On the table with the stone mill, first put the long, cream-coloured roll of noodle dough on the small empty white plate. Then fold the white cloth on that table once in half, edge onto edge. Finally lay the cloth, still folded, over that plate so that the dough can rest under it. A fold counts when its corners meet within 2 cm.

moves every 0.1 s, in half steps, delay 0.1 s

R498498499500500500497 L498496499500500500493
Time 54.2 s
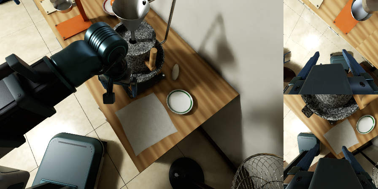C568 R479618301501600500598499483080e459555285 L337618419500600500599500483080e332555394

R508498503 L503496492500498500500
R521498509500502500489 L511496483500496500473
R546498522501502498500 L526496462500492500500
R570498536504504498492 L539496442502488501460
R591498549504504498500 L551496426502484501464
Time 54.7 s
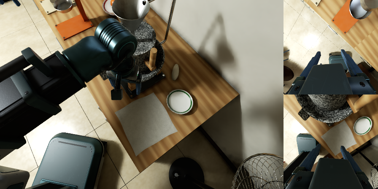C568 R488617306501600501598499481062e467555289 L342618412500600500599500489056e336555387

R599496558506504499495 L560496418500480500467
R600496567507504498500 L566496417500478500500
R599496571510504497500 L567498415500478500495
R597494574511504496500 L570496412500478500500
R593494576511504496500 L570496412500476500500
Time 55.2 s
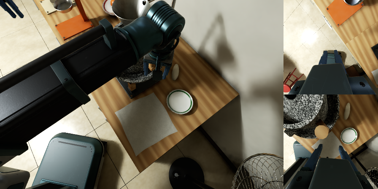C568 R514617323503600507597499477057e492555303 L359618391499600501600501508022e350555366

R589494581512502497500 L574496413500474500500
R587492584515502497500 L576498414498474499500
R586490588518500496500 L577498413500472497500
R582488590521500496500 L576496414500472497500
R576486591521500496500 L576496417500472500500
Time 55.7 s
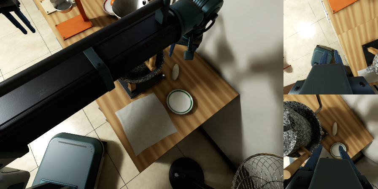C568 R538616346506598521597500476057e513555318 L379618368500600501595500532022e366555345

R569484588521502496500 L574496420500472500500
R551484572518502496500 L559498437500478497500
R534486548512500497500 L538496456500484497500
R516488525507500498500 L520496477
R504492508504500498500
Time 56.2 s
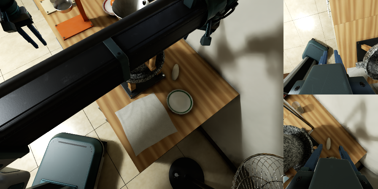C568 R551614362508594533597500476057e524555327 L392617354500600501588500548022e377555333

R497494500 L500498497498500499500
hold
hold
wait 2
R498500499 L497502498
R498510499e503514500 L498512499e500514500
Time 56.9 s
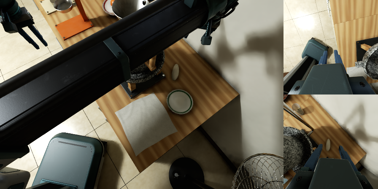C568 R551614362509594533597500476057e524555326 L393618354500600500588500548022e377555333

R498522499e502526501 L498524499e502526501
R497532498e503536500 L498532499e500536500
R497540498e502542501 L497542498e501542498
R497548498e504544505 L497550498e500544500
R498556499e506546509 L498558499e500546500
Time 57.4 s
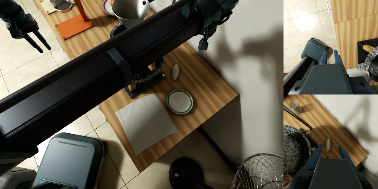C568 R551622362508594533597500476057e524564327 L393626354500600500588500548022e377564333

R498552499e505546506 L498554499e502546501
R498552499e503546502 L498556499e500546500
R497554498e503546502 L497558498e500546500
R497552498e503546502 L497556498e500546500
R498552499e502546501 L498556499e500546500
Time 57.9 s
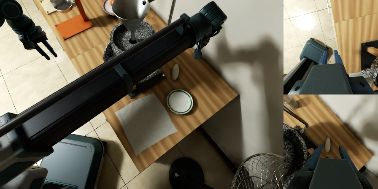C568 R551635362508595532597500476057e524577327 L393639354500600500588500548022e377577333

R498552499e502546501 L498556499e502546501
R498550499e502546501 L498554499e500546500
R497550498e502546501 L497554498e500546500
R497552498e502546501 L498558499e500546500
R498552499e503546502 L498556499e500546500
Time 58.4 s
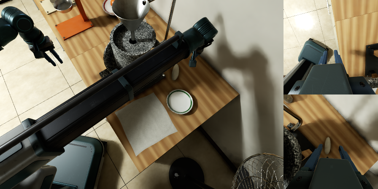C568 R551648362508594532597500476057e524589327 L392651354500600500588500548022e377589333

R498552499e503546502 L498556499e500546500
R498552499e503546502 L497558498e500546500
R497552498e502546501 L498556499e500546500
R498550499e502546501 L498556499e500546500
R498552499e502546501 L498556499e500546500
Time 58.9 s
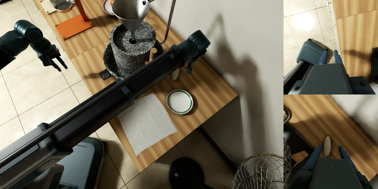C568 R551660362508594532597500476057e524602327 L393664354500600500588500548022e377602333

R498550499e502546501 L498554499e500546500
R498546499e501546498 L498550499e500546500
R498538499e499544494 L498542499e500544500
R498524499e501532496 L497528498e500532500
R497508498e501514498 L497512498e500514500
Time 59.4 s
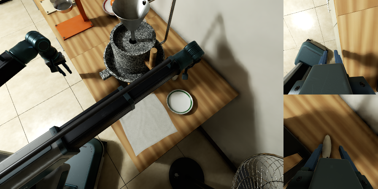C568 R551672362508594533597500476057e524613326 L393676354500600500588500548022e377613333

hold
hold
hold
hold
R491496498497486500503
R483498499494472501506
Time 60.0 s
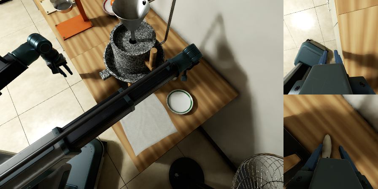C568 R550673362508594533597500476057e524614326 L392677354500600500588500548022e377614333

R480498500494466501500
R480498500497468500500
R486496499497478500500 L498496499
hold
hold
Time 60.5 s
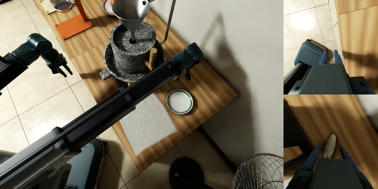C568 R547674362500595531600500501063e526614328 L392677354500600500588500548022e377614333

hold
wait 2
R498500499 L498502499
R498512499e501518498 L498514499e502518501
R498526499e501532498 L498528499e502532501
R498532499e501538498 L498536499e502538501
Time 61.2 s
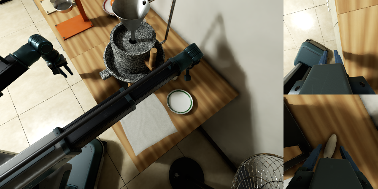C568 R547677362500595531600500501063e526617328 L392680354500600500588500548022e377617333

R498526499e501532498 L498528499e502532501
R498510499e501516498 L498512499e502516501
hold
hold
R498494499500500500497
hold
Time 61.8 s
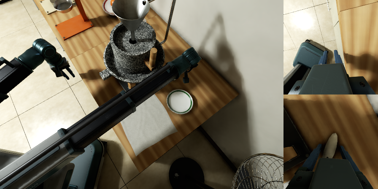C568 R547681362500595531600500501063e526621328 L392684354500600500588500548022e377621333

hold
hold
R498496499500500500497
R498496499500500500497
R498494499501500498497
R498494499501500498497
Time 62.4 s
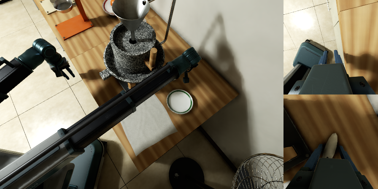C568 R547681363500595531600500501055e526621328 L392684354500600500588500548022e377621333

R498496499500500500497
R498496499500500500497
R498496499500500500497
R498494499500500500497
R498496499500500500497
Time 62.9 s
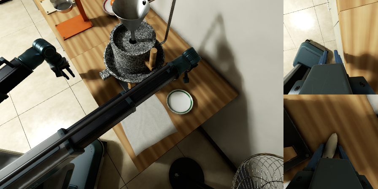C568 R547681363500595531600500501048e526621328 L392684354500600500588500548022e377621333

R498494499500500500497
R498494499500500500497
R498494499500500500497
R498494499500500500497
R498494499500500500497
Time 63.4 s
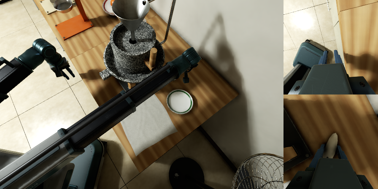C568 R547681362500595531600500501040e526621328 L392684354500600500588500548022e377621333

hold
R498496499500500500497
R498496499500500500497
R498496499500500500497
R498496499502500501497
R498496499502500501497
R498496499500500500497
R498496499500500500497
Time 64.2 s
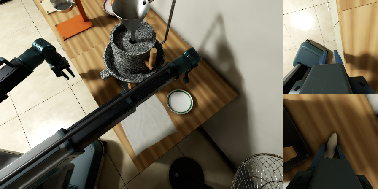C568 R547681362499595531600500501037e526621328 L392684354500600500588500548022e377621333

R498496499500500500497
R498496499500500500497
R498496499501500498497
R498496499500500500497
R498496499500500500500
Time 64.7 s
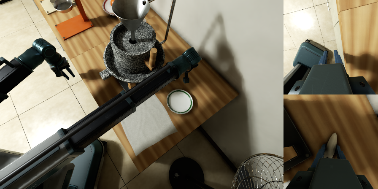C568 R547681362500595531600500501035e526621328 L393684354500600500588500548022e377621333

R498496499500500500497
hold
R497496498500500500497
hold
hold
R498496499500500500497
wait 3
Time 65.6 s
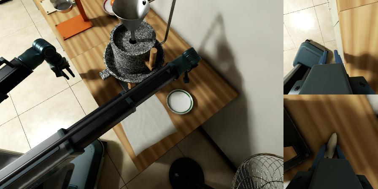C568 R547681362500595531600500501034e526621328 L392684354500600500588500548022e377621333

hold
R498496499500500500497
hold
R498488499e500492500 L498490499e500492500
R498472499e500476500 L498474499e500476500
R498454499500500500497e498462499 L498456499e502462501
R497444498500500500497e500454497 L498448499e502454501
R497446498e498454499 L498450499e502454501
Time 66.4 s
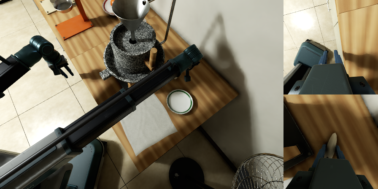C568 R547674362499595531600500501032e526614328 L393677354500600500588500548022e377614333

R498460499500500500497e498466499 L498462499e500466500
R498478499e500484500 L498480499
hold
hold
hold
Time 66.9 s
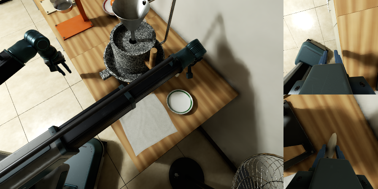C568 R547670362499595531600500501032e526609328 L393672354500600500588500548022e377609333

R498494499
L498496496
R499494489 L505496486
R499494474 L516496472
R499494452501498498500 L532496449
R500494434501496498500 L544496426
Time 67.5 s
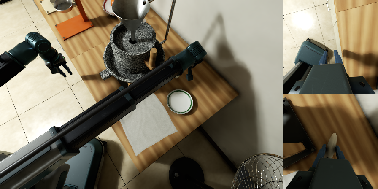C568 R547669357500595531600500501032e526609323 L396672348500600500588500548022e380609328

R501494423500494500500 L554496413
R504494420500494500500 L556496410
R501496420500494500500 L556498410
R501496420500494500500 L556498410
R501494420500494500500 L556496410
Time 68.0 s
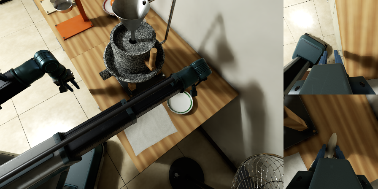C568 R547669337498595531600500507032e526610305 L411672325500600500588500548022e391610309

R501494420500494500500 L556496410
R501496423498496499500 L554496413
R502496428498496499500 L550498418
R500496444500496500500 L539498436
R500496464 L523498460
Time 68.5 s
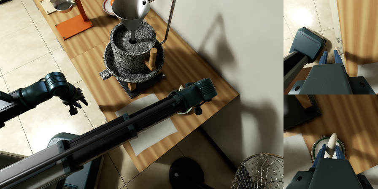C568 R548669319497595531599500511032e526609289 L424672304500600500588500548022e402609291

R498496483 L512498481
hold
L498498499
hold
R498496499
L498498499
R498500499 L498502499
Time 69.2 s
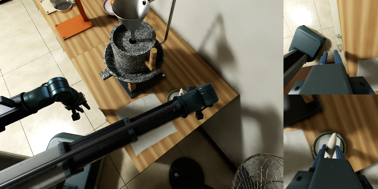C568 R548669316496595531599500511032e526609287 L426672301500600500588500548022e403609290

R498514499e503518500 L498516499e501518498
R498528499e503534500 L498530499e501534498
R498534499e503538500 L498536499e501538498
R498526499e503530500 L498528499e501530498
R498510499
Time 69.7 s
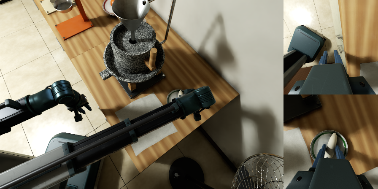C568 R548676316496595531599500511032e526616287 L426679301500600500588500548022e403616289

hold
hold
hold
R498496499500500500520
hold
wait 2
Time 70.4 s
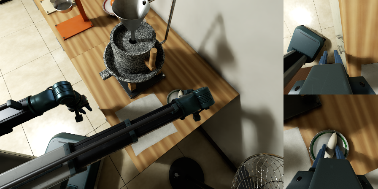C568 R548677316496595531599500511037e526617287 L426679301500600499588500548022e403617290

hold
hold
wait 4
R498490499 L498492499
R498476499e502482501 L498478499e501482498
R498460499e502466501 L498462499e501466498
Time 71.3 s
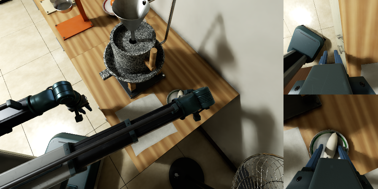C568 R548675316496595531599500511052e526615287 L426678301500600499588500548022e403615289

R498452499e502458501 L497454500e501458498
R498458499e502462501 L497460500e501462498
R498474499e502478501 L498476499e501478498
hold
L498498499
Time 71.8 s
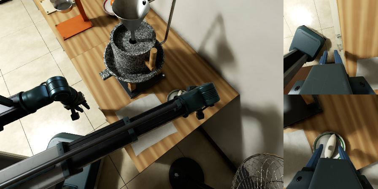C568 R548668316496595531599500511052e526608287 L426671301500600500588500548022e403608289

hold
hold
R488496486498498499500 L507496498
R475498471497494498497 L517496498
R453500444492490497500 L532498494
R434502422489488494500 L545498494
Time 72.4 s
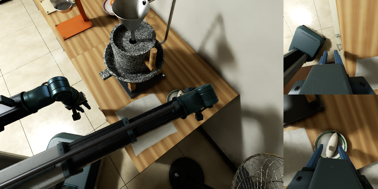C568 R545668313496596529599499514052e521608283 L428671301500600500588500548022e407608289

R422502408489486494500 L556498493
R416502403486484495497 L559496492
R415504400486484495500 L560498491
R415502400486484495497 L560498493
R417502401486484495500 L560498493
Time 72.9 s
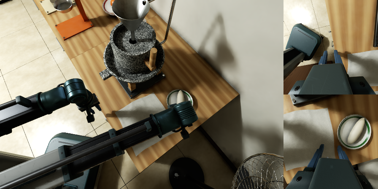C568 R524670288498598518596497527043e499608266 L444671299500600500588500548022e422608289

R415500400485484496497 L559496492
R417498398487484497500 L559496492
R417498401487484497497 L560496491501502498500
R420498404487486497500 L559496492
R426498413487486497497 L552498494
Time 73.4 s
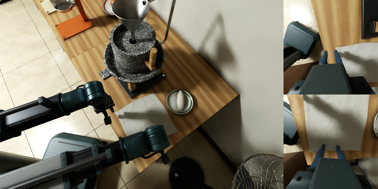C568 R502671263499600507591498541037e476608250 L460671297500600500588500547022e437608288

R444498435490490500500 L539498495500500500500
R463498459493494500497 L524498495
R483498479 L511498499
R495498494498498499497
hold
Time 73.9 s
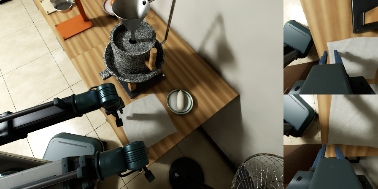C568 R492671250500600500588500547028e467608244 L468671296500600500588500547022e444608287

R499496502500500500497
R497496500 L497496500
R498496499500500500497
R496496499 L491496506
R493496500 L479496514
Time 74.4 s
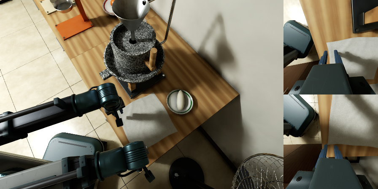C568 R492671251500600500588500547022e467608244 L467671296500600500588500547022e443608288

R493496500 L476496515
R496496499 L487496507
hold
hold
hold
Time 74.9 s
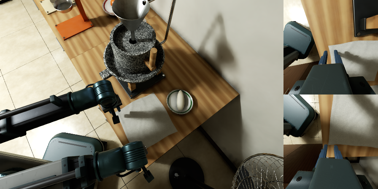C568 R491671251500600500588500547022e466608244 L464671298500600500588500547022e440608289

hold
R497496500
hold
L497496500
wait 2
R498498499 L498498499
R498506499e500510500 L498506499e501510498
R498522499e500526500 L498522499e501526498
R498538499e500538500 L498538499e502538501
R497544500e500546500 L498544499e502546501
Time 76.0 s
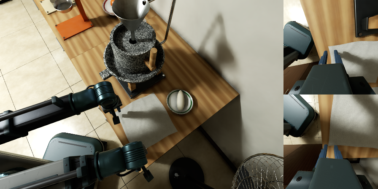C568 R491675251500600500588500547022e466613244 L464675298500600500588500547022e440613289

R497538500e500542500 L498538499e502542501
R498522499e502526501 L497522500e502526501
R498506499
hold
L500498500
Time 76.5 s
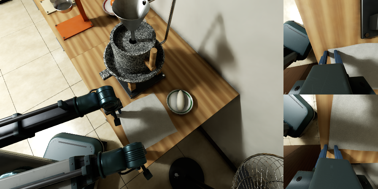C568 R491681251500600500588500547022e466618244 L464681298500600500588500547022e440618289

hold
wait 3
R498500499
L497500500
hold
hold
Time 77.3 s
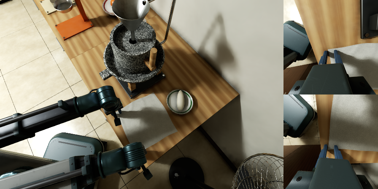C568 R491681251500600501588499547023e466619244 L464681298500600500588500547022e440619289

R498498499500500500478 L498500499500500500478
hold
hold
hold
R497498500499500502500
hold
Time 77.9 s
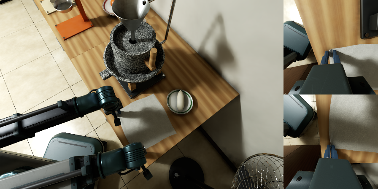C568 R491681251500600501588499547003e466619244 L464681298500600500588499547003e440619289

hold
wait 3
R498498499505500504500 L499498502506500499500
R500498500514500505500 L499498502514500498500
R502494501526500512500 L503494502528500496500
R505486504536500515500 L506486505539500495500
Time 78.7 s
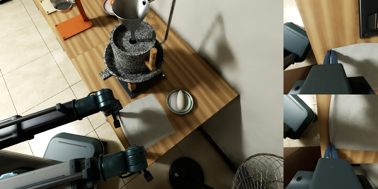C568 R491681251496599510588499547002e468619239 L464681299502599510588494547002e439619284

R511476509545500517500 L510476507548500494500
R516462509549500518500 L513462510552500492500
R522452514548500519500 L522452514553500490500
R529446517547500518500 L529444517550500490500
R537446521541500516500 L537446524543500493500
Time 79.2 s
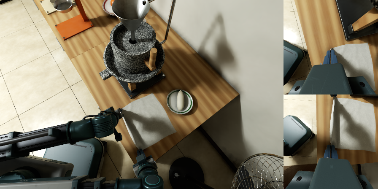C568 R496672254482585549589493545002e482619223 L470672301509585551587468538002e439619264

R541452522533500513500 L541452526535500494500
R534466518521500509500 L531466521522500497500
R523478513512500504500 L521478516514500498500
R511490506 L508488509
R503496502
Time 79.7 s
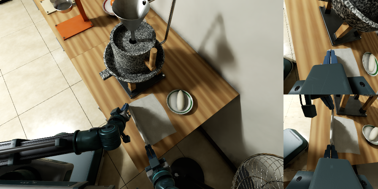C568 R504665258476574563589491544002e493619219 L478665305512574566586459531002e445619260

hold
R498498499
hold
R498506499e500508500 L496504502e500508503
R498514499e500516500 L496514502e500516503
R498518499e500520500 L496518502e500520503
R500510497
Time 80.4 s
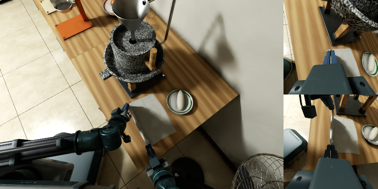C568 R504667258476574563589491544002e493621219 L478667305512574566586459531002e445621260

hold
R498498499
hold
hold
R512498504499500502500 L508498509
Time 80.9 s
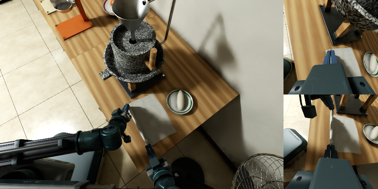C568 R504668258476574563589491544002e493622219 L478668305512574566586459531002e445622260

R527498513498500503500 L524498518
R552500527495498506500 L551500532
R572500537496496509500 L573498543
R589498545494494511500 L590498551
R590498546491496511500 L593500553
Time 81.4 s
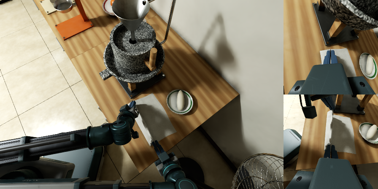C568 R516668264471574561589496546002e511622227 L490668312512574566585459531002e461622267

R575510540486498502500 L576510546490500503500
R557524531479500494500 L556522535480500503500
R539534522473500489500 L536530525473500502500
R531536516469498489500 L527534521469500504500
R525532514471498488500 L522532517468500506500
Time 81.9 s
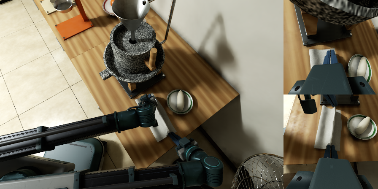C568 R532674273470583548588504548002e525622242 L507674321510582556586465537002e477622282

R520524513474498488500 L519526512471500505500
R512516507480498490500 L511518509478500503500
R508508503489500491500 L506508505486500502500
hold
L500498500497500500500
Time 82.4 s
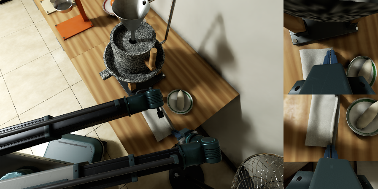C568 R536680275477592533588505548002e525622250 L511680324507592539587476542002e483622292

R500496500
hold
hold
hold
R500496500500500500515 L500496500500500500515
R502496501 L503496502
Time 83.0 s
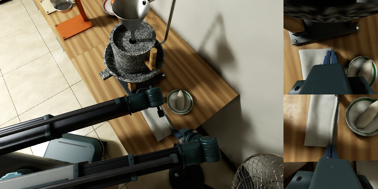C568 R537680275477592532588505548002e525622250 L511680324507592538587476542002e483622292

R502496501
hold
hold
hold
hold
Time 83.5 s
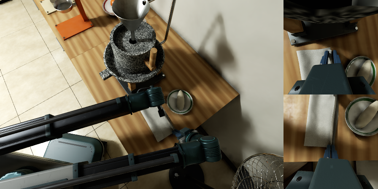C568 R537680275478592532588505548011e526622251 L512680324507592538587476542016e483622293

hold
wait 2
R500494500 L498494499
R500484500e502488501 L498484499e501488498
R498468499e502472501 L498468499e501472498
R497452500e503460500 L497452498e500460497
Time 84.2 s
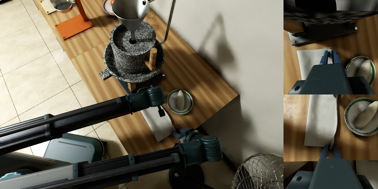C568 R537677275477592532588505548017e526619251 L512677324506592538587476542017e483619293

R497444500e503454500 L497444498e501454496
R498450499e502454501 L498450499e503454500
R498464499e502468501 L500464500e503468500
hold
L498494499
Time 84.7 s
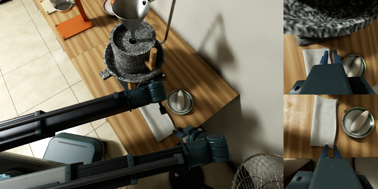C568 R537668275477592532588505548017e526610251 L512668324507592538587476542017e483610293

hold
hold
R496498499497510498500 L497494498502510501500
R491500498494526495504 L494494495502522501504
R486502499493546492500 L490492493503542502500
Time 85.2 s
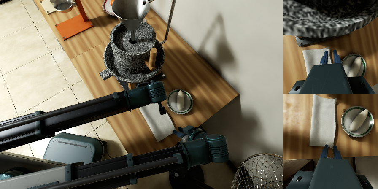C568 R537669275481593532591504541017e523610251 L512668323509592538590477536017e482610292

R481502498491564488508 L487490490506558502508
R480500497495576486500 L487488487510568503500
R478496499499580484504 L487486485514572505506
R481490498507580485500 L487484485516572505500
R480482500511580486504 L487482487520572503503
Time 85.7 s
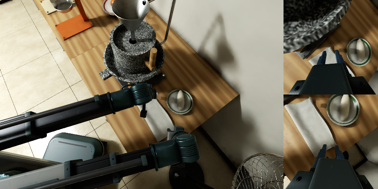C568 R532669275514594532597494476029e498610250 L509666320528589537595480477030e467610290

R480476497518580486500 L486480489523570503500
R478470499522580484503 L487478487526568502504
R481466498528574483500 L488478486529566502500
R481462498531568486500 L487478487529560502500
R486468499526550489500 L490480490523546503500
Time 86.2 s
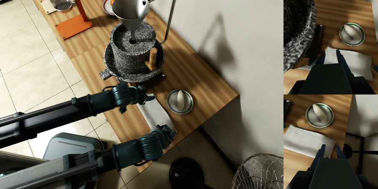C568 R527662275547583530559495420036e473610249 L506661317547581534565494424037e452610288

R490476500518532493500 L493484492517530501500
R496486499510516497500
R498492499504506498500
L500496500500500500500
hold
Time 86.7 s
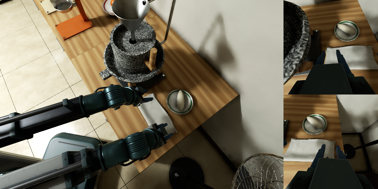C568 R526660275555579529546500411036e468610249 L505660316552579533554500416037e449610287

R497498500 L497498500
R497506500e500510500 L496506499e499510502
R498522499e500526500 L497522500e499526502
R498538499e503540500 L498538499e502540501
R498550499e506546502 L498550499e505546504
R497558500e509546504 L498558499e508546506
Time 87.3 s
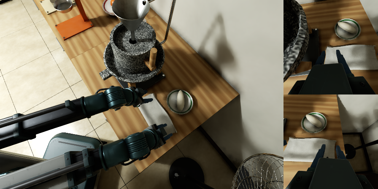C568 R526666275554579529546500411036e468617249 L505666317552579533554500416037e449617287

R498554499e508546503 L498554499e506546505
R498552499e504546501 L500552500e503546502
R498546499e500546500 L498546499e500546500
R497536500e495544496 L498536499e492544497
hold
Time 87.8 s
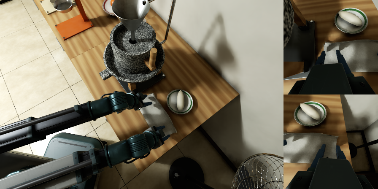C568 R526679275554579528546500411036e468630249 L505679316551580533554500416037e449630287

hold
hold
R500500500
hold
R500500500500500500490 L500500500500500500490
R499500502500500500490 L501500498500500500490
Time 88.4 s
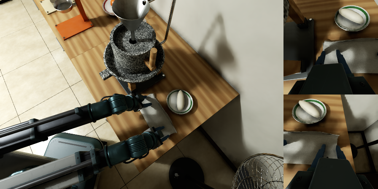C568 R526680275555579529546500411036e468630249 L505680316552579534554500416037e449630287

R498500506500500500490 L502500497500500500490
R496500509 L503500492500500500490
R493500512502500501490 L506500489498500499490
R493500512502500501490 L505500486498502499490
R493500512502500501490 L504500488500502500490
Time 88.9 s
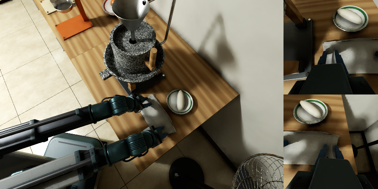C568 R525680277555579528546500411027e467631251 L506680314552578533554500416018e449631286

R494498508500500500490 L503500492499500502491
R496500505499500502490 L502500497499500502491
R498500503500500503492 L500500500497500500491
R499500502500500503492
R499498502502498501492 L500500500
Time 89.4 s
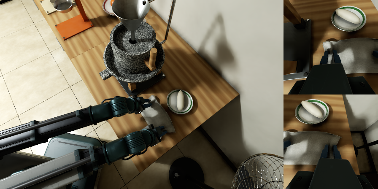C568 R525680278555578528546500411009e466631251 L506680314552578533554500416010e450631285

L500500500499500502495
hold
R499500502499500502500
L500500500
hold
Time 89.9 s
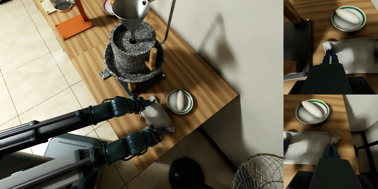C568 R525680278555578529546500411008e466631251 L506680313552578533554500416003e450631285

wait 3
R499498502 L499498502
R499490502e503490502 L499490502e502490501
R499476502e502476501 L499476502e502476501
R499456502e500462500 L497456500e500462500
R497442500e497454498 L497442500e497454498
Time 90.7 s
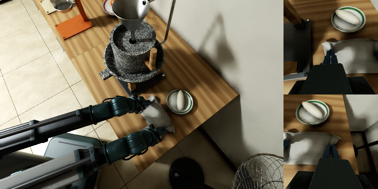C568 R525677278555579529546500411008e466626251 L507677314552579533554500416003e450626285

R498436499e495452496 L498436499e495452496
R498440499e497454498 L498440499e497454498
R498440499e498454499 L498440499e497454498
R497442500e500454500 L497442500e500454500
R497450500e503454502 L497450500e504454501
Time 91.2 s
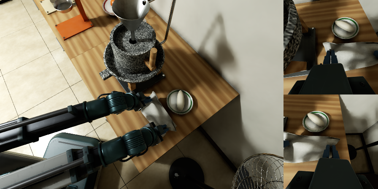C568 R525664278556578529546500411008e465614251 L507664314553578534554500416003e449614284

R498466499e508464503 L498466499e508464503
hold
hold
hold
hold
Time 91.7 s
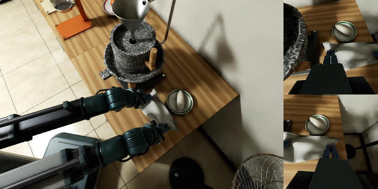C568 R525659278554579529546500411008e466609251 L507659314552579533554500416003e450609285

hold
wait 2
R497506500e502510501 L497506500e502510501
R497522500e502526501 L497522500e502526501
R500540500e504540501 L500540500e504540501
R500552500e508546503 L500552500e508546503
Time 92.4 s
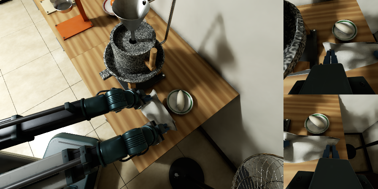C568 R525663278554579529546500411008e467614251 L506663314552579533554500416003e450614285

R498556499e508548503 L498556499e508548503
R498552499e504546501 L497552500e503546502
R498544499e500546500 L498544499e500546500
R497532500e495542496 L498532499e495542496
hold
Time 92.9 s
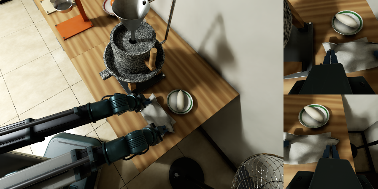C568 R525676278554579529546500411008e467626252 L507676314552579533554500416003e450626285

R498500499
R498494499
hold
hold
R499496504500498500500 L495498504500496500500
R497498510500494500500 L490498507500492500500
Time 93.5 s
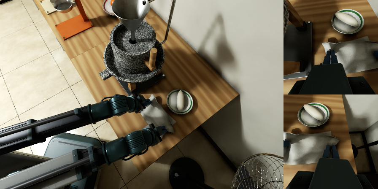C568 R525676278554579529547500412008e467626252 L506676314551579533554500416003e450626285

R497498520500486500500 L481498511500488500500
R497496530500482500500 L475496513500482500500
R496496535501480498500 L472496517501478498500
R496496535501480498500 L472496517501478498500
R496496525500484500500 L477496513500484500500
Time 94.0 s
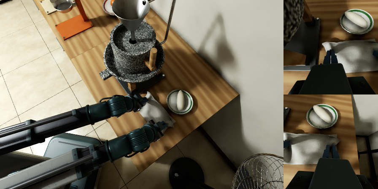C568 R524676286550579537560500420008e469627254 L501676318546579541567500426003e448627284

R498496516500488500500 L486496509500490500500
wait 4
R498496499500500500530
hold
hold
hold
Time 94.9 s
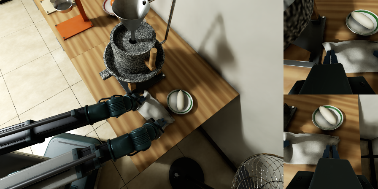C568 R524676288548579539564500423008e471627254 L499676319544579543570500429003e447627284

hold
hold
hold
hold
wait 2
R498492499501500498500
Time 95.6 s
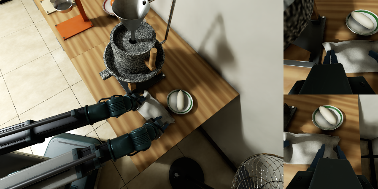C568 R524676288548579539564500423038e471627254 L499676319544579543570500428003e447627284

R500488500504500495495
R499484504505500494500
R497484510506500495488
R496492515501500498500
R498504516496500505500
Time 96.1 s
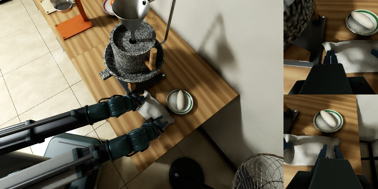C568 R524674290550576542564500423026e469627254 L499676319544579543570500429003e447627284

R499508512495500506500
R498506503496500505500
R497500498498500503500
R498498499
hold
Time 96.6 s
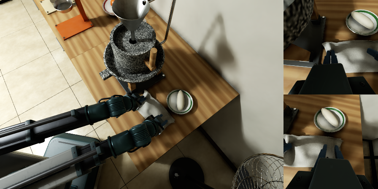C568 R524676291547579540564501423026e471627257 L499676319544579543570500428003e447627284

hold
hold
R498504499e500508500 L497504500e503508500
R498516499e500518500 L497516500e503518500
R498520499e500524500 L498522499e503524500
R497512500e499516502 L498514499e503516500
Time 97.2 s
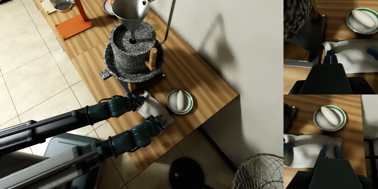C568 R524679291547579540564501423026e471630257 L499679319544579543570500429003e447630284

R497502500
hold
hold
R500498497500500500512
R501500496
R504500495499500502500
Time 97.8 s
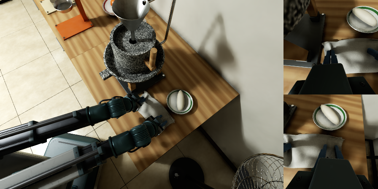C568 R525680291547579540564500423026e471630257 L499680319544579543570500428003e447630284

R504500495
hold
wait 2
R498500499500500500490
R497500500500500500490
R495500504499500502490
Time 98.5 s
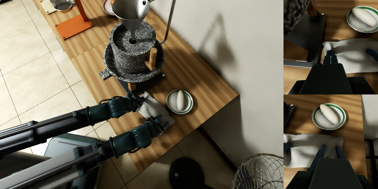C568 R525680290547579540564500423037e471631256 L499680319544579543570500428003e447631284

R492500507
R490500510499500502490
R491500511499500502490
R494500508500500503490
L500498500
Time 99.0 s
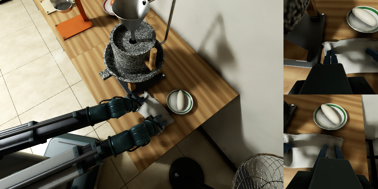C568 R524680292548579539563500423020e470631258 L499680319544578543570500428003e447631284

R496500502499500502491
R496500502499500502491
R498500503499500502495
R499500502499498502495
hold
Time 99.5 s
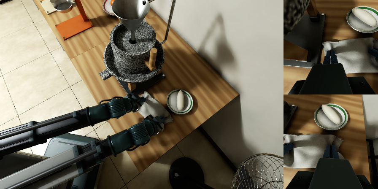C568 R523680292548579539563500423004e470631258 L499680319544578543570500428003e447631284

hold
hold
R500500500499500502490
R500494500e503494502 L498494503e502494501
R500482500e503482502 L498480503e502482501
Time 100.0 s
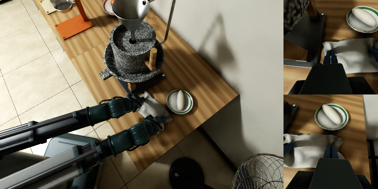C568 R523680292547579540564500423003e470630258 L499680318544579543570500428003e447630284

R500462500e502466501 L496462502e500466500
R498446499e498456499 L494446501e497456498
R498436499e495452496 L496436502e496452495
R498436499e494452495 L499436502e496452495
R500440497e497454498 L497440500e500454497
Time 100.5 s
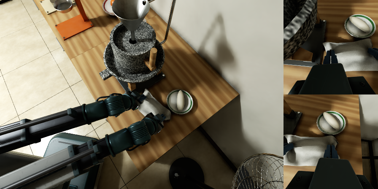C568 R523668292548578540564500423003e470619257 L499668319545578544570500428003e447619283

R500444497e500454500 L497444500e501454498
R498452499e503454502 L496452502e505454504
R498466499e506464505 L496466502e506464505
hold
hold
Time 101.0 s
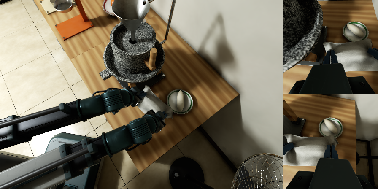C568 R523659292547579539564500423003e470609258 L499659319544579543570500428003e447609284

hold
hold
hold
R508496499 L507496500
R520496497500502500500 L517496501
R538496496 L537496501502500501500
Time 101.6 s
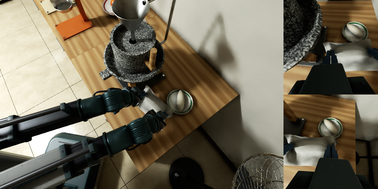C568 R525660292547579539564501423003e472610258 L501659318544579543570500428003e449610284

R554494499501502498500 L553496503502502501500
R567494501503504500500 L568496507503504500500
R569494505503504500500 L573494510
R570494508501504498500 L573494513503504500500
R570492511501504498500 L572494517
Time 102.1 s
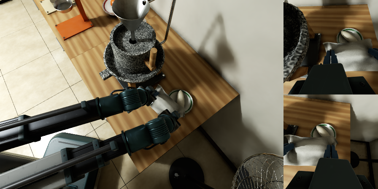C568 R541659293548579539562502421003e487610260 L518659320545578543568501426003e465610286

R567492518503504500500 L570494523500504500500
R565494524503504500500 L568494529501504498500
R559494528 L562494535503504500500
R552494527501504498500 L553494533503504500500
R536492522 L538492526
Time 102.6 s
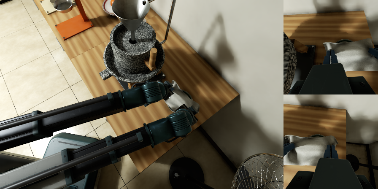C568 R558659299549578540559504419003e503610266 L536659327547578542565501424003e482610293

R520492513500502500500 L522492517
R508492503 L508494509
R500494500 L502494504
hold
hold
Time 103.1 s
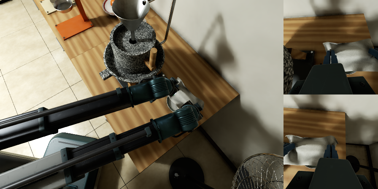C568 R561659301549578539558504419003e506610268 L539659330547578542565501424003e485610296

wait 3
R500500497 L497500500
R500512497e503518500 L497514500e500518500
R500530497e503534500 L497532500e502534501
R498544499e504544501 L497544500e503544502
R498550499e506548502 L497550500e505548504
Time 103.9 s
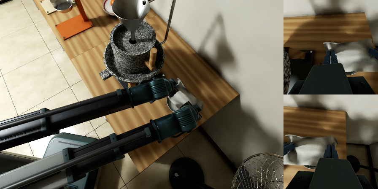C568 R561664301549578539558504419003e506616268 L539664330547578541565501424003e485616296

R498544499e504546501 L497546500e503546502
R500534497e500542497 L497534500e500542500
R500516497e500524497 L497516500e498524499
hold
L497494500
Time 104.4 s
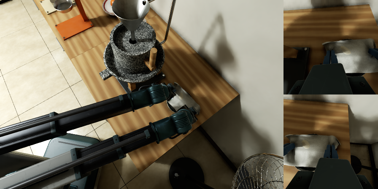C568 R561673301549578539558504419003e506624268 L539673329547578541565501424003e485624296

hold
hold
R500496497500500500521 L497496500502500501521
hold
L497496500500500500500
hold
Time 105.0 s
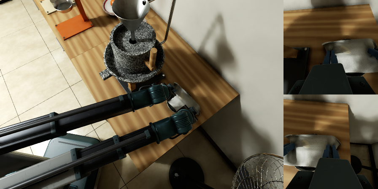C568 R561673301549578539558504419022e506624268 L539673330547578542565502424003e485624296

hold
hold
hold
hold
hold
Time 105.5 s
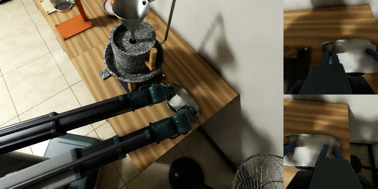C568 R561673301549578539558504419024e506624268 L539673330547578541565501424023e485624296

hold
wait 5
R497494498
hold
hold
hold
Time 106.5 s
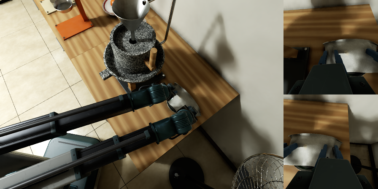C568 R561673301549578539558504419024e506624268 L539673330547578541565501424024e485624296

R498490499 L497492500
R498478499e502484501 L497478500e500484500
R498460499e500466500 L498460499e501466498
R497444500e498456499 L498446499e500456497
R497436500e497452498 L498438499e496452495
R498436499e495454496 L498436499e496454495
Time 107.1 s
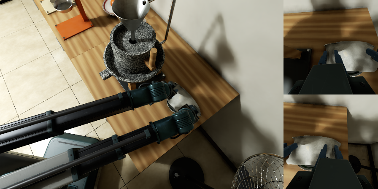C568 R561665301550577540558504419024e505615268 L539666330547577542565501424024e485615296

R498440499e498454499 L498440499e498454496
R498452499e505454504 L498452499e506454502
R498470499e506470505 L498470499e506470505
hold
hold
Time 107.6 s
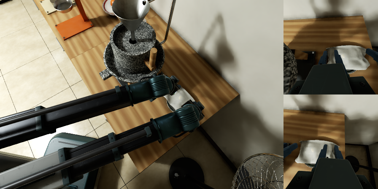C568 R561655301549578539558504419024e506606268 L539655330547578541565501424024e485606296

hold
hold
R502496507497490498500 L488494493
R509498514492478497500 L475494483
R519502527486458492500 L456494469501500498500
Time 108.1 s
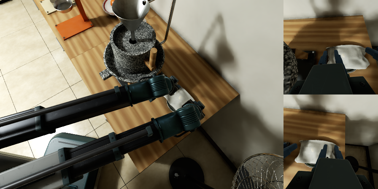C568 R562656303547578541564501423024e508606268 L537656328547578542565501424024e483606294

R529504537481440488500 L442492458
R533502546481428485500 L430492454500500497500
R535500547484424485500 L427492454500502497500
R535498547488422483500 L423492456500502497500
R535494547491422478500 L422492458500500497500
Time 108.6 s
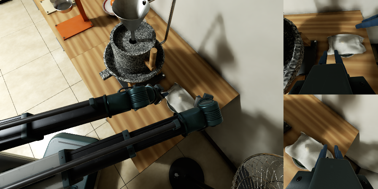C568 R571658314527581552596483476024e529606273 L519655317549576541564500423024e464606284

R535490547495422476500 L419492461500500497500
R534486548499422474500 L418492462500500497500
R536484548503424472500 L417494464
R536480548507424470500 L416494466501500498500
R533478546510428470500 L415494470501500498500
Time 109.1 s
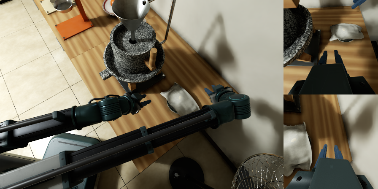C568 R581656327505578563582461541024e553606280 L498654308551575541564499423024e441606275

R531476541515434471500 L419494474500500497500
R521478531513450477500 L439494481500500497500
R515484519509468484500 L461494488
R506488509503484492500 L482496494
L492496497
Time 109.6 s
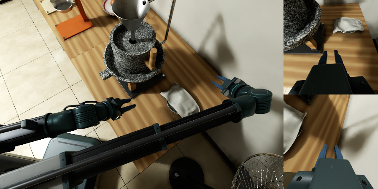C568 R587652334492572569553445564024e567606284 L485653304553574542564498423024e427606271

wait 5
L497496498
hold
hold
hold
R491496498498508509500 L493496500
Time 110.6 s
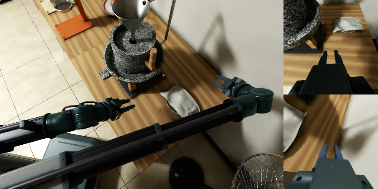C568 R587652334492572569553445564024e567606284 L484653304552574541564498423024e427606271

R480498497495518519500 L486496499500502500500
R465504496489532534500 L476496499500506500500
R453508492482546549503 L468496499500508500500
R446510491478556559500 L461498498500508500500
R443508489477562560504 L458498498500508500500
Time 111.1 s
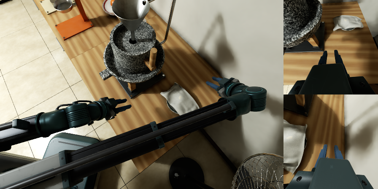C568 R578655333488576564585475546027e561606285 L478653304554575539560498420024e420606272

R442508491475562559500 L460498500500510500500
R442508491475564559500 L461498498502510501500
R443508492473564558500 L461498498502508501500
R442508491472566557503 L458498498500508500500
R442506491470566553500 L458498498500510500500
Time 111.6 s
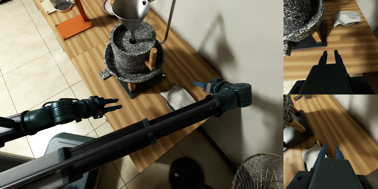C568 R563658331481581555595529489031e551606288 L468654304557575535554499416024e409606273

R442506491468568551500 L460498497500510500500
R442504491468568551500 L461496498500508500500
R443504492468568549503 L461498498500508500500
R443504492466568547500 L461498498502508501500
R442502491465570546500 L458496498503510500500
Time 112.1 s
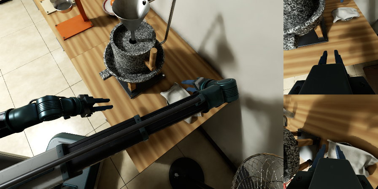C568 R548660329474586545549552430034e541606291 L458654303559575530547499411024e398606275

R442502491463570545500 L458496498501510498500
R442502491463572542500 L458496498500508500500
R442502491461572541500 L460498500500508500500
R442500491461570538504 L461498498500508500500
R444498490460568535500 L461496498500508500500
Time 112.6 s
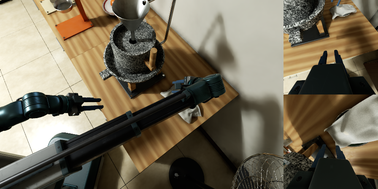C568 R533662327467588535477528407034e531607295 L448653303561575526539500408024e386607276

R449496491461564531500 L464496498501508498500
R459496494470550523500 L472496497501506498500
R472496497481532515500 L481496498500504500500
R488496496491516508500 L490498500
hold
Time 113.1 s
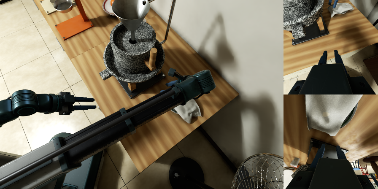C568 R525662326462588529440501420038e525607297 L442653303563574523535500406024e380607277

hold
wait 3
R498506499e502510501 L498506499e501510498
R498522499e502526501 L498522499e501526498
R498540499e498540503 L498540499e503540500
R497552500e496546505 L498552499e506546502
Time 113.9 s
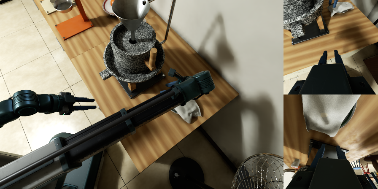C568 R525665326462588529440500420038e525611296 L442657303563574523535500406024e380611277

R497556500500500500500e494546505 L498556499e508546503
R498552499e496546505 L498554499e506546502
R498546499e502546501 L498546499e500546500
R498534499e507542498 L498534499e494542498
R498516499e505524496 Le495524496
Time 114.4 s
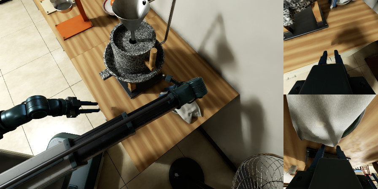C568 R525678326463589528440500420038e525623297 L442670303562575523535500406024e381623277

Re503506500
R498494499
hold
L498498499
R498498499500500500462
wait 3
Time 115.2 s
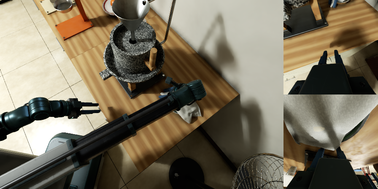C568 R525680326462588528440500420038e525624297 L442671303563574523535500406024e380624277

hold
hold
hold
hold
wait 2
R492494497503498502500
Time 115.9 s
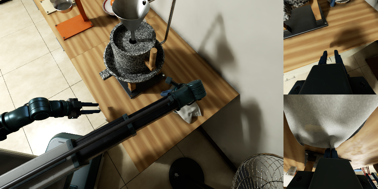C568 R525680326462588528440500420003e525624297 L442671303563574523535500406024e380624277

R486490492506498505500
R477484485511496506500
R469478479517492508500
R462478474518490506500
R461480472518490503500
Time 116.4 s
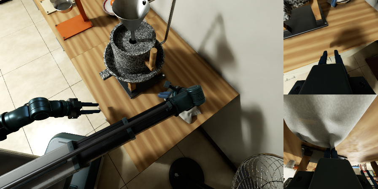C568 R519676322457583535444506417003e522624289 L442671303563574523535500406024e380624277

R456482469517488501500
R454484465518484496500
R454488462518482493500
R455490460519482492500
R456490459519482492500
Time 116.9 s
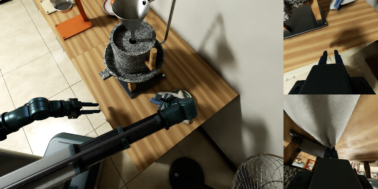C568 R507674313455579542457522413003e512624277 L442671303563574523535500406024e380624277

R456492456519482489500
R455494453518480486500
R452494451519480485500
R453496449518480483500
R454498448517478481500
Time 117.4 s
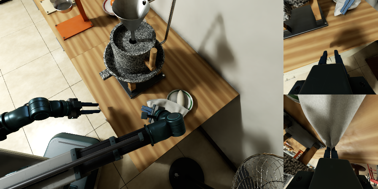C568 R496673301457577547476541412003e498624263 L442671303563574523535500406024e380624277

R460500447517478481500
R463500444516478479500
R469500441516478479500
R474502442514478478500
R478502440513478477500
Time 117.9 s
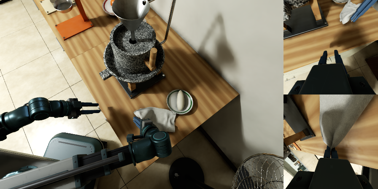C568 R487673287462578550503555416003e486624249 L442671303563574523535500406024e380624277

R481504440511478476500 L497498500
R482506441511480476500
R484506442509480474500
R487506442508482476500
R490508447504482478500
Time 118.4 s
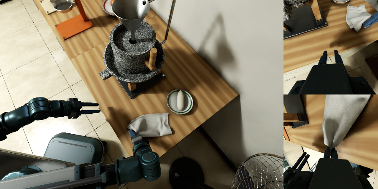C568 R483675271470581551530559425003e476624236 L442671303563574523535500406024e380624277

R494510452500484480500
R496510456499486482500
R496506466498488486500
R499504479499492492500
R500502490
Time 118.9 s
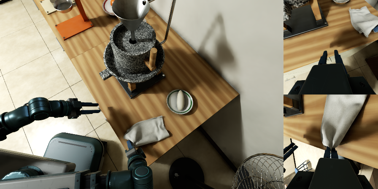C568 R482677261476585548546553429003e471624229 L442671303563574523535500406024e380624277

hold
hold
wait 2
R501496496502498497500
R504496488504494495500
R513496477505488494500
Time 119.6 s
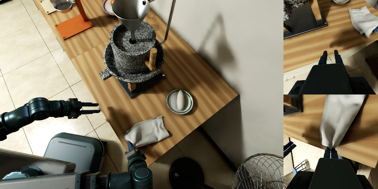C568 R482677260477584548549553431003e471624228 L442671303563574523535500406024e380624277

R520496470506484489500
R525496464507482488500
R524496463507482488500
R526496462507484488500
R528496463505484486500
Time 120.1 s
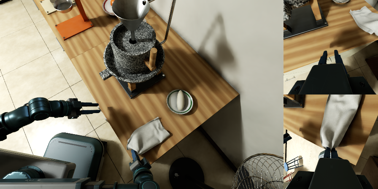C568 R489677251478584550563551442003e477624220 L442671303563574523535500406024e380624277

R530498465505484486500
R531500466503484487500
R530500467503484487500
R527500471503486487500
R520498477501490488500
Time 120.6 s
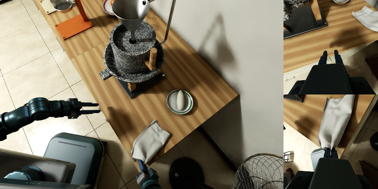C568 R497677242480584550576545454003e483624213 L442671303563574523535500406024e380624277

R514498485500494493500
hold
hold
hold
R498496499500500500519
hold
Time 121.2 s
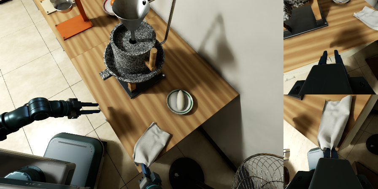C568 R499678240481585550579543456003e485624212 L442671303563574523535500406024e380624277

hold
hold
hold
hold
hold
R500492497504500501500
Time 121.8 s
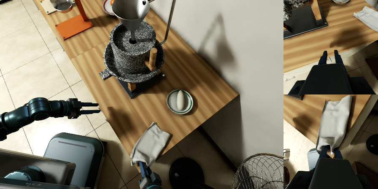C568 R499678240481585550579543456022e485624212 L442671303563574523535500406024e380624277

R502486491509500502500
R504482488512500504500
R503482490509500504500
R502488494506500502500
hold
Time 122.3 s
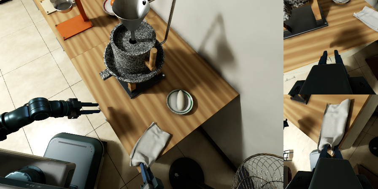C568 R500675237479580556578549460022e487624207 L442671303563574523535500406024e380624277

R497496500
hold
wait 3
R498492499 L498492499
R498480499e503482500 L498480499e500482500
R498462499e503466500 L497464500e500466500
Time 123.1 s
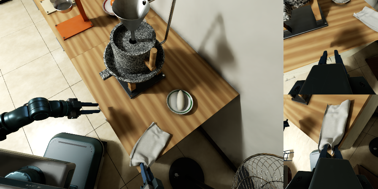C568 R500673237479580556578548460022e487623206 L442670303563574523535500406024e380623277

R499448502e504456498 L499450502e498456499
R499438502e506452495 L499440502e495452496
R498438499500500500500e505454494 L498440499e495454496
R498440499e504454495 L498440499e495454496
R497448500e502454501 L498448499e500454500
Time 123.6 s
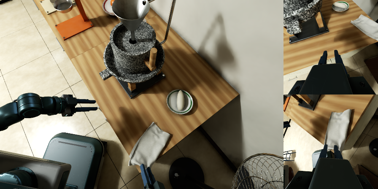C568 R500660237479579558577550461022e488611206 L442656303564573524535500406024e379611276

R499460502e498458506 L497462500e506458502
hold
hold
L500500500
hold
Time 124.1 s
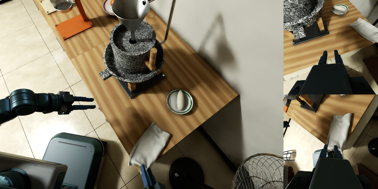C568 R500656237479580557578549460022e487605206 L442652303563574523535500406024e380605277

hold
R501502506495506504500 L502498501500498500500
R505506514488516509500 L508498503500496500500
R513516530479532514500 L520498507502490501500
R518522542470546520500 L527500511499486502500
R522526550463556522500 L533500513499484502500
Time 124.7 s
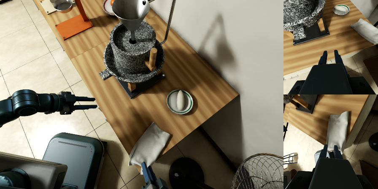C568 R502658242482584551566549443022e488605215 L445652304561574527540500408024e385605276

R524526554463562522503 L533500513499482502500
R524522554464566518500 L533498513500480500500
R524520554463568515500 L535498514500480500500
R524516554466568512500 L536496512500482500500
R524514554468570509500 L536496512500482500500
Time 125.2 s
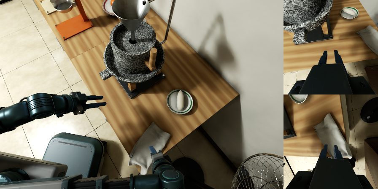C568 R509665256489595529513531406022e490605237 L455653307555575535554500416024e398605275

R524510554468572506500 L534496511501482498500
R524508554470572503500 L534494511501482498500
R524504551473568499500 L533494513501482498500
R520502546475562496500 L530494510501484498500
R514498534482548497500 L521494509501488498500
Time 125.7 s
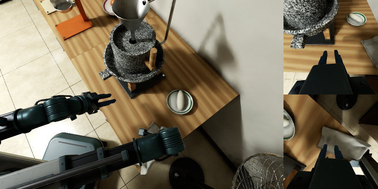C568 R516668270497600507453505412025e493605260 L464652310550575544567500426024e410605274

R509496522490530497500 L514494505
R503496510497514498500 L504496501502496501500
L501496498500498500500
hold
R498496499500500500500
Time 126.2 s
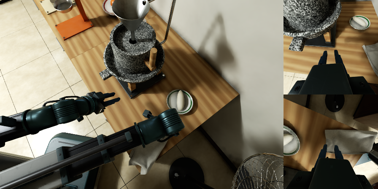C568 R518668274500600500437500422025e493605264 L467652311548574547571500429024e413605274

hold
R494496498
R490496497
hold
hold
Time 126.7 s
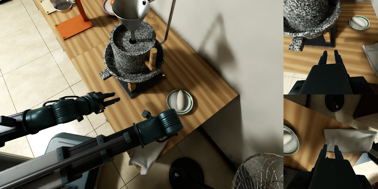C568 R517668273500600500437500422025e492605264 L467652311548574547571500429024e413605274

hold
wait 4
R498500499 L497502500
R498514499e500518500 L497516500e500518500
R498532499e500534500 L498532499e503534500
R498546499e502544501 L498546499e503544500
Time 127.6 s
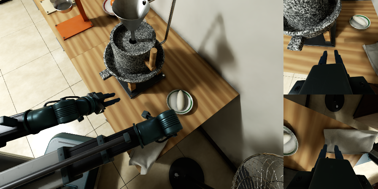C568 R517672273500600500437500422025e493609264 L467656311548574547571500429024e413609274

R498550499e502548501 L498550499e504548501
R497544500e502546501 L497544500e500546500
R497532500e502536501 L497530500e500536497
L498512499
hold
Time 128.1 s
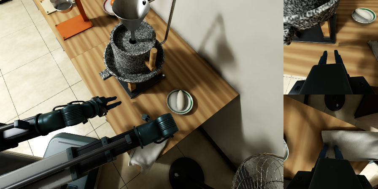C568 R516681273500600501437501422025e492618264 L467665311548574547571500429024e413618274

R500500500 L500500500
hold
hold
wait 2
R500498500500500500490
R500498500500500500490
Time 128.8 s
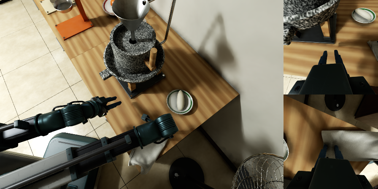C568 R517681273500600501437501422025e492618264 L467665311548574547570500429024e413618274

R500498500500500500490
hold
R498498499499500502492
R498498499499500502492
hold
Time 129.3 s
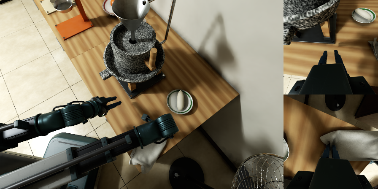C568 R517681274500600501437501422008e493618264 L467665311548574547570500429024e413618274

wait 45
R497494498 L500494500
R497482498e497484500 L500482500e500484500
R498468499498500499495e499470502 L497468500e500470500
R498460499e499464502 L496460499e500464500
R497468500500500500500e500472500 L497468500e500472500
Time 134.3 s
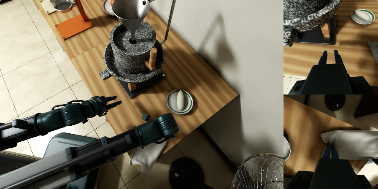C568 R517677273500600500437500422006e492614264 L467661311548574547571500429024e413614274

hold
R498500499 L498500499
R498502499
hold
hold
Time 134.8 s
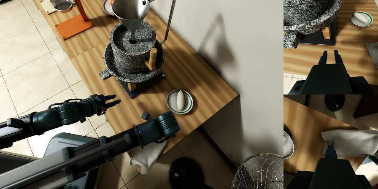C568 R517675273500600500437500422000e492613264 L467659311548574547570500429024e413613274

hold
R497496498498500499535
R495496496
hold
hold
R498496499
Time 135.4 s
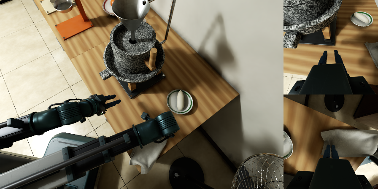C568 R516675273500600500437500422019e492612264 L467659311548574547570500429024e413612274

hold
hold
hold
R498500499 L497500500
R498512499e501516498 L497512500e500516500
R498524499e501528498 L498526499e500528500
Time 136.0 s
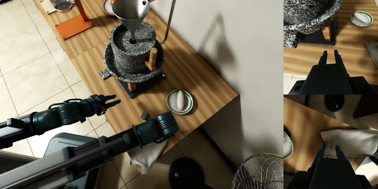C568 R516677273500600500437500422035e492614264 L467660311548574547570500429024e413614274

R500528500e502532501 L498528499e503532500
R499516502e502520501 L498516499e501520498
hold
hold
R498496499
hold
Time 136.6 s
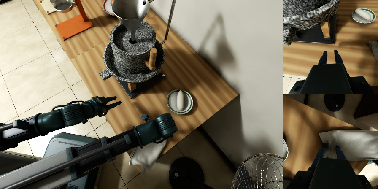C568 R516681273500600500437500422035e492618264 L467665311548574547571500429024e413618274

hold
hold
R498498499 L500498500
hold
L497498500
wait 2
L498498499
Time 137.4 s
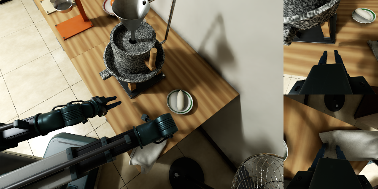C568 R516681273500600500437500422035e492618264 L467665311548574547570500429024e413618274

hold
R498498499
L498498499
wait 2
R497498500500500500490
R497498500500500500490
R498498499500500500490
hold
R498498499500500500490
R497498500500500500490
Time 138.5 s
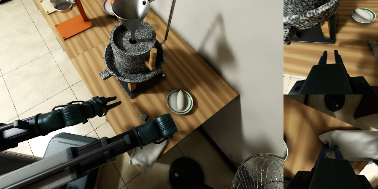C568 R516681273500600500437500422025e492618264 L467665311548574547570500429024e413618274

R498498499500500500490
hold
hold
R497498500500500500492
R497498500500500500492
R497498500500500500492
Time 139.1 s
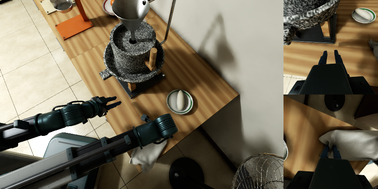C568 R516681273501600500437500422013e492618264 L467665311548574547570500429024e413618274

R498498499500500500493
hold
hold
hold
hold
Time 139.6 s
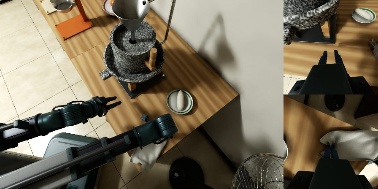C568 R516681273500600500437500422004e492618264 L467665311548574547570500429024e413618274

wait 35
R497494500 L498494499
R497480500e502484501 L498480499e500484500
R498466499e502468501 L498466499e500468500
R498458499e502462501 L497458500e502462501
R498468499e502470501 L497468500e502470501
hold
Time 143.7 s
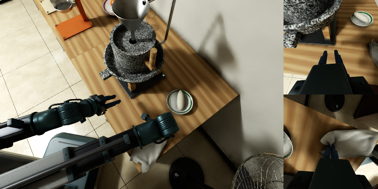C568 R516675273500600500437500422004e492612264 L467658311548574547570500429024e413612274

R500494500
L500498500
hold
R497496500
hold
R497496500501500498500
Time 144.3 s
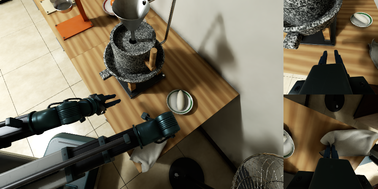C568 R516674273500600500437500422004e492611264 L467658312548574547570500429024e413611274

R498496499505500496500
R500496500513500490500
R502492504522500481500
R504484508531500476500
R509476512536500472500
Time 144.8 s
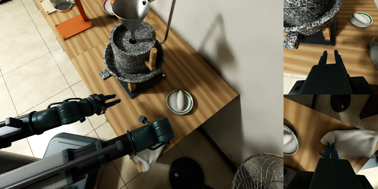C568 R517673274512598515438519424004e485611257 L467658312548574547570500429024e413611274

R517468518536502470500
R525462527535502471500
R530460536532500474500
R537464541525500481500
R540474543517500488500
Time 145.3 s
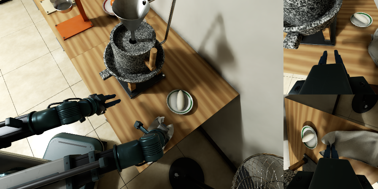C568 R524665281533585540446552434004e478611249 L467658311548574547570500429024e413611274

R540484546510498493500
R540490546
R537494544502498497500
R531494539
R521496529501498498500
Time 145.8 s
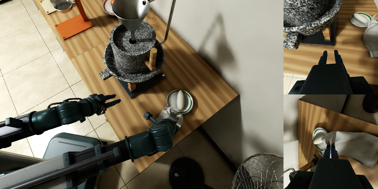C568 R535663293536582545449557436004e488611257 L467658311548574547570500429024e413611274

R513496515
R505496506
hold
hold
hold
hold
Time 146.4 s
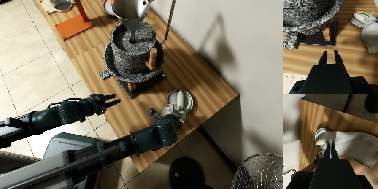C568 R537663295536582545449557436004e490611259 L467658312548574547571500429024e413611274

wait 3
R504498505
R509498512
R518496526500498500500
R526496538500496500500
R532496547500496500500
R532496550500496500500
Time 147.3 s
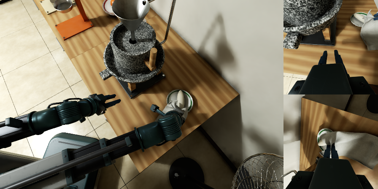C568 R541663301535582545450557435004e497611265 L467658311548574547570500429024e413611274

R530496553501496498500
R527496553501496498500
R524496554501496498500
R524496554500496500500
R524496551500496500500
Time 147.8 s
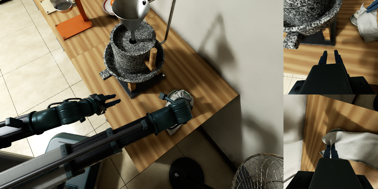C568 R549663315533582547453557433004e506611277 L467658311548574547570500429024e413611274

R522496547501496498500
R517494541501496498500
R513496535
R511496526
R505496516
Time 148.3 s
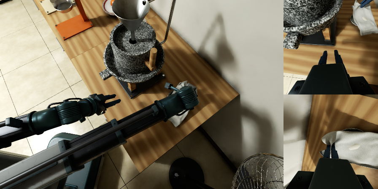C568 R555663326532582547455557432004e512611286 L467658312548574547570500429024e413611274

R502496507
hold
R498496499500498500500
hold
hold
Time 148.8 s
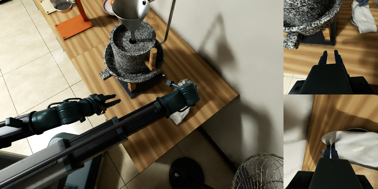C568 R556663328532582548455557431004e513611287 L467658312548574547570500429024e413611274

R498494499
R498488499 L498490499
R498478499e500484500 L498480499e500484500
R497466500e500470500 L497466498e500470500
R497454500e498462499 L497456498e498462499
R498442499e498454496 L498444499e498454496
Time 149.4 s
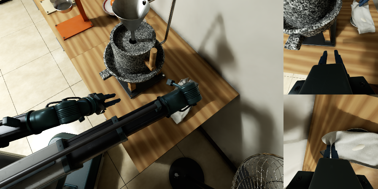C568 R556659328531582548455557431004e513606287 L467654311548574547570500429024e413606274

R498434499e494454491 L498436499e496454495
R498436499e495454494 L498438499e496454495
R498440499e500454497 L497442500e498454499
R498440499e500454497 L499442502e500454500
R498442499e498454499 L498444499e500454500
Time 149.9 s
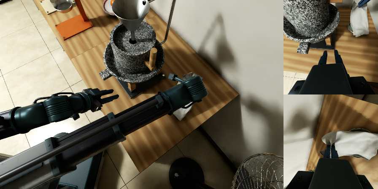C568 R556646328532581549456559432004e512593286 L467640311549573548571500429024e412593273

R497440500e498454499 L498442499e500454497
R497442500e500454500 L498444499e500454500
R497442500e498454499 L497444500e500454500
R498442499e500454500 L496444499e500454500
R498442499e500454497 L497444498e500454500
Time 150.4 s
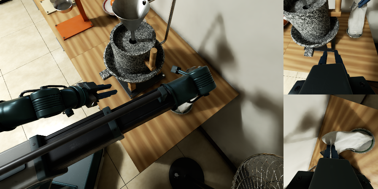C568 R556633328532581549456559432004e512581286 L467628312549573548570500429024e412581273

R497440498e500454497 L498444499e501454498
R497442498e498454499 L498446499e503454500
R498448499e503454502 L498450499e503454502
R498460499e505458506 L498462499e505458504
R497474500e504476505 L498476499e505476504
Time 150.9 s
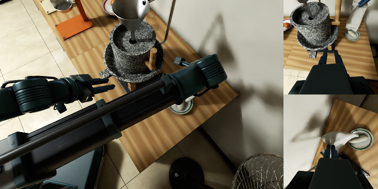C568 R556621328532582548456558432004e513569287 L467616311548574548570500429024e413569274

hold
R498496499
hold
hold
hold
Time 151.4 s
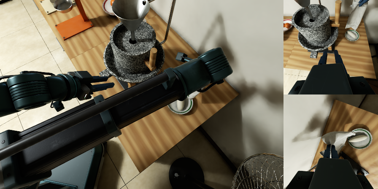C568 R556619328531582548455557431004e513568287 L467614311548574547570500429024e413568274

hold
hold
hold
hold
hold
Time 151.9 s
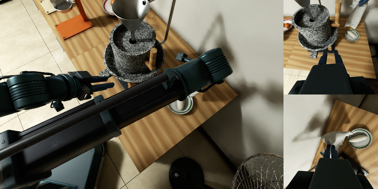C568 R556619328531582548455557431004e513567287 L467614311548574547570500429024e413567274

hold
hold
hold
hold
hold
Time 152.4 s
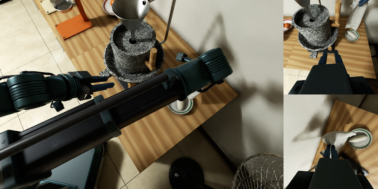C568 R556619328531582548455557431004e513567287 L467614311548574547570500429024e413567274

hold
hold
hold
hold
hold
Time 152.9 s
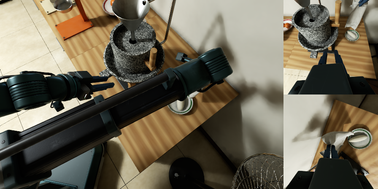C568 R556619328531582548455557431004e513567287 L467614311548574547570500429024e413567274

hold
hold
hold
hold
hold
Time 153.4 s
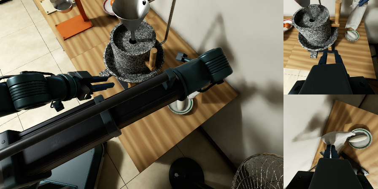C568 R556619328531582548455557431004e513567287 L467614311548574547570500429024e413567274

hold
hold
hold
R499494489503496500500
R499492474503490500500
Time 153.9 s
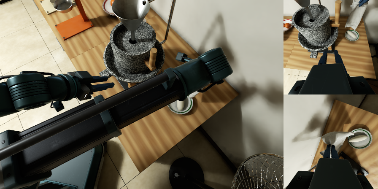C568 R556619328531582548455557431004e513567286 L467614311548574547570500429024e413567274

R501492453506480499500
R503490434506472499500
R504490422506468499500
R505492418503468500500
R506494416501468498500
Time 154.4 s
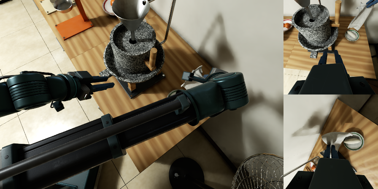C568 R557618313520580556471560425004e520567267 L467614311548574547570500429024e413567274

R506496416500470497500
R504498415498470496500
R506500416496470495500 L497498500
R507506415492472497500
R507512415487472497500
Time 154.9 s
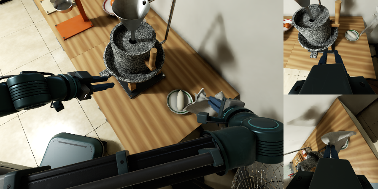C568 R558618291507581559494559420004e530567248 L467614311548574547570500429024e413567274

R507516415484472498500
R508520413480472497500
R507522415477472497500
R507520422477474500500
R506514439482480501500
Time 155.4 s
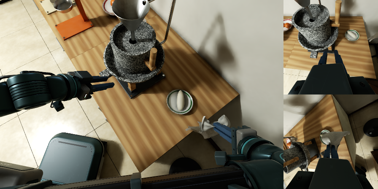C568 R560624269495589544517545412004e539568238 L467614311548574547570500429024e413568274

R503508460484486501500
R499502482
hold
hold
L498496499
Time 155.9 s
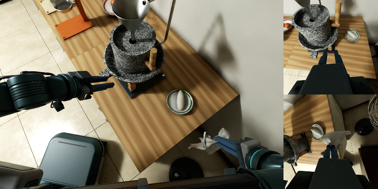C568 R561626261491593536524537410004e541568237 L467614311548574547570500429024e413568274

hold
R498494499
hold
hold
hold
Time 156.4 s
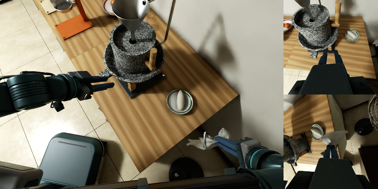C568 R561626261491593536524537410004e541568237 L467614311548574547570500429024e413568274

hold
hold
hold
hold
hold
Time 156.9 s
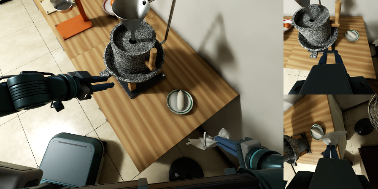C568 R561626261491593536524537410004e541568237 L467614311548574547570500429024e413568274

R502498491498500499500
R505500484496500499500
R506500479494500498500
R505500481494500498500
R500498487
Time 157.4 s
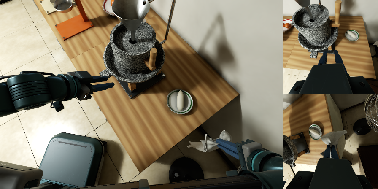C568 R563627258492594533524534409004e542568236 L467614311548574547570500429024e413568274

hold
R498496499
hold
hold
hold
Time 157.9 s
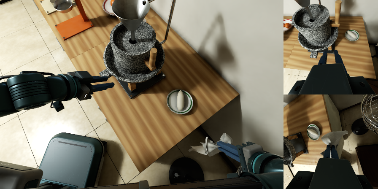C568 R563627257492594532524533409004e542568236 L467614311548574547570500429024e413568274

hold
L497498500
R498504499e503510500 L497506500e501510498
R498518499e503524500 L498520499e501524498
R498534499e503538500 L498534499e501538498
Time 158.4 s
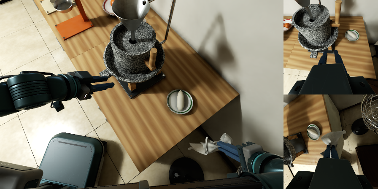C568 R563628257492594532524533409004e542570236 L467615312548574547571500429024e413570274

R497544500e500544503 L498544499e504544501
R497554500e500546507 L497554500e506546505
R497556500e500546507 L497556500e508546506
R498552499e500546503 L497552500e505546504
R498552499e503546500 L498550499e504546501
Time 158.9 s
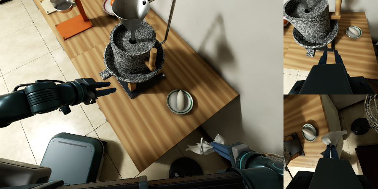C568 R563641257492595531524532408004e542582236 L467628311547575546570500429024e413582274

R498552499e502546501 L498550499e504546501
R497554500e502546501 L498552499e504546501
R497552500e502546501 L497550500e503546500
R498552499e502546501 L497550500e502546501
R498552499e503546500 L498550499e503546500
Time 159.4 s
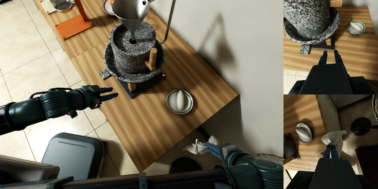C568 R563653257492595531524532408004e542594236 L467641311547576546570500429024e413594274

R498548499e503546500 L498546499e501546498
R498540499e504546495 L498538499e498546496
R498526499e504534495 L497524500e496534495
hold
L498498499
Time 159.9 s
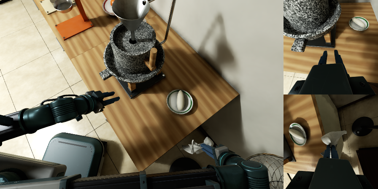C568 R563663257492594532524533409004e542604236 L467650311548574547571500429024e413604274

L498496499
hold
hold
hold
hold
hold
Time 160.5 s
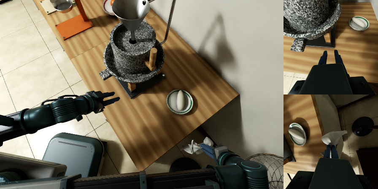C568 R563663257492594532524533409004e542604236 L467650311548574547570500429024e413604274

hold
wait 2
R497496508
R494496518
R487496533
R484496548
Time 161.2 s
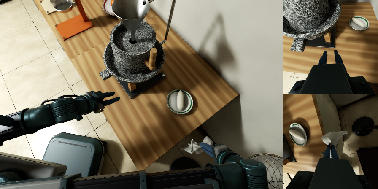C568 R562663260492594532524533409004e541604239 L467650311548574547570500429024e413604274

R482494557
R482494559503500500500
R482494559
R481494558502500501500
R479496560502500501500
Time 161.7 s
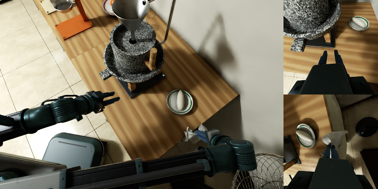C568 R558663275492594533524534409004e537604251 L467650311548574547570500429024e413604274

R481496558
R482494559
R483494558503500500500
R482494559
R481494558
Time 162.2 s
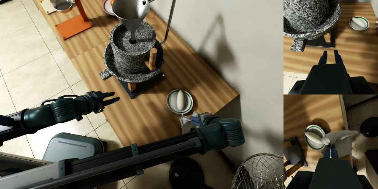C568 R554663290492594534524535409004e534604264 L467650311548574547571500429024e413604274

R481494558
R481494558502500501500
R481494558
R482494559
R481494558
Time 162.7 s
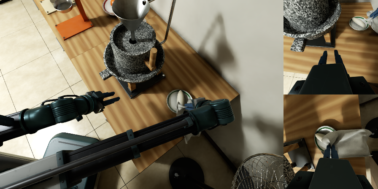C568 R550663306491593535524536410004e530604277 L467650311548574547571500429024e413604274

R481494558503500500500
R481494558
R483494558
R482494557
R483494552
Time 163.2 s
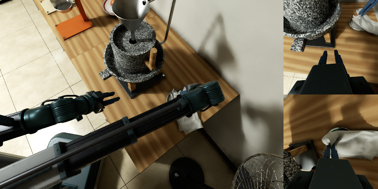C568 R546662322491593536524537410004e527604290 L467650311548574547571500429024e413604274

R485494539
R492494524
R496494512502500501500
hold
hold
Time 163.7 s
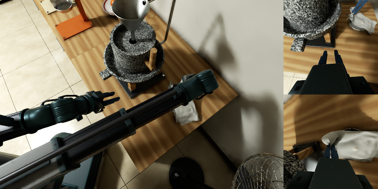C568 R543662329491593536523537410004e526604296 L467650311548574547570500429024e413604274

hold
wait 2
R494496501
R490496503
R486496505
R486496505
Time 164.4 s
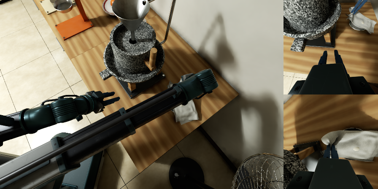C568 R542662330490593536523537410004e525604296 L467650311548574547570500429024e413604274

hold
hold
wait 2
R498500499 L498500499
R498514499e500518500 L498514499e500518500
R498530499e500534500 L498532499e500534500
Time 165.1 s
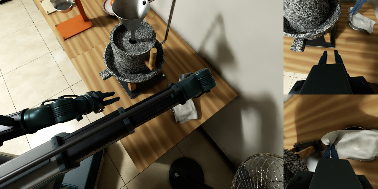C568 R541663331490593536523537410004e524605296 L467651311548574547570500429024e413605274

R498542499e499544502 L498544499e502544501
R498542499e500546500 L498542499e500546500
R498532499e500536500 L497532500e500536500
hold
L498500499
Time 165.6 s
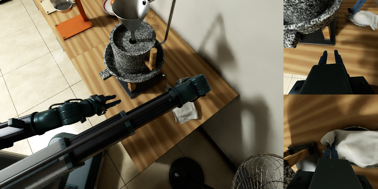C568 R541673331490593536523537410004e524615296 L467661312548574547571500429024e413615274

hold
hold
hold
R498496499500500500520
hold
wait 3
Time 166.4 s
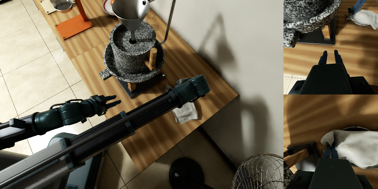C568 R541673330490593536523537410011e524614296 L467661311548574547570500429024e413614274

hold
hold
hold
hold
R497492500 L497492498
R497480500e500484500 L497480498e500484500
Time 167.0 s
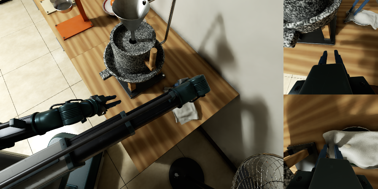C568 R541673330490593536523537410024e524614296 L467661311548574547570500429024e413614274

R498462499e500468500 L498464499e500468500
R498450499e500458497 L497450500e500458500
R498444499e500452497 L497446500e500452500
R498452499e500456500 L498452499e502456501
R498466499e500470500 L498466499e503470500
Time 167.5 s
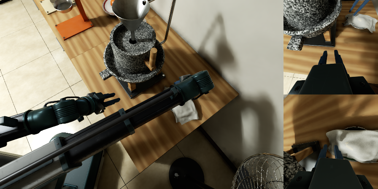C568 R541663331490593536523538410024e524604296 L467651312548574547570500429024e413604274

hold
L498496499
hold
hold
R498498486498488493500
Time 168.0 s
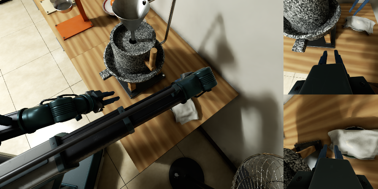C568 R541661331490593536523537410024e524602296 L467649311548574547570500429024e413602274

R499500472497472488497
R499504449493450480500
R499508429489430471500
R497510415486414469500
R496508409482406471500
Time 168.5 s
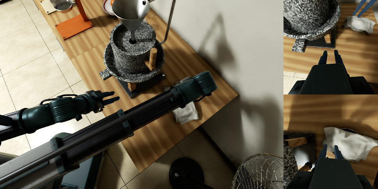C568 R541663319493596527563525427022e522602290 L467649311548574547570500429024e413602274

R499506409482404474500
R499504409481404478497
R500502412481406483500
R499500419480414487500
R499498439484434491500
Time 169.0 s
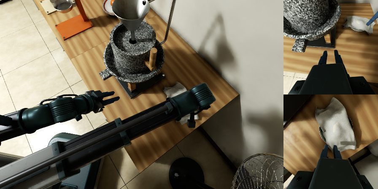C568 R541665296498600506600502499018e518602281 L467649311548574547570500429024e413602274

R498496460491458496500
R499496482496480499500
hold
hold
hold
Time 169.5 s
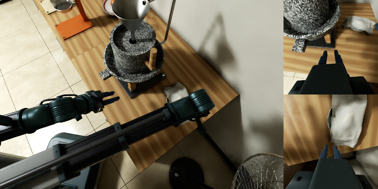C568 R541665288500600500597500525018e517602279 L467649311548574547570500429024e413602274

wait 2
R498500499 L498502499
R498514499e499518502 L498514499e502518501
R498530499e499534502 L498532499e502534501
R497546500e499544502 L497546500e503544502
R497552500e499546502 L497554500e505546504
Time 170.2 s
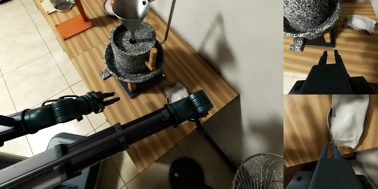C568 R541670288500600500597500525018e517608279 L467654311548574547570500429024e413608274

R498552499e500546500 L498550499e505546504
R498544499e500546500 L498542499e501546498
R498530499e500534500 L498526499e498534496
hold
hold
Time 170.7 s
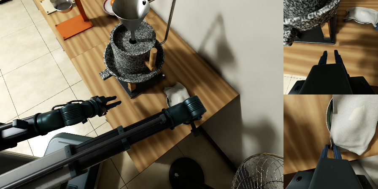C568 R541681288500600500597500525018e517618279 L467665311548574547571500429024e413618274

hold
hold
R498496499500500500482
hold
hold
hold
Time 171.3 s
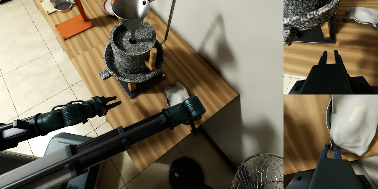C568 R541681288500600500597500525004e517618279 L467664311548574547570500429024e413618274

hold
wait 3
R498496499497498498500
R498496499491498496500
R500494497484498495500
R502492494476498495500
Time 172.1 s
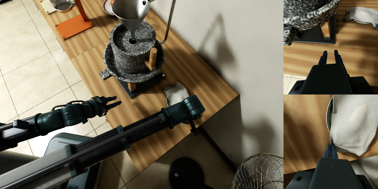C568 R541680288502600496597500526002e516618282 L467664311548574547571500429024e413618274

R507490488475494493500
R511488489476490495500
R518488486484486498500
R521492489490486500500
R517494491494488501500
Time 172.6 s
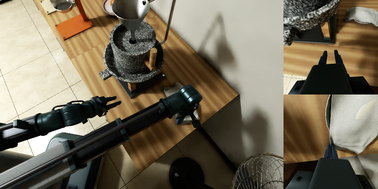C568 R544679285506597478594502534002e518618288 L467664311548574547570500429024e413618274

R511494496497492500500
hold
R500496497
hold
hold
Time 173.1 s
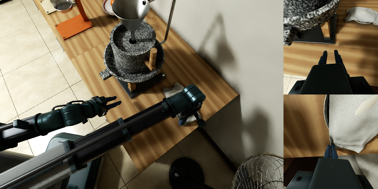C568 R547679285507597476592503538002e519618288 L467664311548574547570500429024e413618274

R498494499496500499500
R498490499491498498500
R500486500484498498500
R501480498478498496500
R506478495476496495500
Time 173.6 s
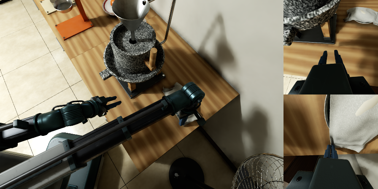C568 R547677284508595469592505539002e519618294 L467664311548574547571500429024e413618274

R511476489479496494500
R512482491485498496500
R508488493491498498500
R504492495
hold
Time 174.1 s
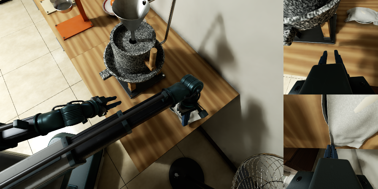C568 R549674283512589456591508540002e519618298 L467664311548574547570500429024e413618274

hold
hold
R498498499503500500500
R498502499506500502500
R497508500515500504500
R499514502519500505500
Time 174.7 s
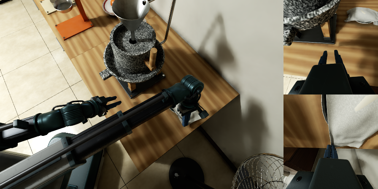C568 R550675283511590459591507540002e520618296 L467664311548574547570500429024e413618274

R499514502524500505500
R500514503525500507500
R500512503525500507500
R500508503521500506500
R499504502516500505500
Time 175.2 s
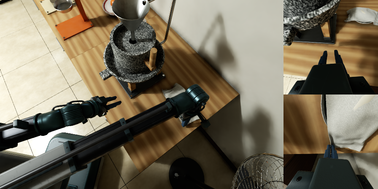C568 R550679283506597478591504541002e523618286 L467664311548574547570500429024e413618274

R500500500510500503500
R498498499
hold
hold
hold
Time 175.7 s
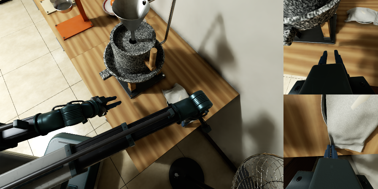C568 R550680283504599484591503541002e524618283 L467664311548574547570500429024e413618274

R498496499500500500522
hold
hold
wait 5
R498492499 L498494499
R498484499e501488498 L498484499e500488500
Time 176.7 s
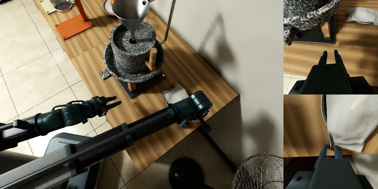C568 R550680283504599484591503541024e524617283 L467664311548574547570500429024e413617274

R498470499e501474498 L497470500e500474500
R498456499e500462500 L497456500e500462500
R497442500e499454502 L498444499e498454496
R497436500e499454504 L498438499e496454495
R498438499e500454503 L498440499e498454496
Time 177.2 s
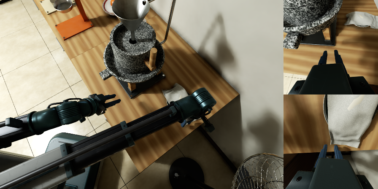C568 R550671284504599484591503541024e523608284 L467655311548574548571500429024e412608273

R498438499e500454500 L498442499e498454499
R498436499e500454500 L498442499e500454497
R498438499e500454500 L497444500e500454500
R498438499e501454498 L497446500e500454500
R498438499e501454498 L498444499e500454500
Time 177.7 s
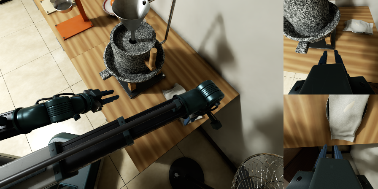C568 R550658283504599483591503541024e523595284 L467642312549573548570500429024e412595273

R498438499e500454500 L498444499e501454498
R498438499e500454500 L498444499e501454498
R498444499e501454498 L498450499e503454502
R498456499e501458496 L498460499e505458504
R498472499e501476496 L497476500e505476504
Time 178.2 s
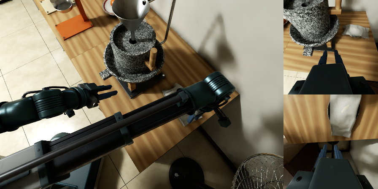C568 R550646283504599484591503541024e524583283 L467630311548574548570500429024e413583274

hold
hold
hold
hold
hold
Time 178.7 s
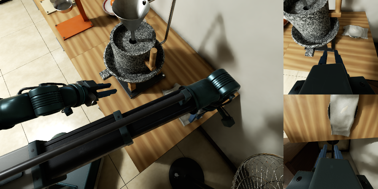C568 R550644283504599484591503541024e524582283 L467629312548574547570500429024e413582274

hold
hold
hold
hold
hold
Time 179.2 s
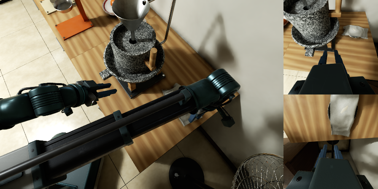C568 R550644283504599484591503541024e524582283 L467629312548574547570500429024e413582274

hold
hold
hold
hold
hold
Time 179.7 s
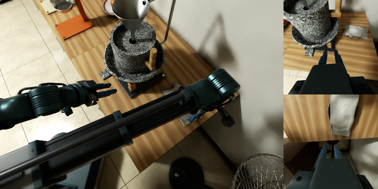C568 R550644283504599484591503541024e524582283 L467629312548574547570500429024e413582274

done
